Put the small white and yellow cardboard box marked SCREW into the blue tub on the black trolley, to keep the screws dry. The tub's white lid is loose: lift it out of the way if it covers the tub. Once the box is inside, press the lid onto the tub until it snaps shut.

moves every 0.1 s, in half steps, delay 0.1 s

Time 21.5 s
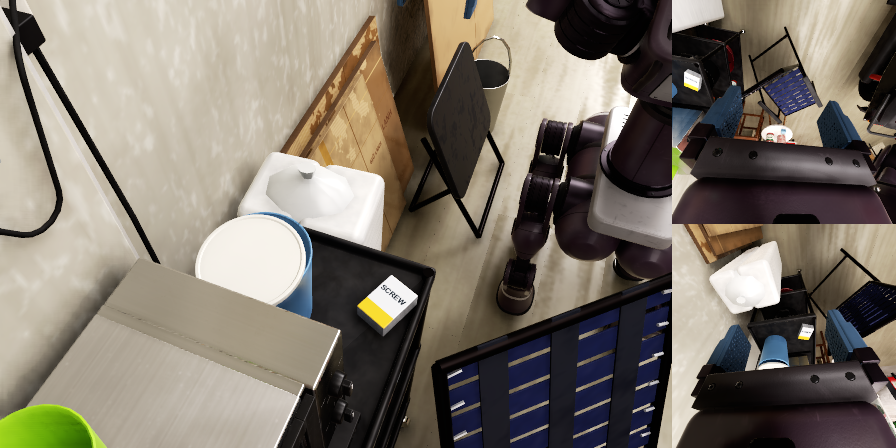C552 R534620448501600500592500461094e547604528 L632606389500600500592500462094e685601333

hold
R490502490497496502500
R474506472495492506500
R459512451493486510500
R447516437491480514490
R438518429489478518500e455506456
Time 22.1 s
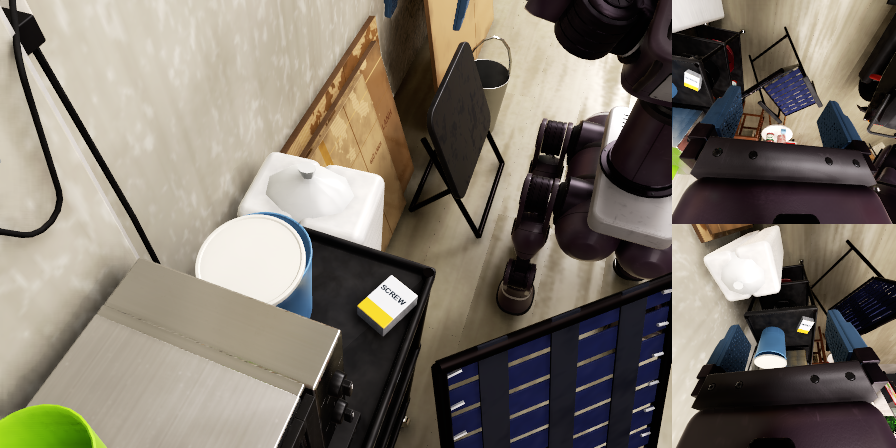C552 R526623439494600495595504470084e541604523 L632606389500600500592500462094e685602333

R434520424488476521489e456508453
R433524422489472523500e459506451
R434528420492472523490e463504453
R435528421493470525500e466504453
R436530423493470525490e468506454
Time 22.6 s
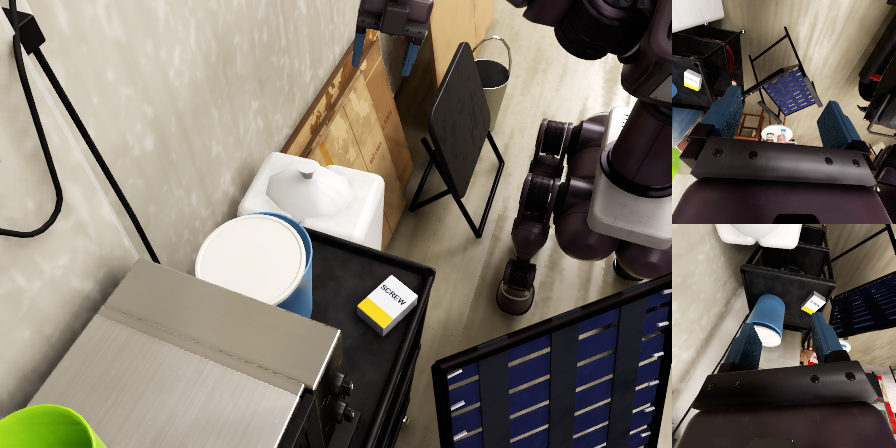C552 R508630418477596483597522494063e530606509 L632606389500600500592500462094e685601333

R438534422495468526500
R440540422496466528489
R442542424496466528500
R444544424497464530500
R448548426500464530500
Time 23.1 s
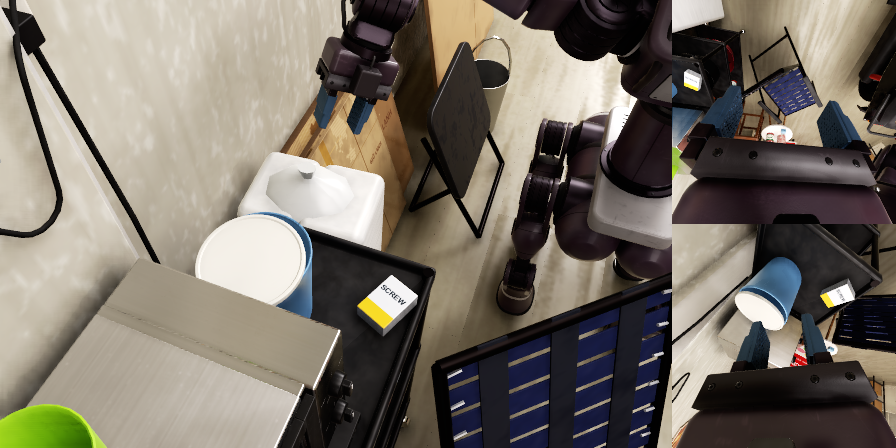C552 R492640398461587471586546523042e523607497 L632606389500600500592500462094e685601333

R454552427501462529500
R460552432502464526500
R469546444502468523500
R475538456503474520500
R482532466500480517500
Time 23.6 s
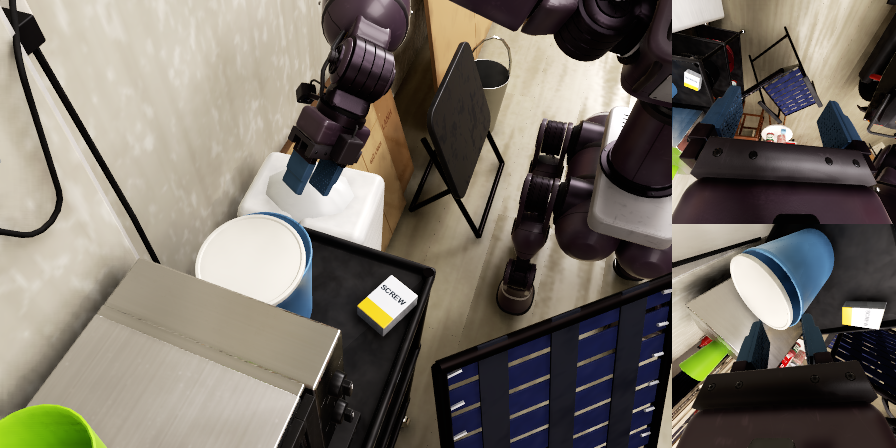C552 R482653381453579460563561547042e518611485 L632606389500600500592500462094e685601333

R489522478501486512500
hold
hold
hold
hold
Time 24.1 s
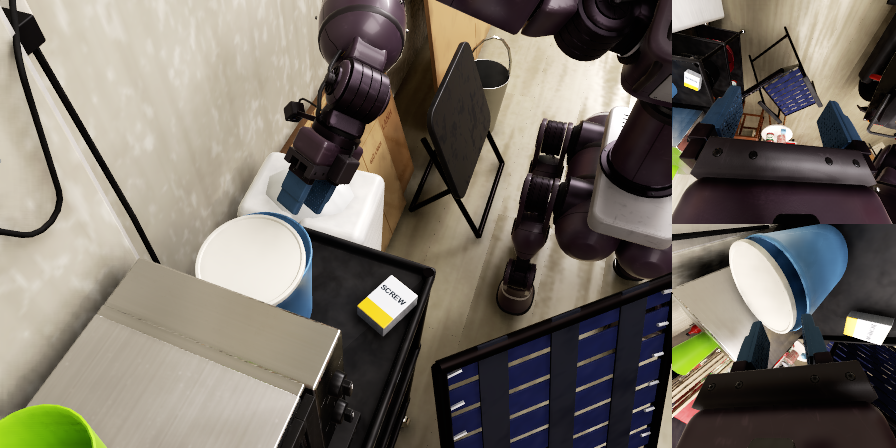C552 R480656379452577457557564551042e517612483 L632606389500600500592500462094e685601333

R491514494500500500496
R481526491
R480528490
R483520490
R484510492
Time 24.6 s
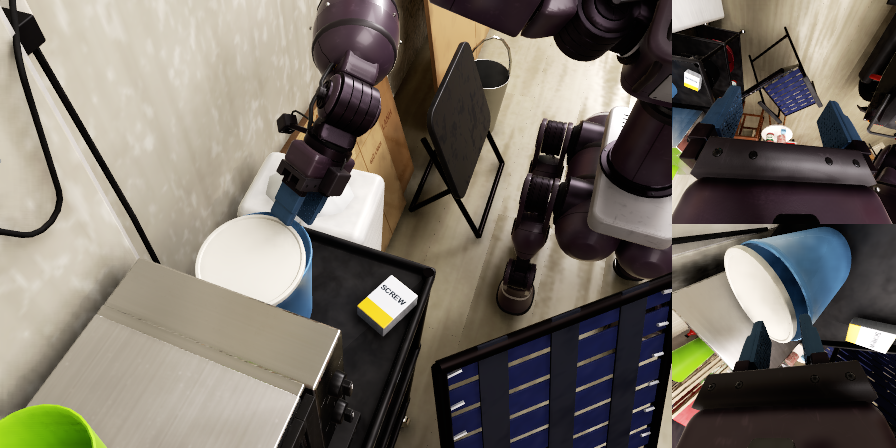C552 R476661377452577457557564552038e516614480 L632606389500600500592500462094e685602333

R486506491
R486504488
R487502485
R486500488
R491500492
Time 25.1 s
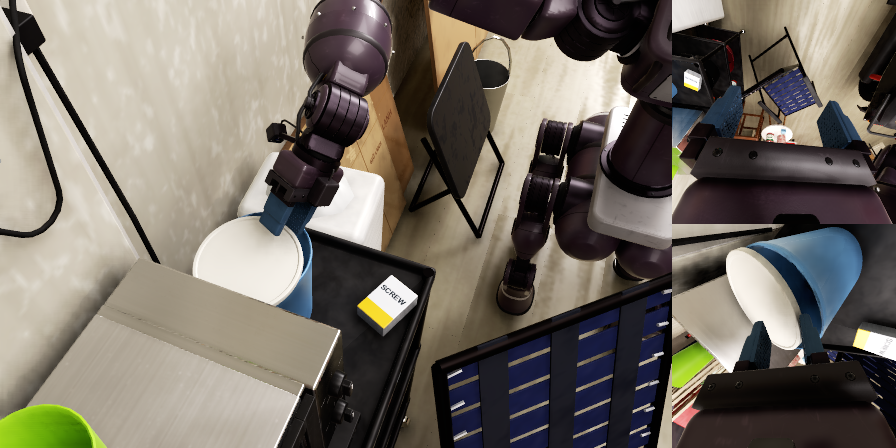C552 R473662374452577457557564552038e515615477 L632606389500600500592500462094e685602333

hold
R501502502
hold
hold
hold
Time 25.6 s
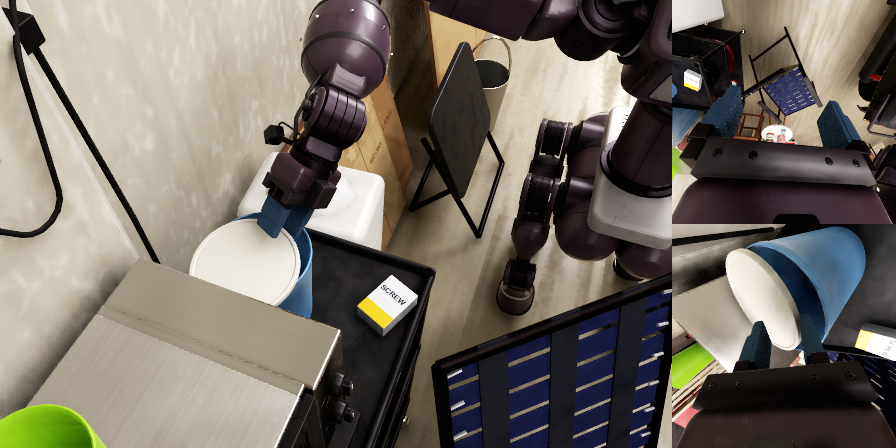C552 R472662373452577457557564552038e515615477 L632606389500600500592500462094e685602333

R501510502
R500518503
R494522499
R490520493497500502500
R491508492488500511500
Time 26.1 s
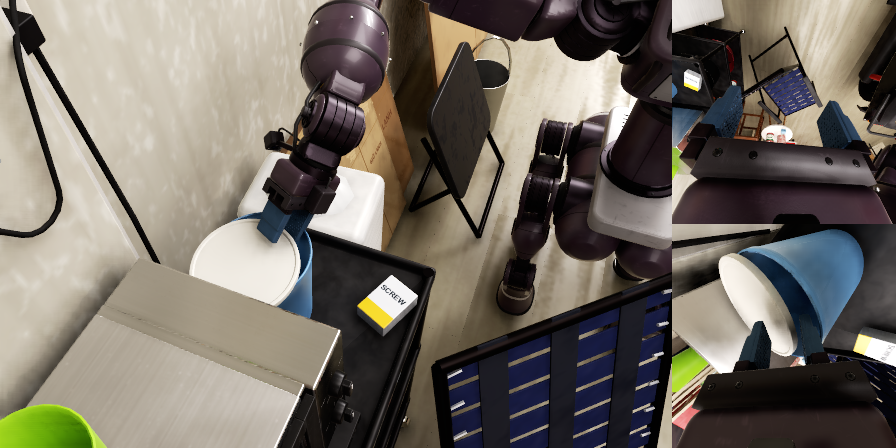C552 R471666373451576457556565551038e514616476 L632606389500600500592500462094e685602333

R496494495479500523500
R500484500474500529500
R500484500472500530500
R500488500472500530500
R500488500471500528492
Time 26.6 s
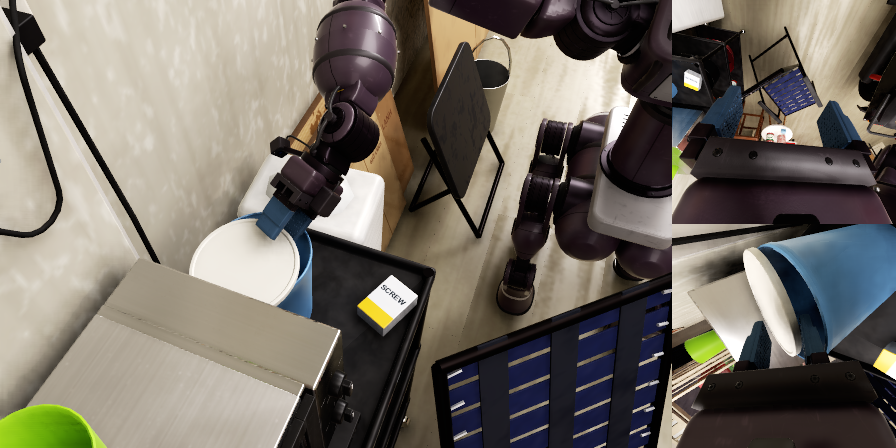C552 R471664372435550442537587534038e516615480 L632606389500600500592500462094e685602333

R502486499473500527500
R503488500478500524462
R501492502488500514500
hold
hold
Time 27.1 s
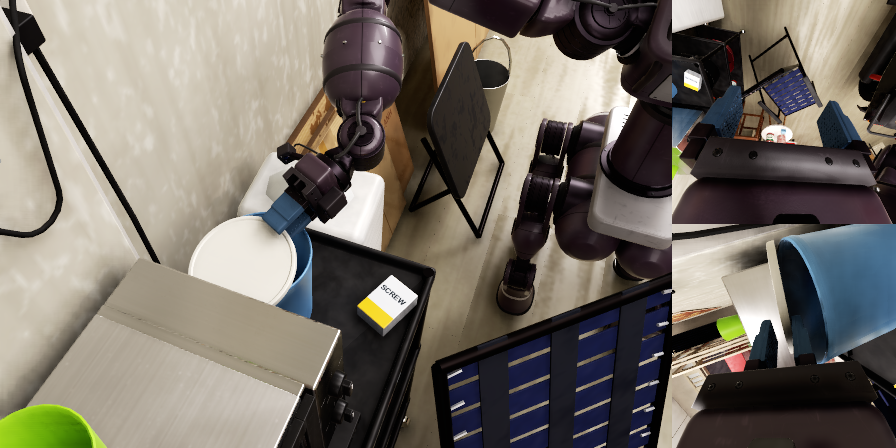C552 R471661373429529436522596520010e516615481 L632606389500600500592500462094e685602333

hold
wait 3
R500498500
R504484505
R508462511
R514436519
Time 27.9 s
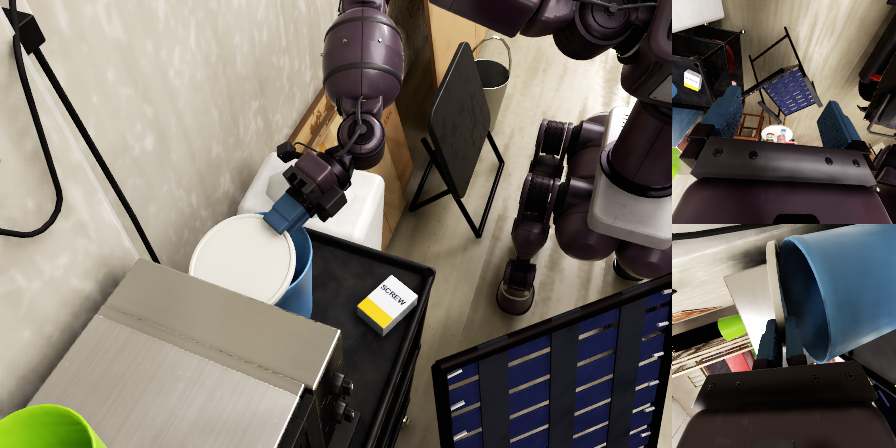C552 R471659373429529436522596520009e517613483 L632606389500600500592500462094e685602333

R518420521498500501500e516480535
R518406514496504505500e512488531
R519400499493508510500
R521414467489510513500
R521434435489512515500
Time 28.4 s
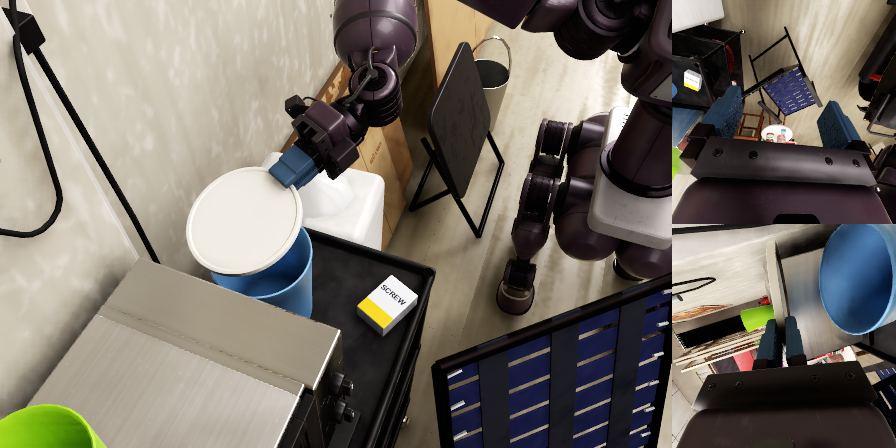C552 R476635376425523438518597515009e519610488 L632606389500600500592500462094e686601333

R524468411489512515500
R529494402489512513500
R535508400490510510500
R539512404492508509500
R538514417493506508500
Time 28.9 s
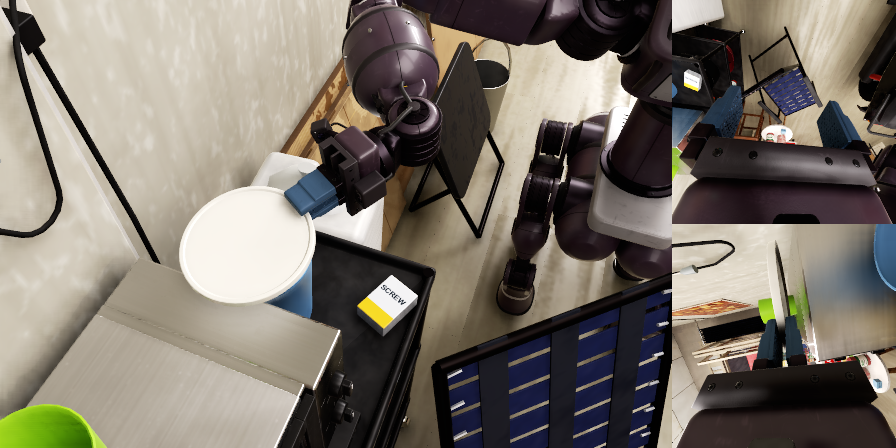C552 R484630351417509445507600505009e512622460 L632606389500600500592500462094e685601333

R535514430495504506500e502526419
R530512446
R523508461498502504500
R512504479
hold
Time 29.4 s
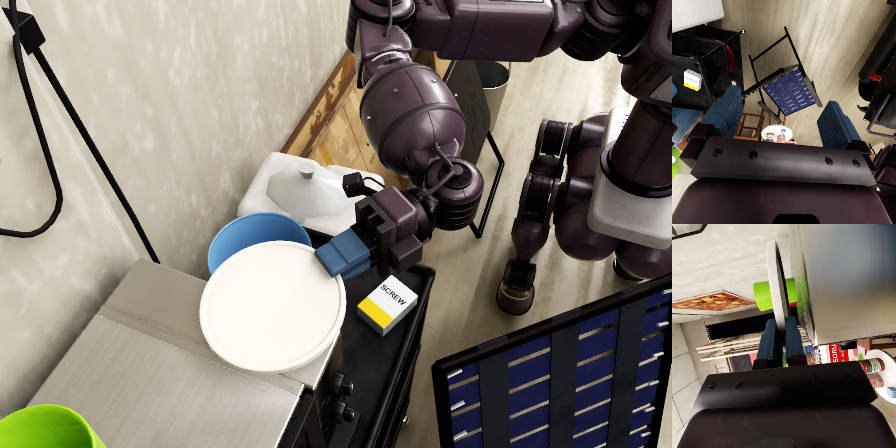C552 R492633335415503447503600502009e513627444 L632606389500600500592500462094e685601333

R500500500
hold
R498504501
R493512498
R488520497502500499500
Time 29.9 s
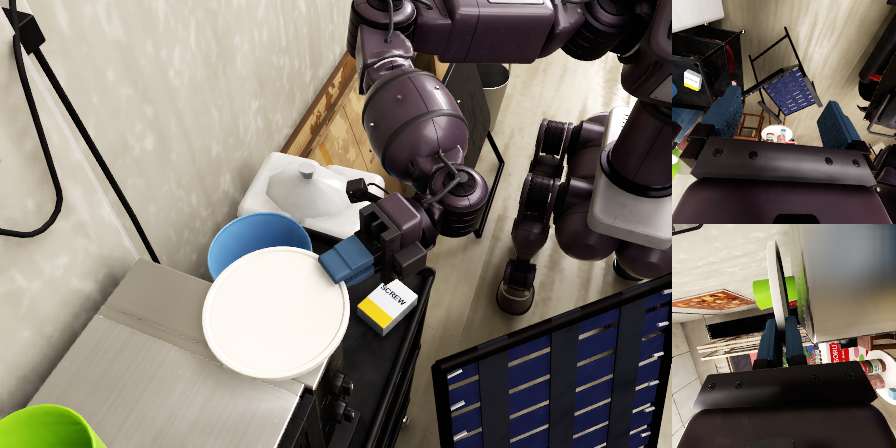C552 R492634335415503447503600502009e513627444 L632606389500600500592500462094e685602333

R486524495
R488524497502500499514
R492520496
R496516498
hold
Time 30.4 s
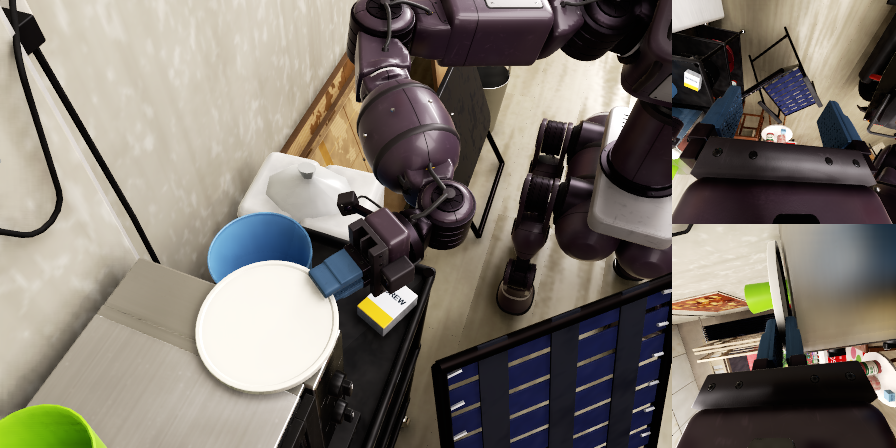C552 R489640334415504447503600503021e513629443 L632606389500600500592500462094e685601333

hold
R500500500
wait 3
R510500507500500500503
R523500515500500500507
R534500522501498502500
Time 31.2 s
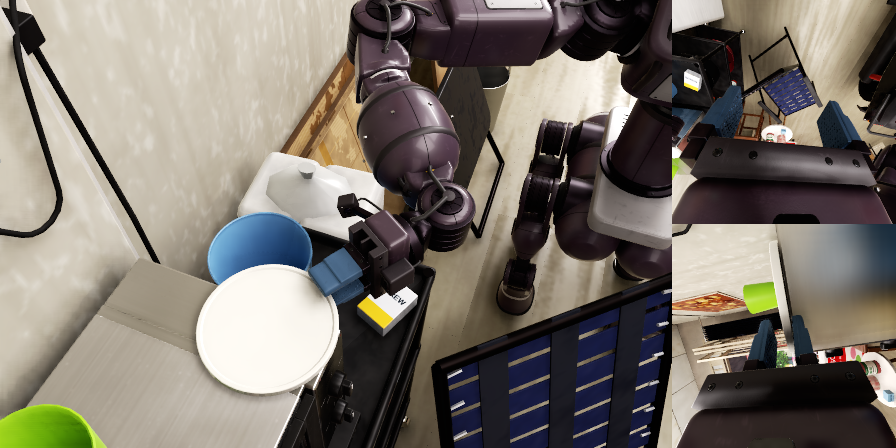C552 R490641335415505447503600503023e513629444 L632606389500600500592500462094e685602333

R542502526504496499515
R544510530516486495500
R544518530530474493509
R540524530538466492500
R538528532540464490508
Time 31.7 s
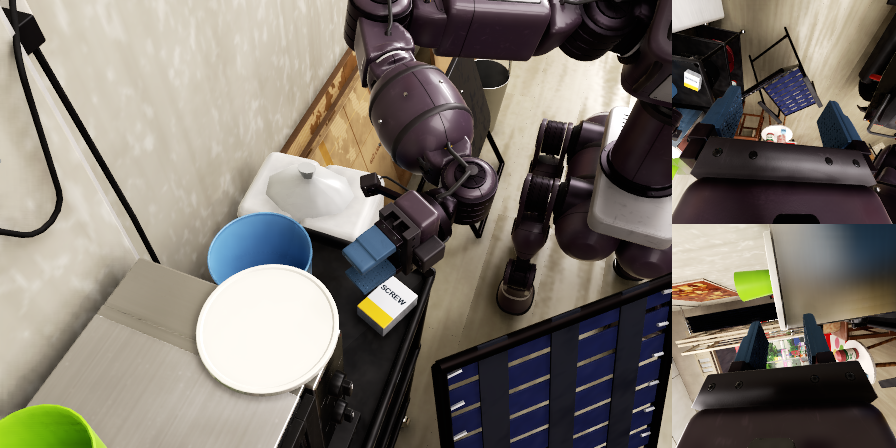C552 R502643342424516438505598519048e512624455 L632606389500600500592500462094e685601333

R537530530540462490500
R535532531543462491509
R532536531543462491500
R530538530540462490509
R526540528540462490500
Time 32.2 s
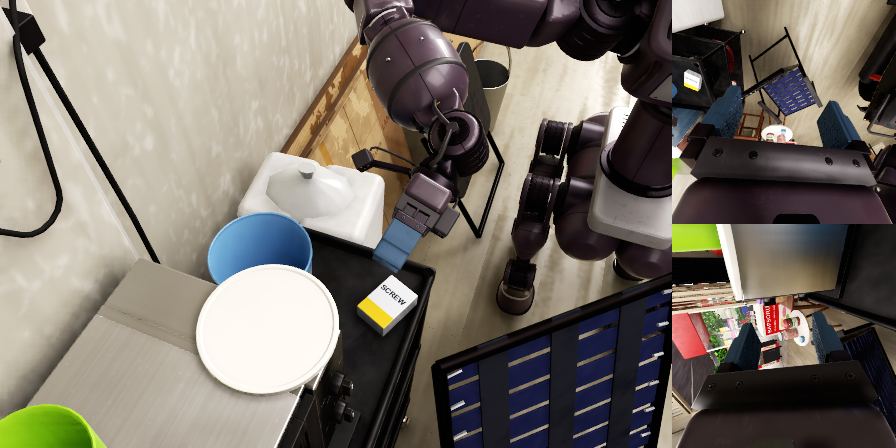C552 R511652351450549428500583556071e513618468 L632606389500600500592500462094e685602333

R523542528542464489509
R517544527542464489500
R512548523541462492504
R507550522541462492500
R504550519542464489500
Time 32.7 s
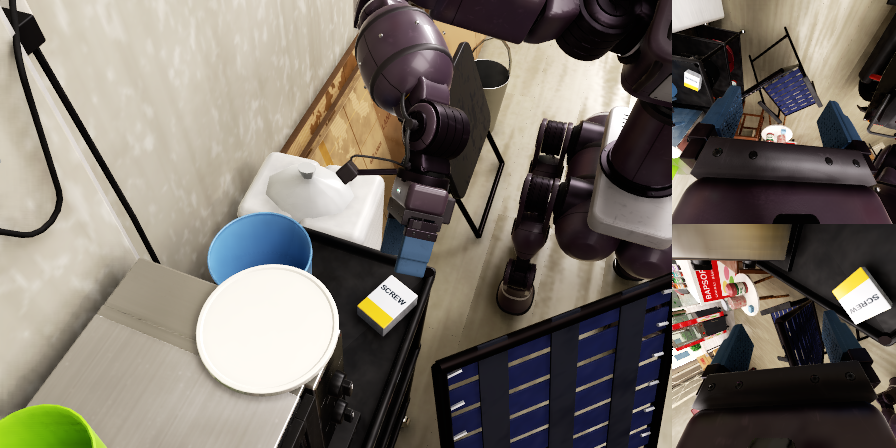C552 R516664358480578441483557581086e513617470 L632606389500600500592500462094e685602333

R500550517542464489500
R495552514541462492500e495510459
R488554511541462492500
R486552508540462490500
R483554507540464490500
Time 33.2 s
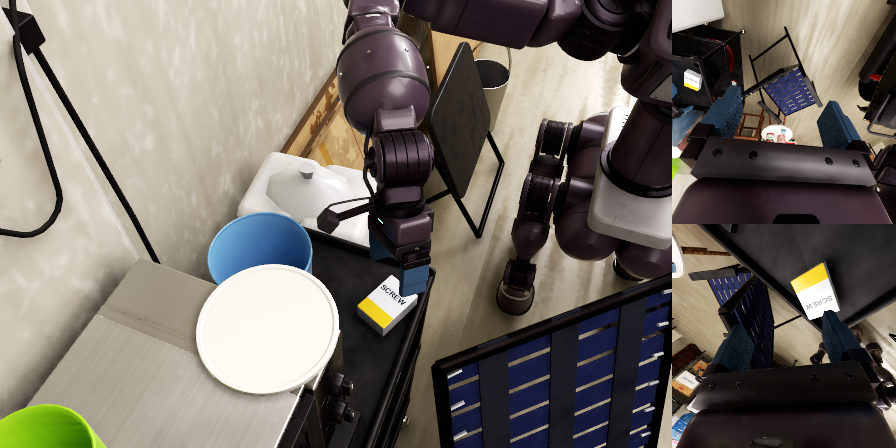C552 R515678362503596472457526586086e512621459 L632606389500600500592500462094e685602333

R480550503540466493500
R480544500537468493500
R482538499530472493500
R484530499524478495500
R489522498518484497500
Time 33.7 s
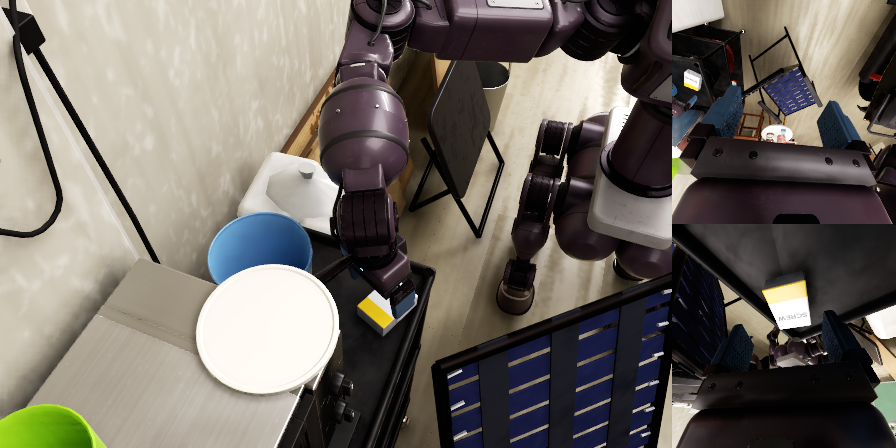C552 R510690363515599507434504575086e513629443 L632606389500600500592500462094e685602333

R493512498510492500500
hold
hold
hold
R502520496500500500497
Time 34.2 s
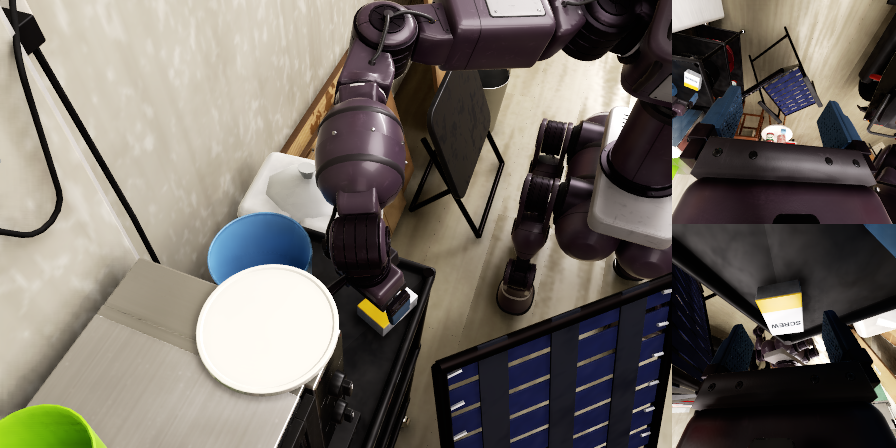C552 R509692362515598514430500572086e514630440 L632606389500600500592500462094e685601333

R502538496
R502548496e502512489
R502546499500502500500
R502536499
R500528500500500500495
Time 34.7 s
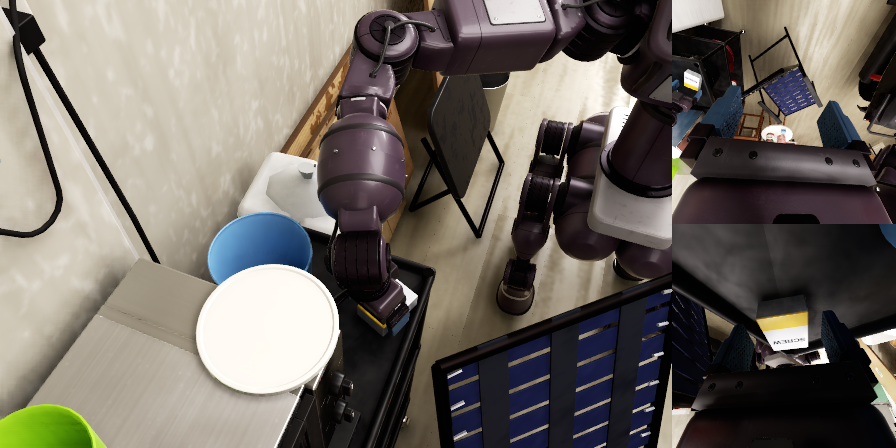C552 R509702362515598515431500572083e514634437 L632606389500600500592500462094e685602333

R500516500
hold
hold
R500500500500500500460
R500500500500500500460
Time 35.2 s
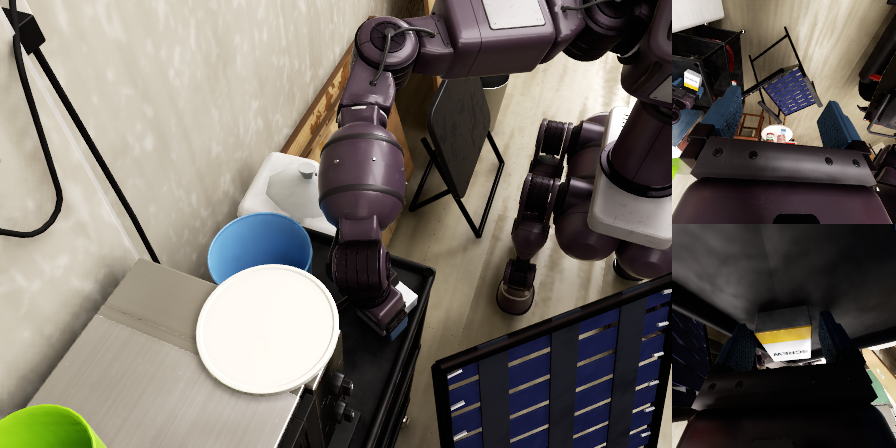C552 R509705362515598515430500572072e514635437 L632606389500600500592500462094e685602333

R500500500500500500460
R500500500500500500490
R500500500500500500490
R500500500500500500490
R500498500
R505484504
R512464506
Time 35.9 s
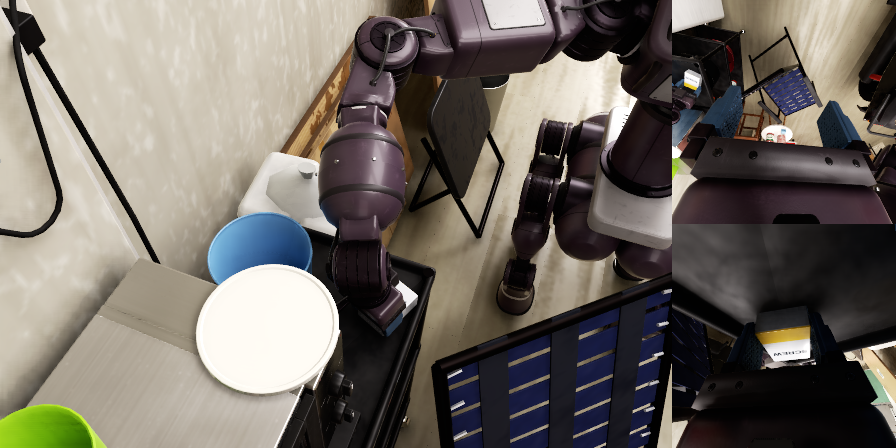C552 R510704362515598515430500572058e514634437 L632606389500600500592500462094e685602333

R517440510498506501500
R520420510498516504500
R513406511500528507500e499456528
R500400510500536510500e500456527
R486400508498540511500e500462527
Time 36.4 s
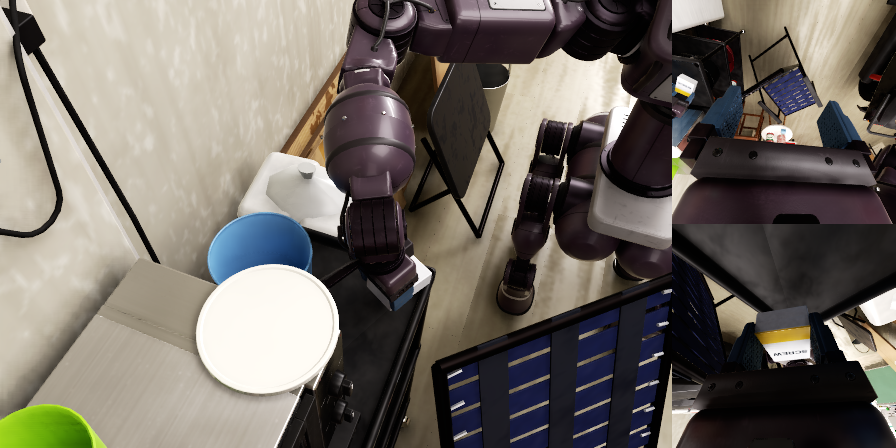C552 R512683364511599511445497583058e513624445 L632606389500600500592500462094e685601333

R474402509499542513500e501468522
R460406507499544513500e502472513
R446410505498546514500e504474512
R434420504499546516500
R424432504499546516500
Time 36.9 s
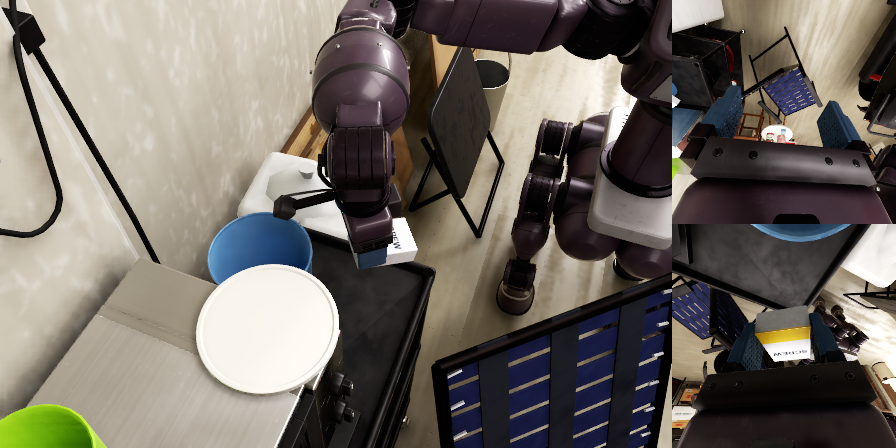C552 R500658366502600507485494599058e514617448 L632606389500600500592500462094e685601333

R414448504499548516500
R405458505497548517500
R400474506497548517500
R402492508499546516500
R412512508498540514500e504500472
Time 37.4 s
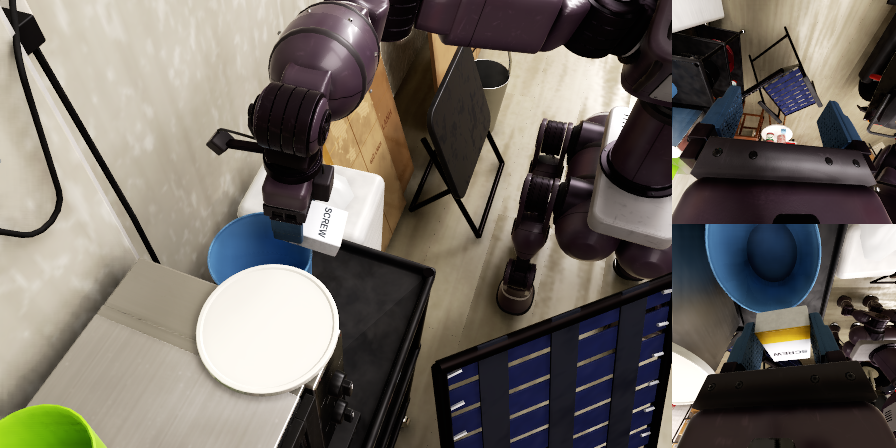C552 R475648368491599507530496595058e515616443 L632606389500600500592500462094e685601333

R424520508498534511500
R442518508498526511500
R459520508499518508500
R478516504501508504500
R493506500
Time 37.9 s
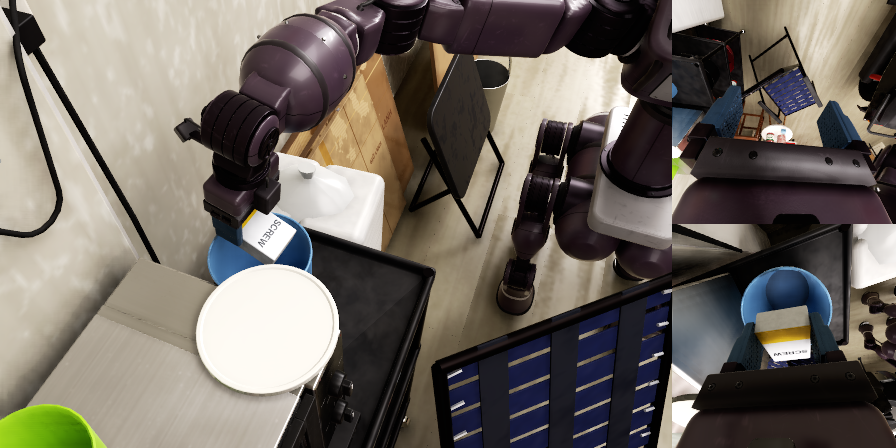C552 R461653371485598509550500587058e516618438 L632606389500600500592500462094e685602333

R500500500500500500500
hold
R500506500
R497526500
R496546501
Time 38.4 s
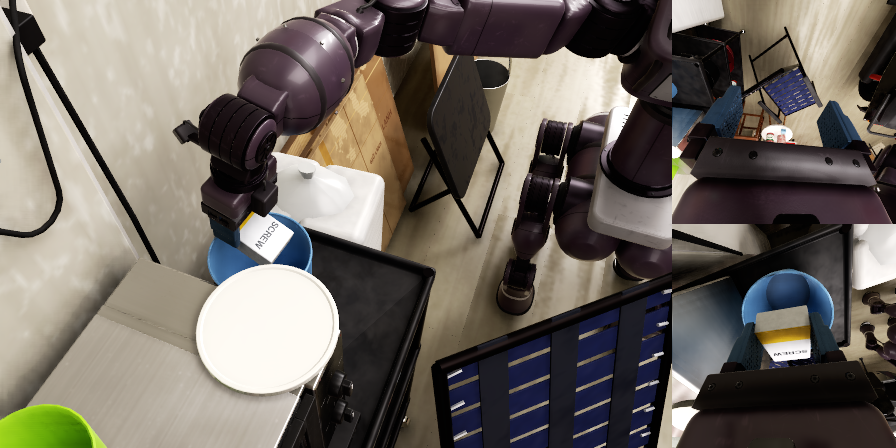C552 R461655371485598509550500587058e516619438 L632606389500600500592500462094e685601333

R496564501
R498572501
R500576500
R500576500
R502574499e497520500
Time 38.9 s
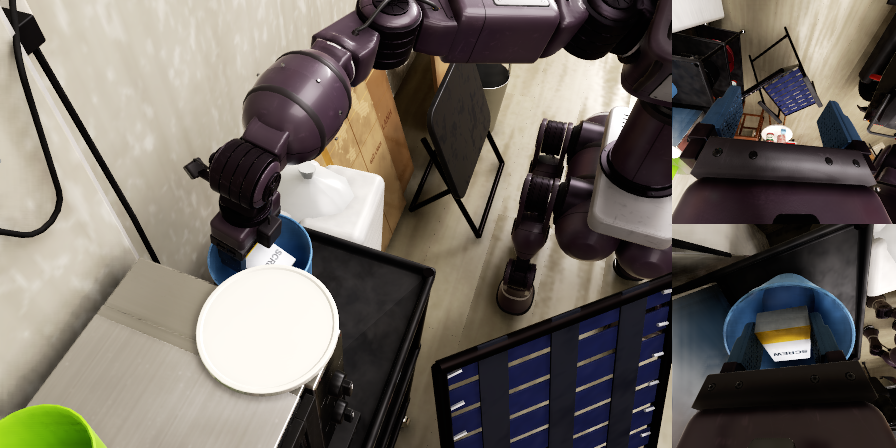C552 R461674371485598509550500587058e514626440 L632606389500600500592500462094e685601333

R502572499e498520497
R500568500e499522496
R500562500
R500548500
R500540500500500500514
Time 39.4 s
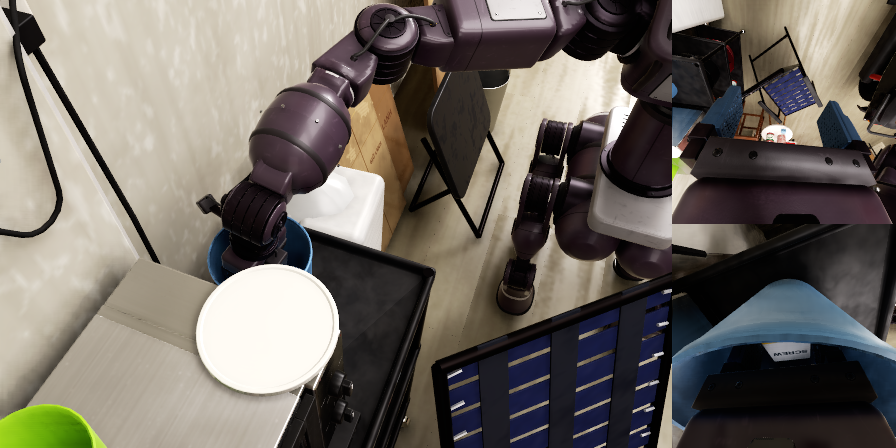C552 R461692371485598509550500587058e514632438 L632606389500600500592500462094e685601333

R500528500
R501518502
hold
R502502499
hold
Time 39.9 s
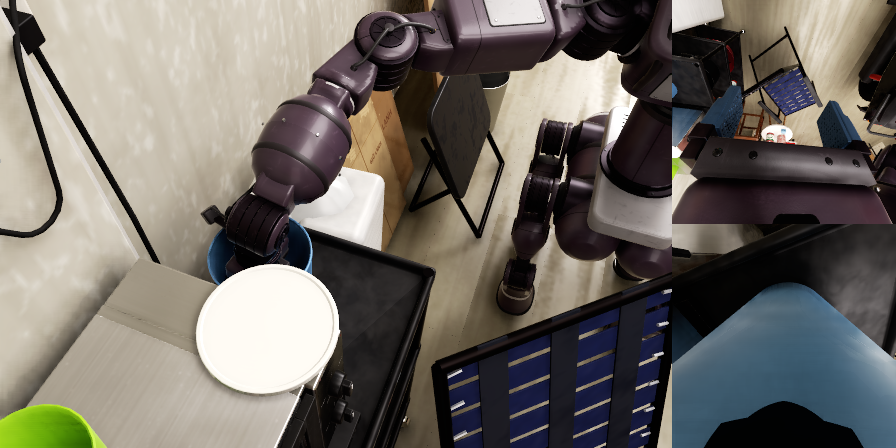C552 R461696371485598509550500587072e514633438 L632606389500600500592500462094e685601333

hold
hold
hold
R500476500
R498450501
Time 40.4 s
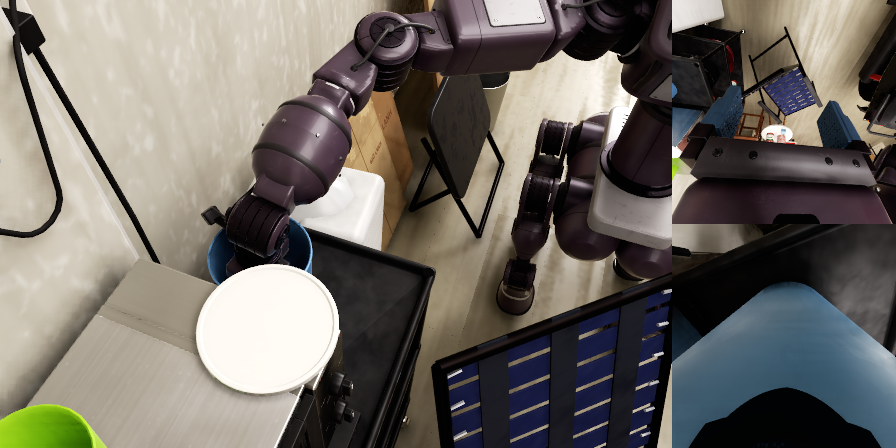C552 R461695371485598509550500587072e514633438 L632606389500600500592500462094e685602333

R498422501
R500406500
R500398500e503458500
R503400498498500501494
R517412490485502511500
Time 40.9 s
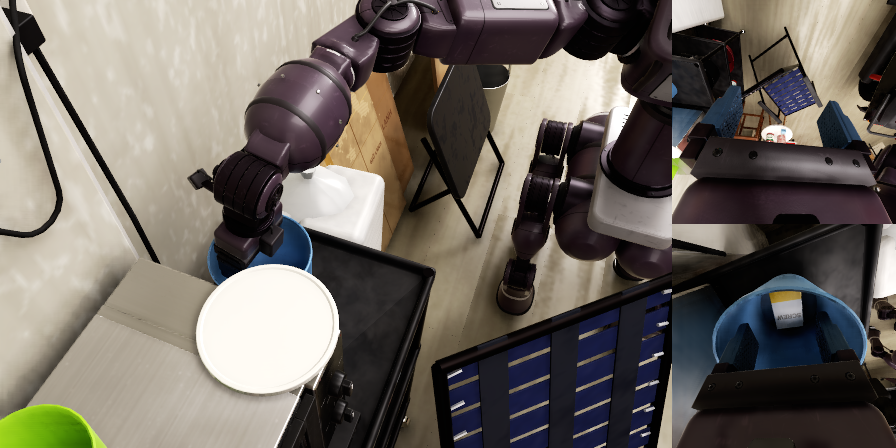C552 R461670370484598508550501587072e514623440 L632606389500600500592500462094e685602333

R534432482473504520489
R550450473463506527500
R564464465457506529483
R570470461454504532500
R570470461452504533495
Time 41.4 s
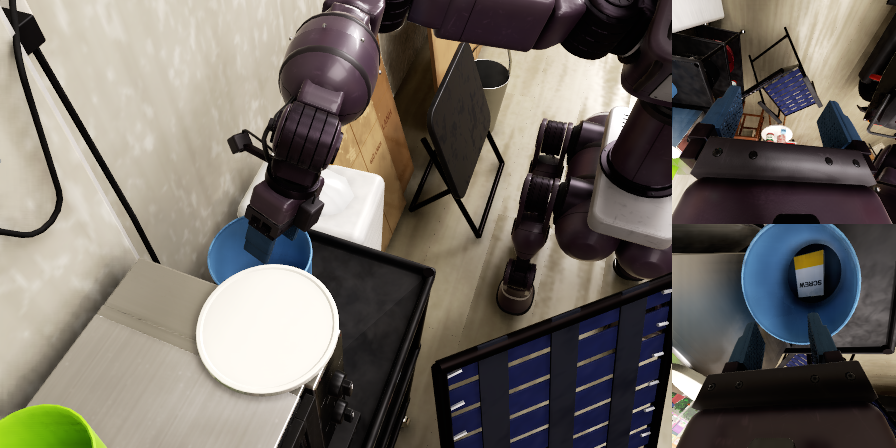C552 R475657362460589477548542577055e513617458 L632606389500600500592500462094e685602333

R570468461452504533500
R568468460452504530494
R562470459452506530500
R553470461454506532500
R546470461454506532500e498506487
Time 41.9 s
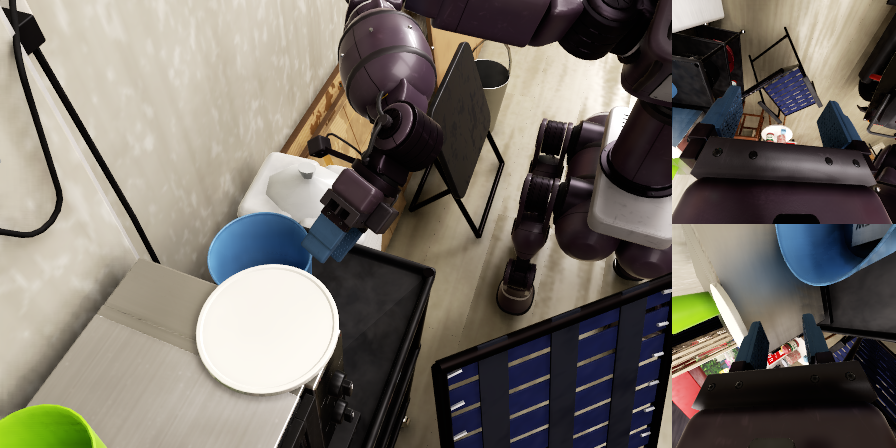C552 R492648352435555447531583547044e513618462 L632606389500600500592500462094e685602333

R536472464454506532500e499504478
R524476468454506532500e498512474
R510478470455504530497
R495486474463504527500
R484490475471504521497
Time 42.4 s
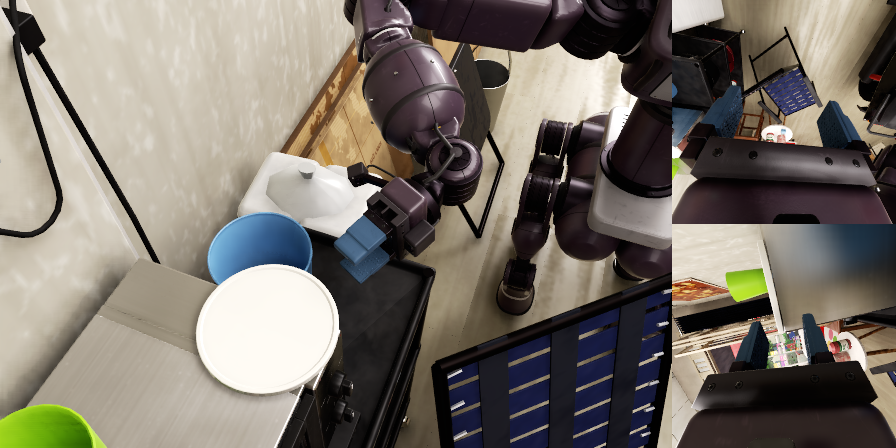C552 R497642343423510437506599509044e512621455 L632606389500600500592500462094e686602333

R479494478482502513497
R477496482492502506500
R485498489
hold
hold
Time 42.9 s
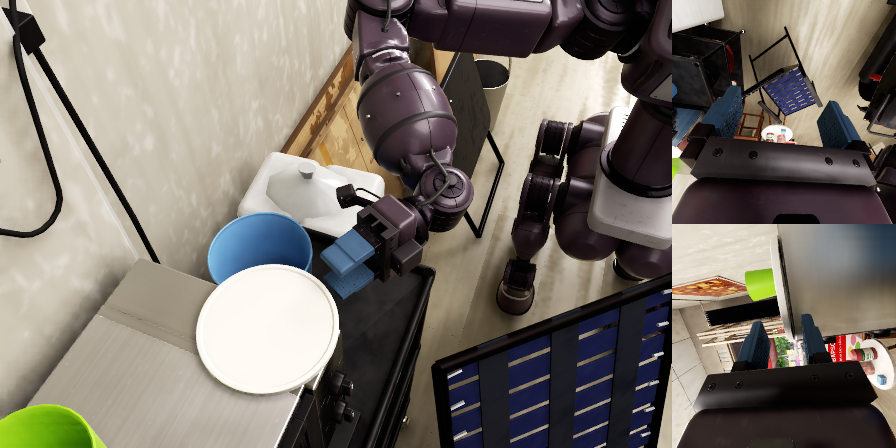C552 R493641339422500437500600500041e512624451 L632606389500600500592500462094e686601333

R500500500
R499500498500500500494
R488502491
R479504485500500500487
R478504484
R482502486
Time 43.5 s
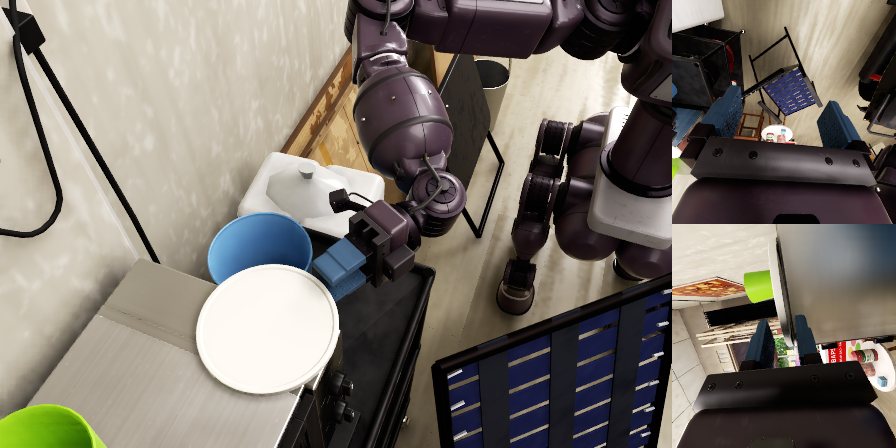C552 R489642336422500437500600500028e513625449 L632606389500600500592500462094e686601333

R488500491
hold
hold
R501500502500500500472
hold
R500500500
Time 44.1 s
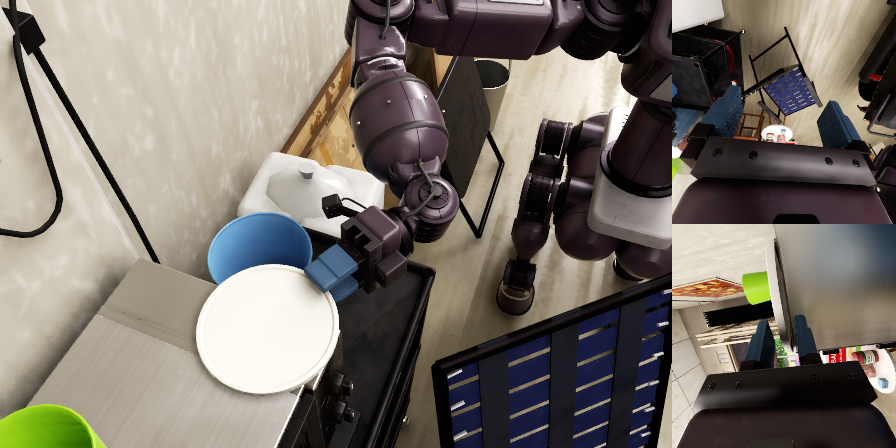C552 R488642335422500437500600500024e513625449 L632606389500600500592500462094e686601333

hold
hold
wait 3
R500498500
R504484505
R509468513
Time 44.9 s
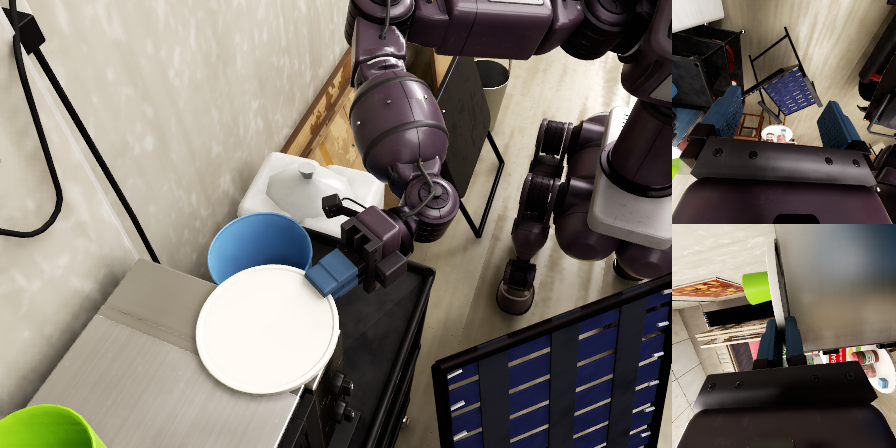C552 R488641336422500437500600500009e513625449 L632606389500600500592500462094e685602333

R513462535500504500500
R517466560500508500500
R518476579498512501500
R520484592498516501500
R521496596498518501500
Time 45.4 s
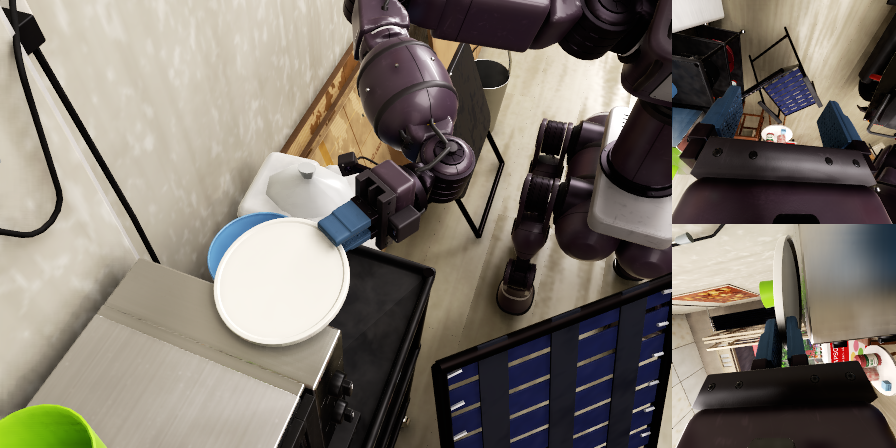C552 R493633352417499444499600500011e512620462 L632606389500600500592500462094e686602333

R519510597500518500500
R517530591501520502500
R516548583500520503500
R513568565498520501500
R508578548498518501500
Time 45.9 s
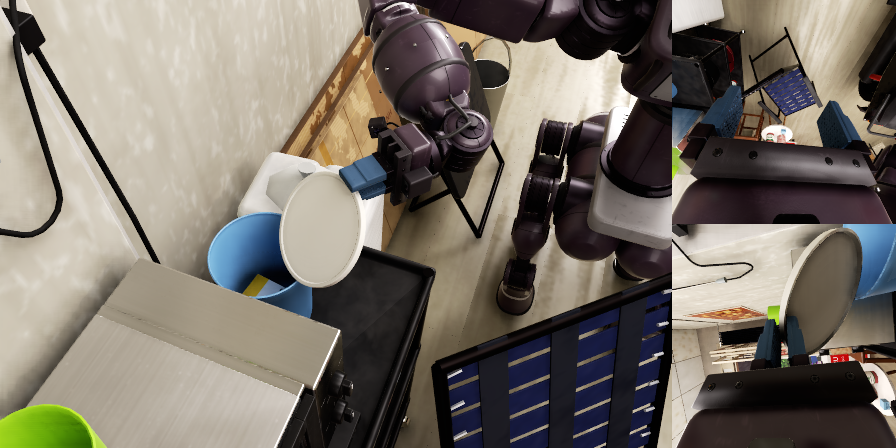C552 R498642375409498459498600499010e514618473 L632606389500600500592500462094e686602333

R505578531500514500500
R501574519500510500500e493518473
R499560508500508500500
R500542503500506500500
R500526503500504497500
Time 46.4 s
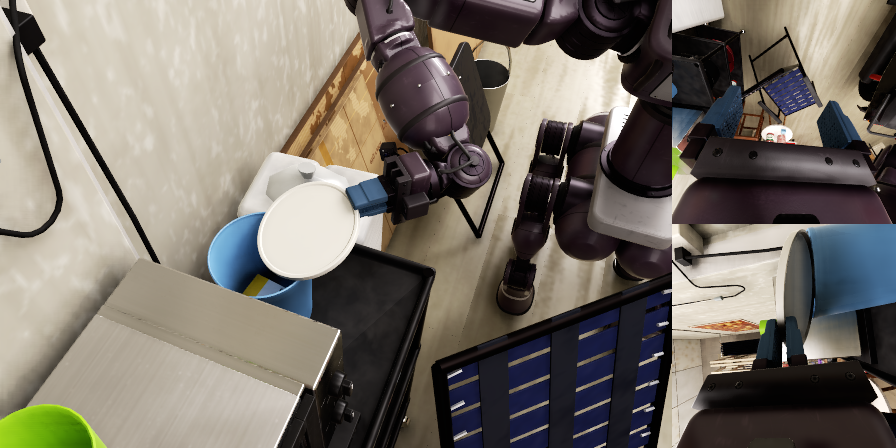C552 R499659380406496467496600499009e512622467 L632606389500600500592500462094e686601333

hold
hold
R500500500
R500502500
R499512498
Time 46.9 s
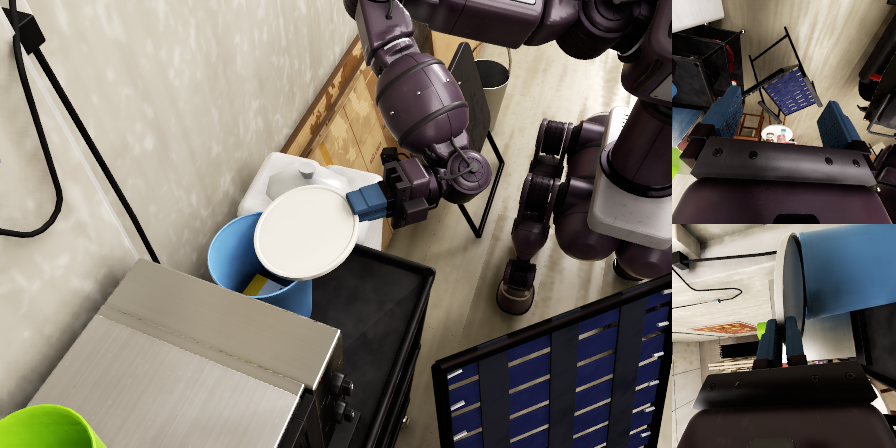C552 R499660380405497468497600499009e512623467 L632606389500600500592500462094e686601333

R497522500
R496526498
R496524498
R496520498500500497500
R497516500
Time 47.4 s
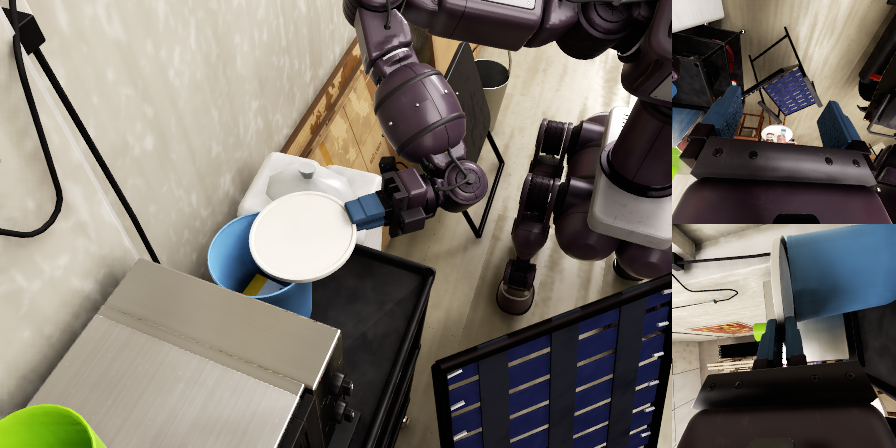C552 R498665380405497468497600499009e512625465 L632606389500600500592500462094e686601333

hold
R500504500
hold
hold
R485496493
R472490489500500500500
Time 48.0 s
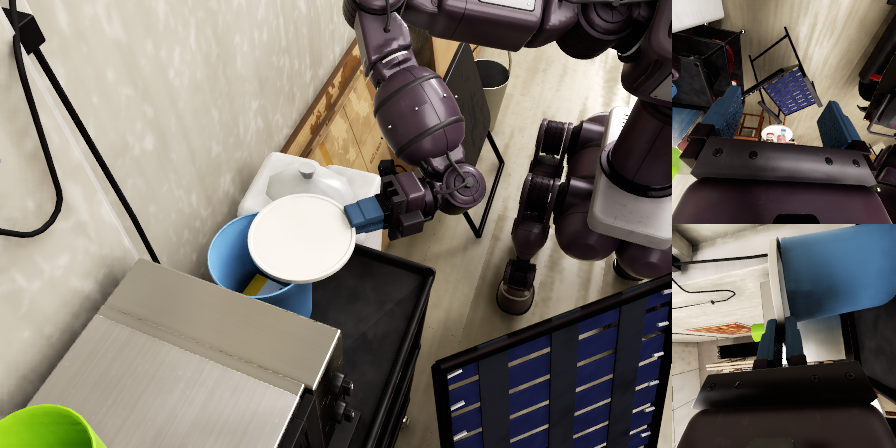C552 R497666380405498468498600499009e512626464 L632606389500600500592500462094e686601333

R464490484
R464496484
R468502486
R472506489501500502514
R480506493
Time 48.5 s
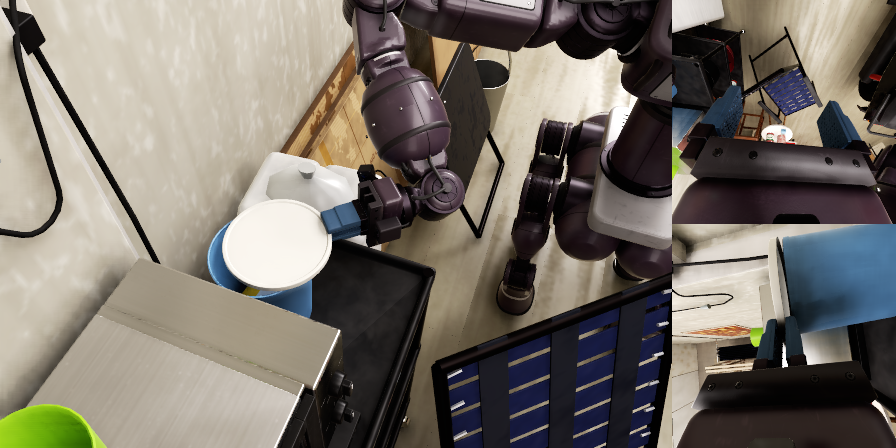C552 R488666376405497468497600500009e512626464 L632606389500600500592500462094e686601333

R486504495
R493502498
hold
hold
hold
hold
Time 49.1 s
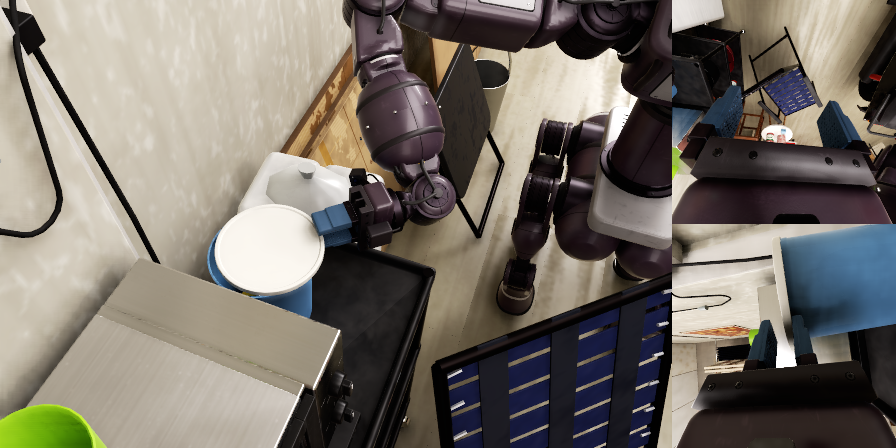C552 R486666375405497468497600500023e511626464 L632606389500600500592500462094e686601333

R507504502
R514506505
R519508506
R518510507
R511514505
R504520502
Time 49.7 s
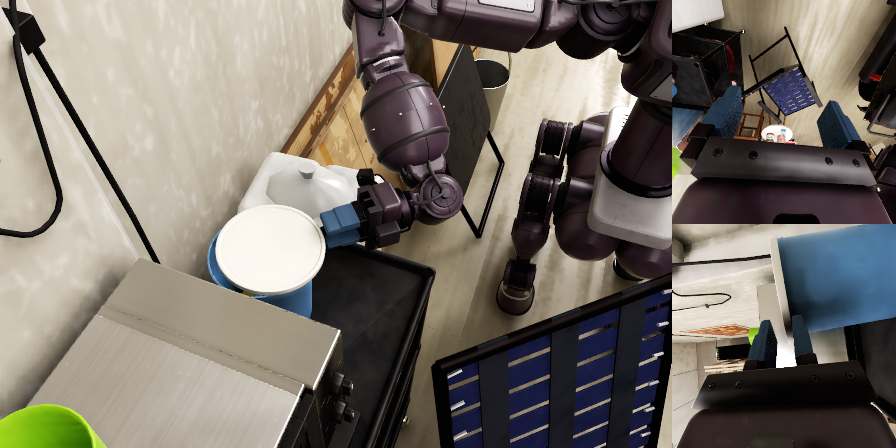C552 R490668377405497468497600500023e511627463 L632606389500600500592500462094e686601333

R498518501
R493512500
R485506496
R480502493
R478502491
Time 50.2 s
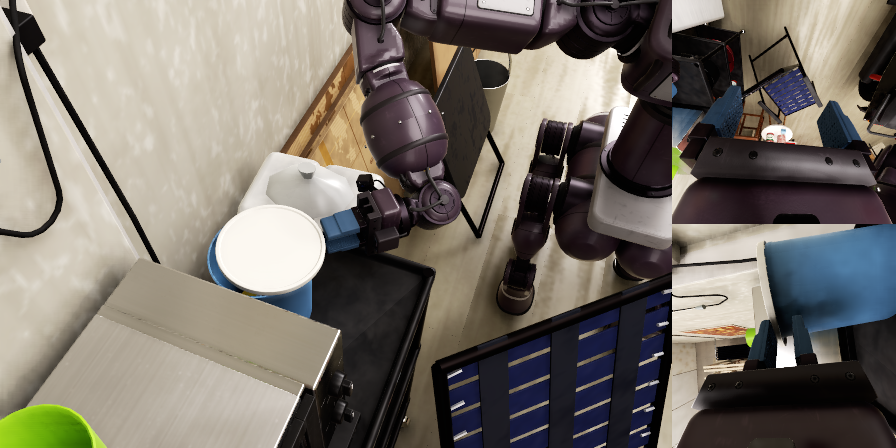C552 R488672376405497468496600500023e511628462 L632606389500600500592500462094e686601334

R480500493e501494494
R484500495
R492496496
R508490504500500500500
R523476508500500500497
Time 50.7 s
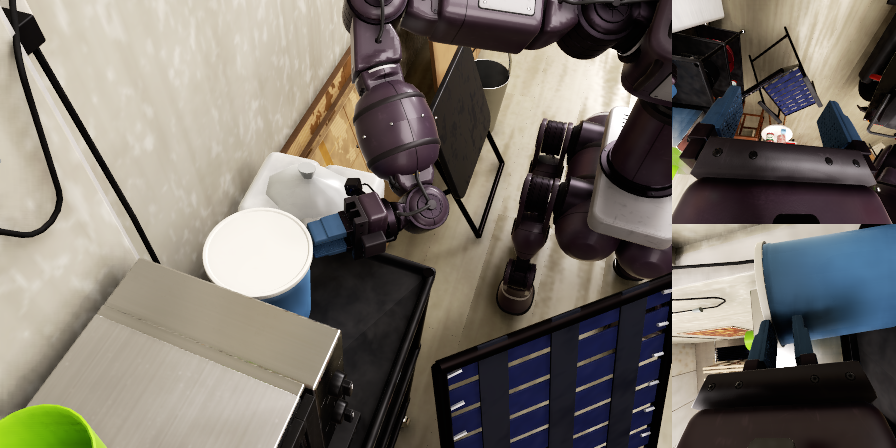C552 R484671375405497468497600500023e511627462 L632606389500600500592500462094e686601333

R523452508501502494500
R512434503502504486488
R494438499504508472500
R482454493508512457490
R469466488508514450500
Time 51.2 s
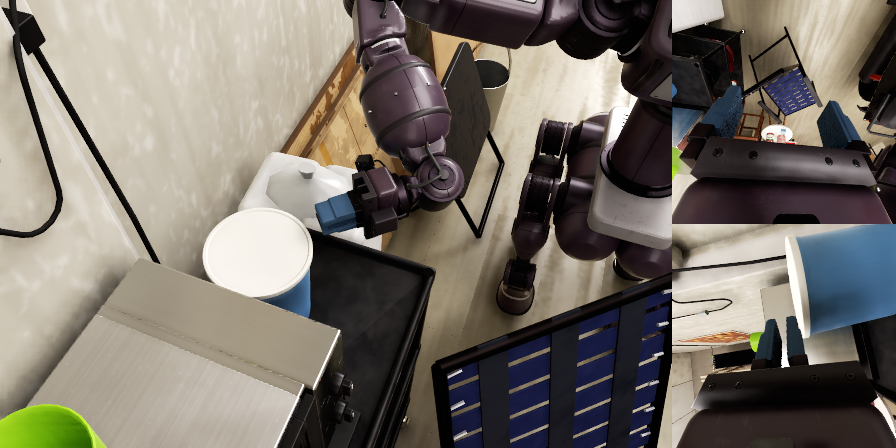C552 R486658376405512473512599502004e513620467 L632606389500600500592500462094e686601333

R461476484507512448500
R455486483508512447500
R454496482508514447500
R451506481509514448500
R451512484508512450500
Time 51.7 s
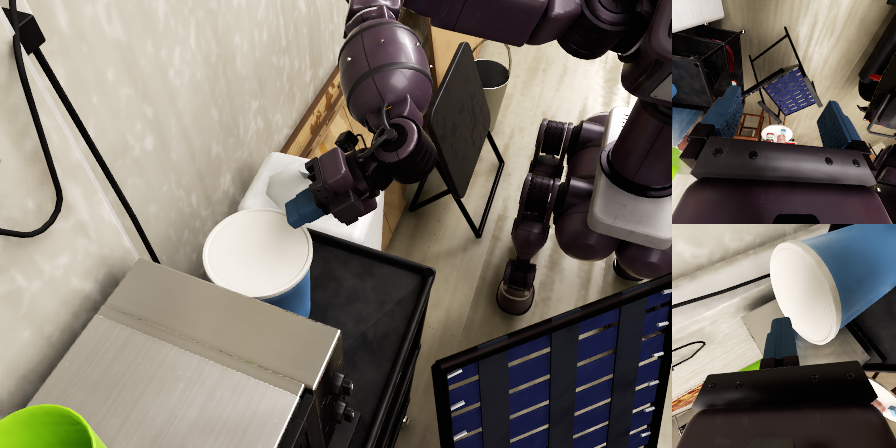C552 R475654372420558487558581503000e513619463 L632606389500600500592500462094e686601333

R455518486506512451500
R463522490507512455500e501502454
R472522493507510462500e502504459
R479518495505508469500
R486516501503506478500
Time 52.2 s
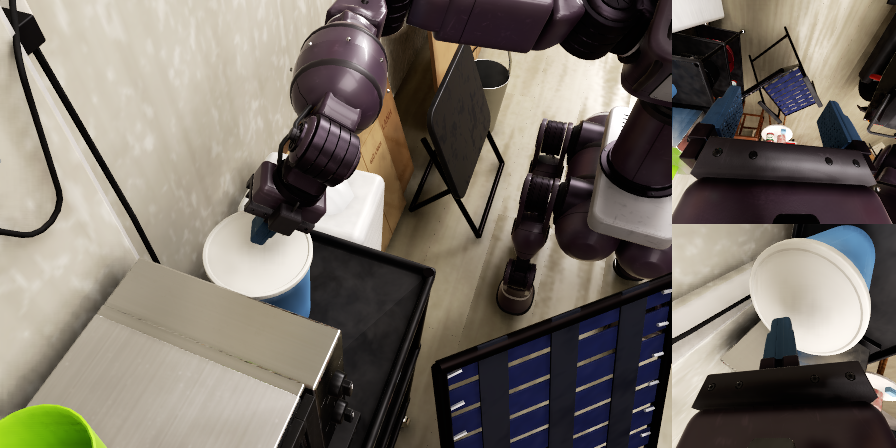C552 R465659369449586499586551500000e513621452 L632606389500600500592500462094e685602333

R491512502501504484500
hold
hold
hold
hold
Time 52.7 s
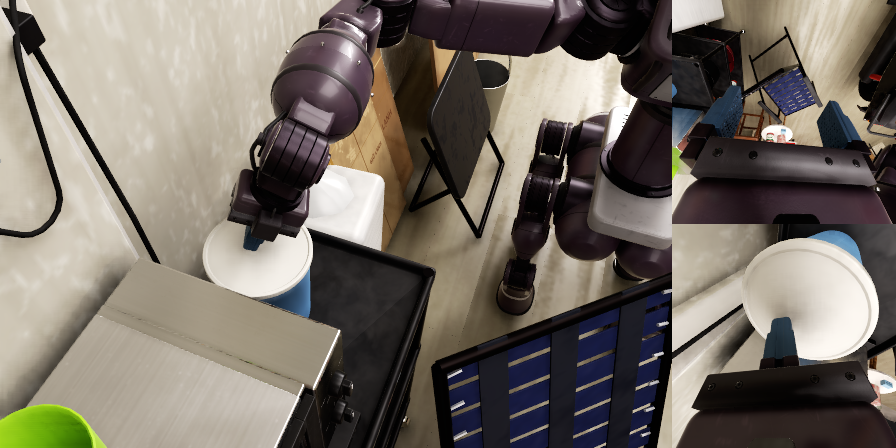C552 R463661369458591500590542498000e513621450 L632606389500600500592500462094e685602333

R500504500
R500510500
R500514500502500499500
R500514500
R500514500
R500514500
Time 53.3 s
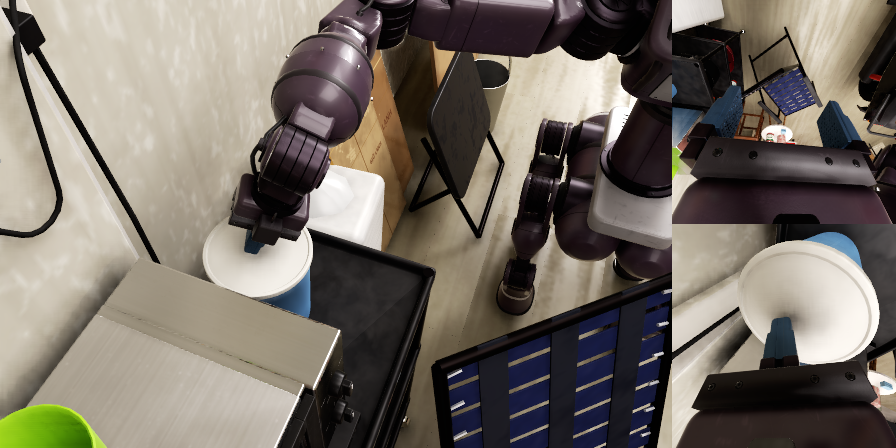C552 R463664369458591501591542498000e513622450 L632606389500600500592500462094e685602333

R500514500
R500514500
R499518498
R499524498
R498528497
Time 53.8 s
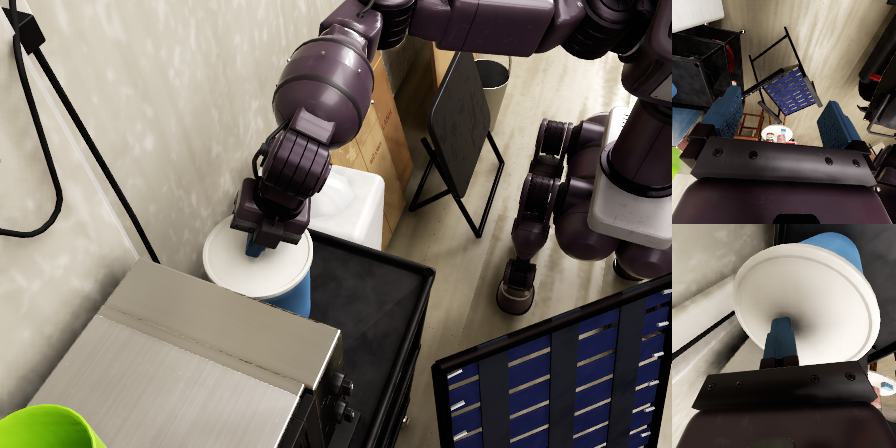C552 R463665369457590500590543498000e513623450 L633606389500600500592501462094e686602333

R496532498
R496538498
R495542496
R495542496
hold
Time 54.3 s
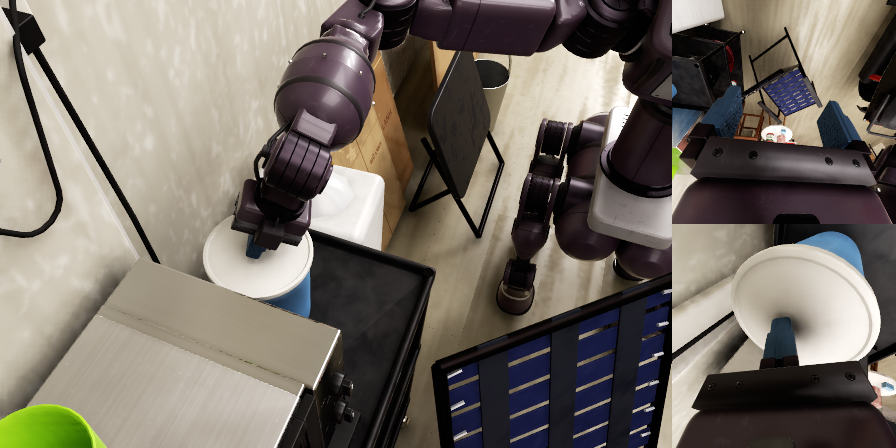C552 R463666369457590500590543498000e513623449 L633606389499600500592501462094e686602333

hold
hold
hold
R493544498
R492546496
R492548496
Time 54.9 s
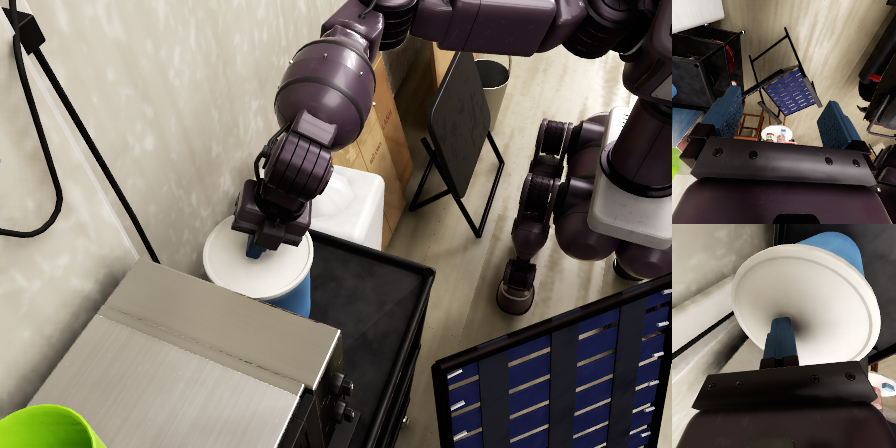C552 R463666369456590500590544498000e513624449 L633606389499600500592501462094e686602333

hold
R492550496
hold
hold
hold
R491550494
R491552494
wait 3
R491554494
hold
R488554494
R488556494
hold
hold
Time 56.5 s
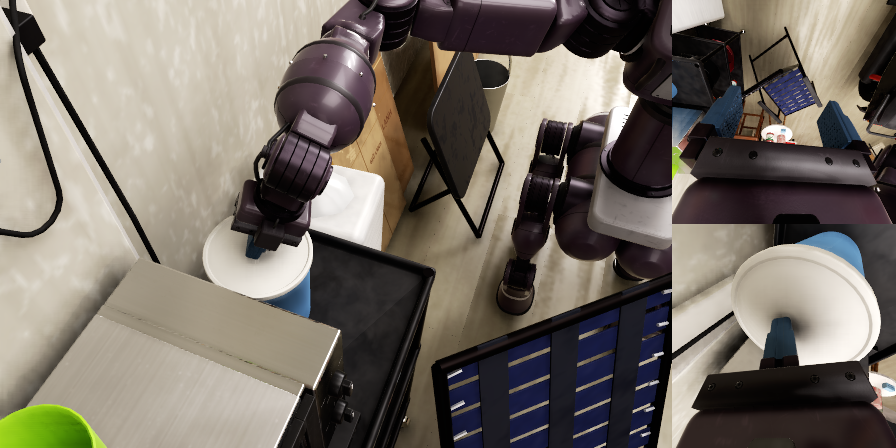C552 R463666369457590500590543498000e513624449 L634606390499600500592501462094e685602333

R492542496
R495528496
R498512497
R502496499501498494518
R503486498501492484500
R503482498501486474536
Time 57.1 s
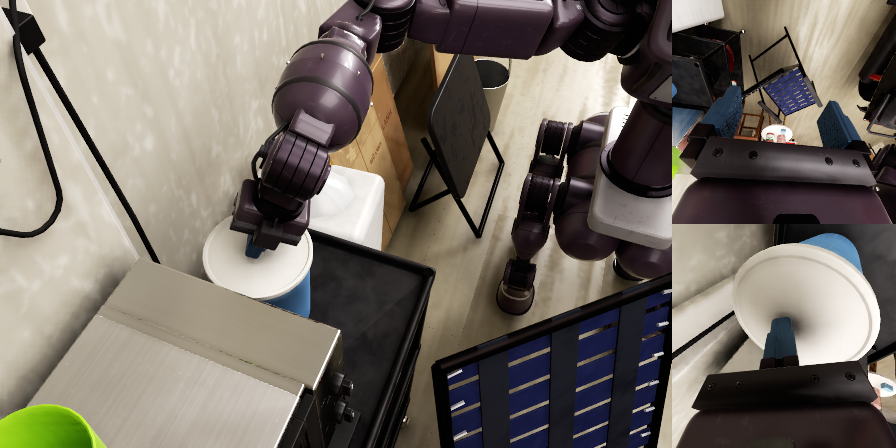C552 R464665368460592501592540499000e513623449 L632606389500600500592500462094e685601333

R503488498503484470500
R503502498506484468540
R504514495505484466528
R505518496504484468500
R503520500504484472500
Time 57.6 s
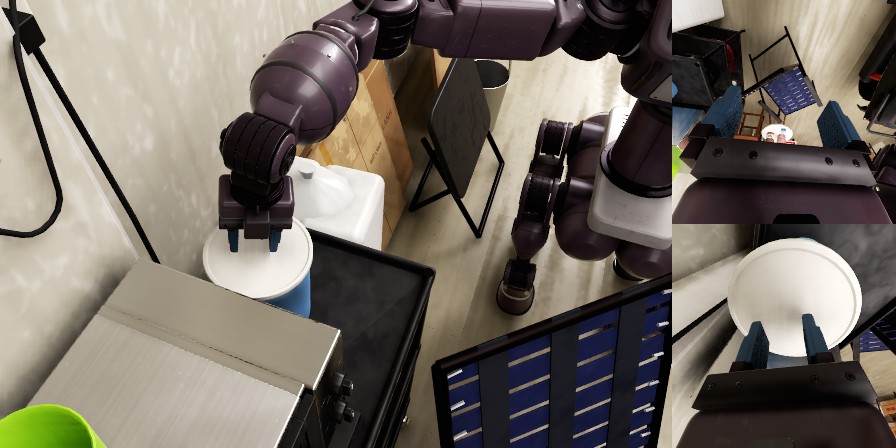C552 R465662368488599499598512514050e514624442 L632606389499600500592500462094e685601334

R503520500504486475500
R503518498504492485500
hold
R500506500
hold
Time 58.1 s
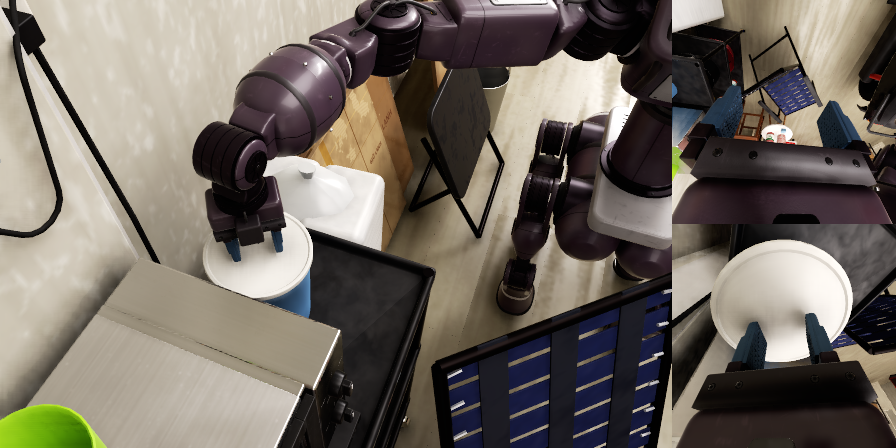C552 R465664368502600501598497522050e515626438 L632606389500600500592500462094e685601334

hold
hold
R499508498
R499510498
R497512500
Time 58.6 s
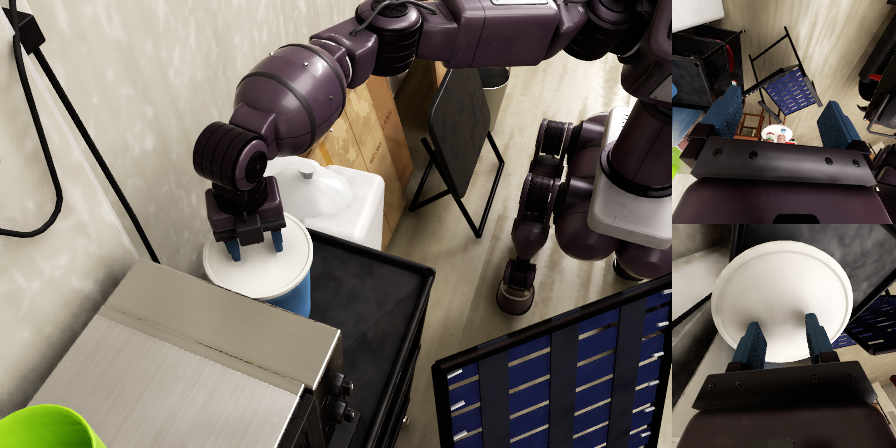C552 R465664368502600501598498522050e515626437 L632606389500600500592500462094e685601334

hold
hold
hold
hold
R500508500
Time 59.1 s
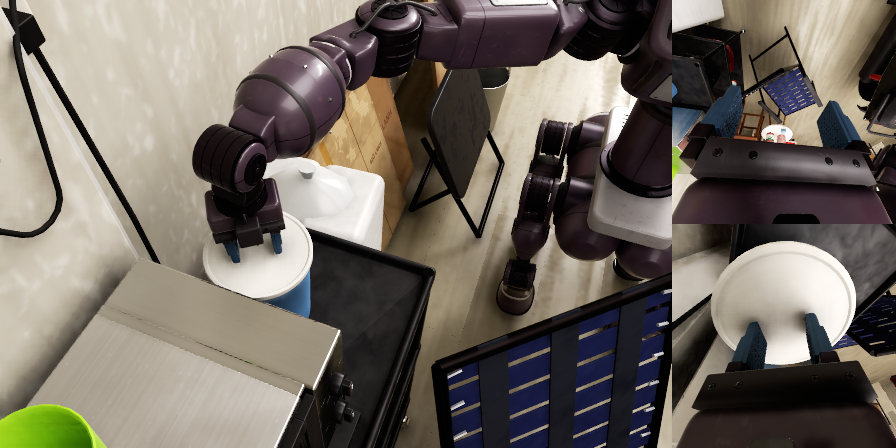C552 R465665368502600501598498522050e515627437 L632606389500600500592500462094e685601334

R500512500
R500516500
R500522500
R500526500
R497532500502500496500
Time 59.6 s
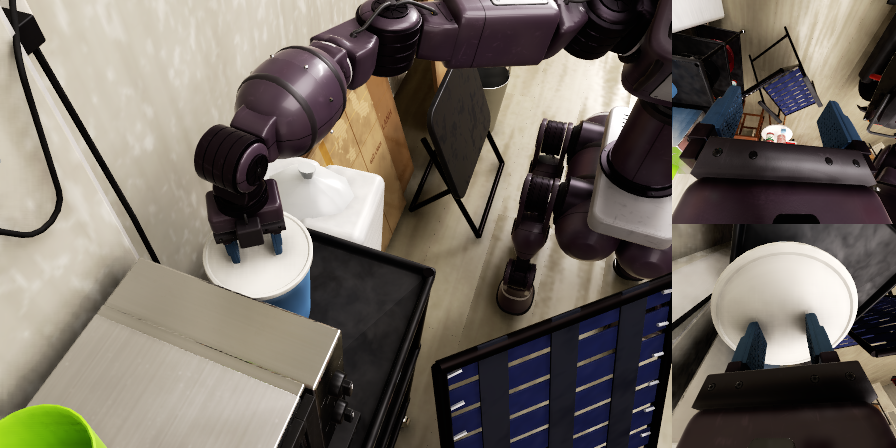C552 R465666368501600500598499522050e515627438 L633606389499600500592501462094e685601333

R497538500
R497542500
R497548500
R496550501
R496552501
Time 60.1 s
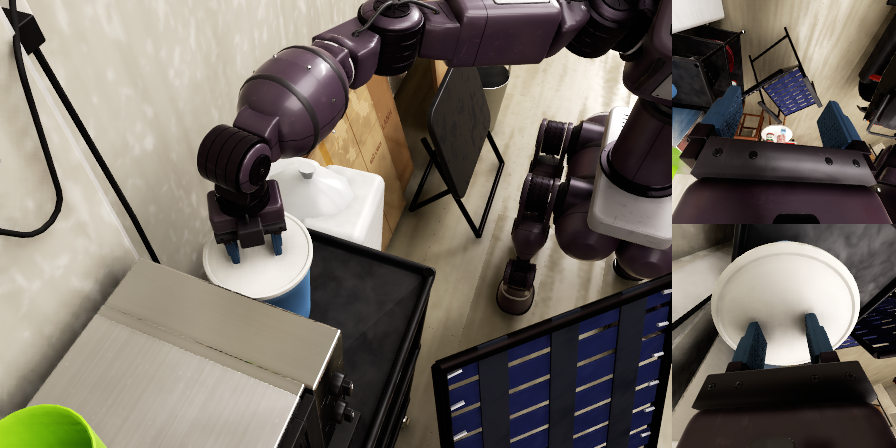C552 R465666368499600500598501522050e515627438 L633606389499600500592501462094e686602333

hold
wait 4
R496550501
hold
hold
R496554501
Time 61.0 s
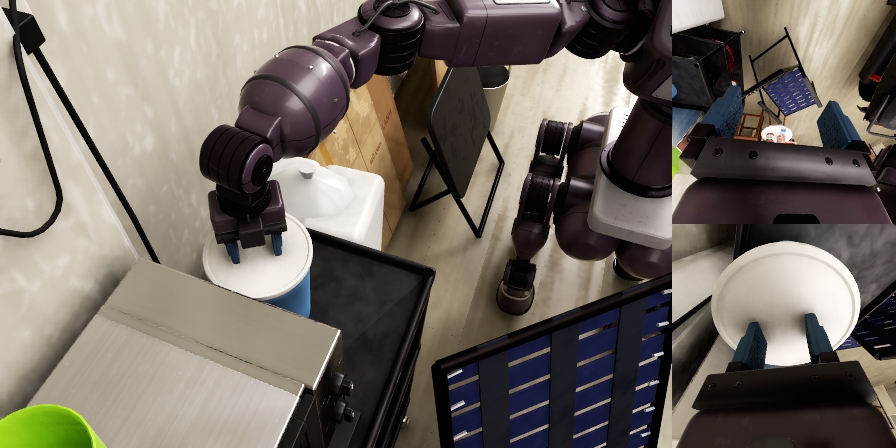C552 R465666368498600499598502522050e514628438 L634606389499600500592501462094e685602333

R494556502
R494558502
R496560501
R496560501
R497556502
R497556502
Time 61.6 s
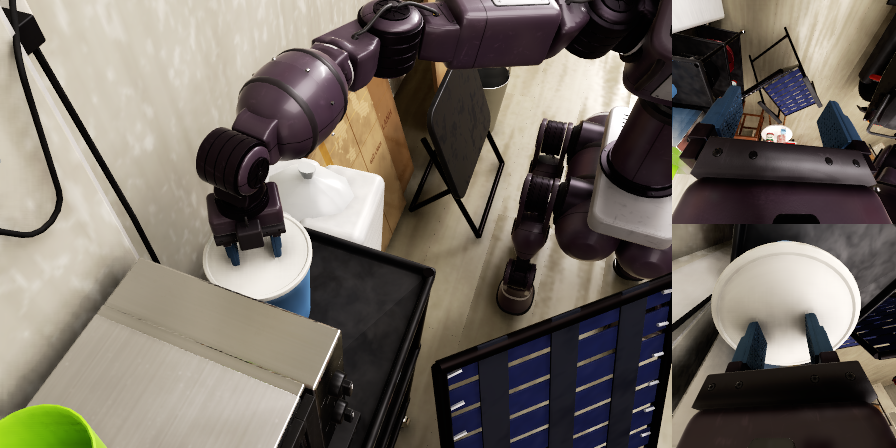C552 R465667368500600499598500522050e515628437 L633606389499600500592501462094e685602333

hold
hold
R496536501
R496512501
R497480502
R498444504500500497510
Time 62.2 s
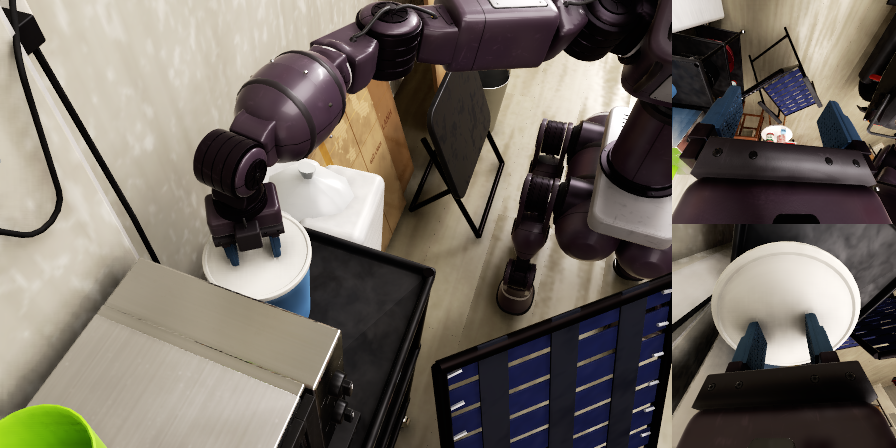C552 R464666368502600501598498522050e515628437 L632607389500600500592500462094e685602333

R504412505
R509408506500500497521
R510422507
R513432508502500499532e504466499
R518436511e503468510
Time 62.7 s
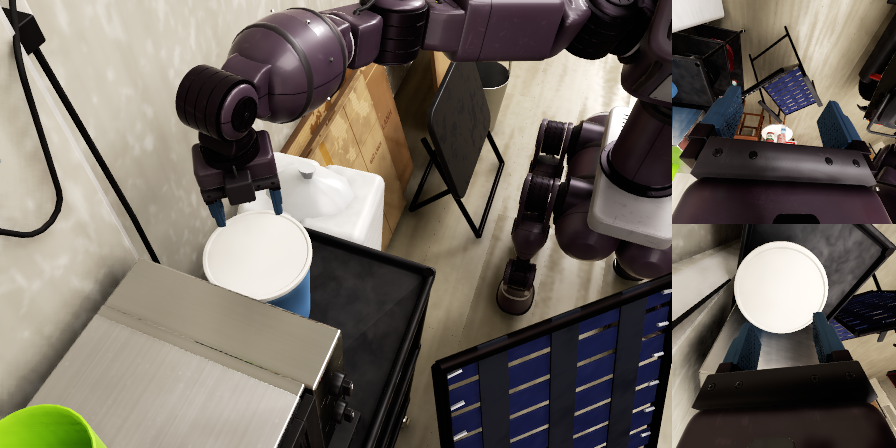C552 R466642370503600501598497522080e516618436 L632606389500600500592500462094e685601334

R522444516501500502514
R519466516
R515482511
R509494506
hold
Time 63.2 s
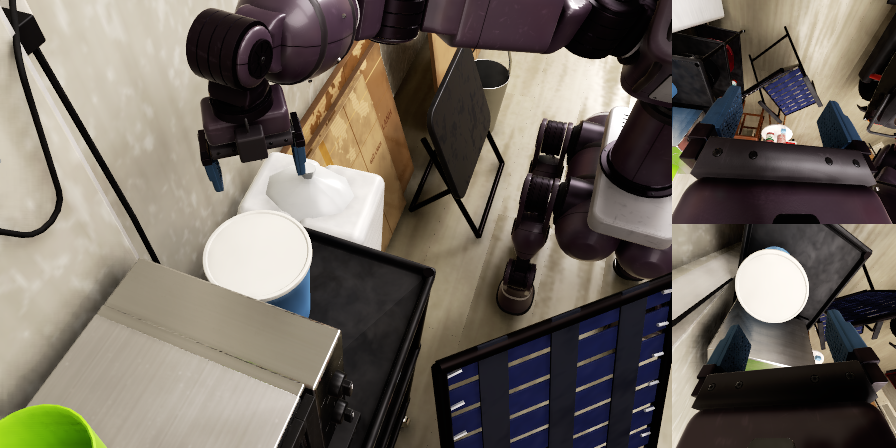C552 R471631373502600501598498522094e516614440 L632606389500600500592500462094e685601334

hold
hold
R500506497
hold
hold
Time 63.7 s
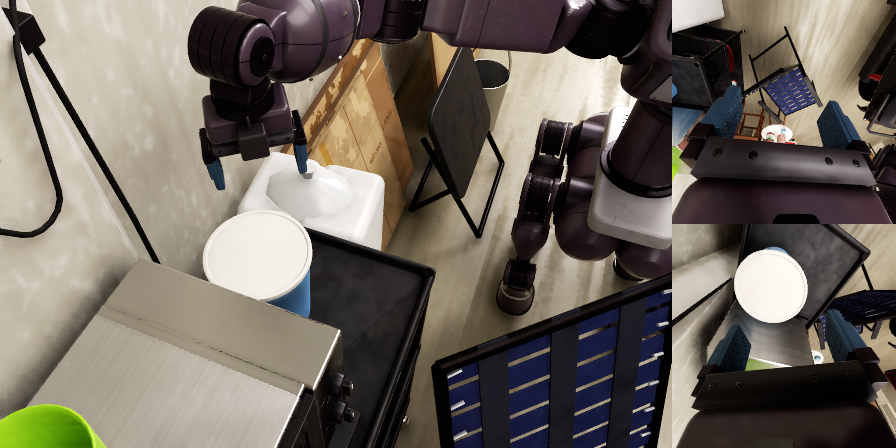C552 R471631373502600501598498522094e516614440 L633606389500600500592500462094e685601334

hold
hold
hold
hold
hold
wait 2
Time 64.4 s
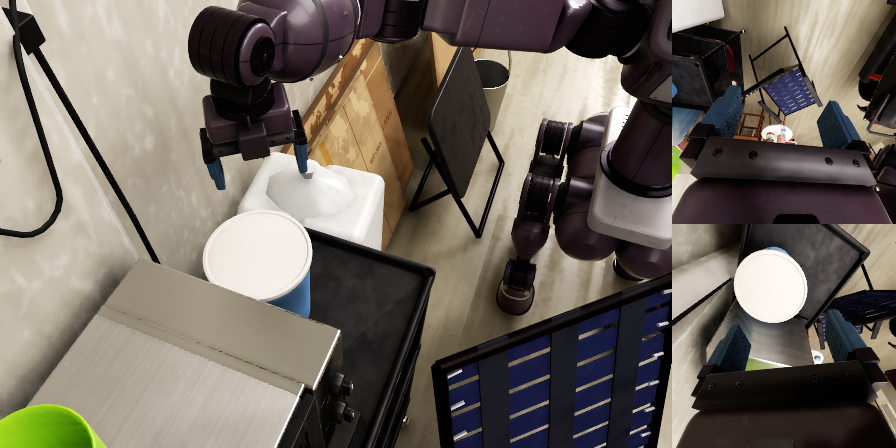C552 R471631373502600501598498522094e516614440 L632606389500600500592500462094e685601333

hold
hold
hold
hold
hold
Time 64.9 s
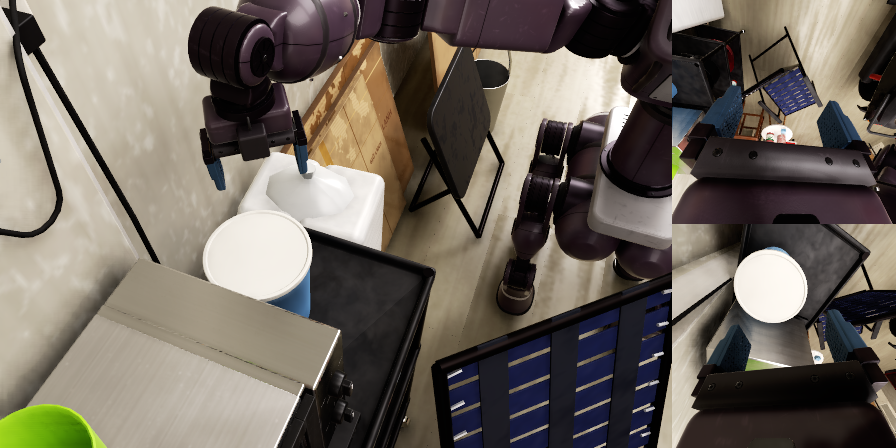C552 R471631373502600501598498522094e516614440 L632606389500600500592500462094e685601333

done
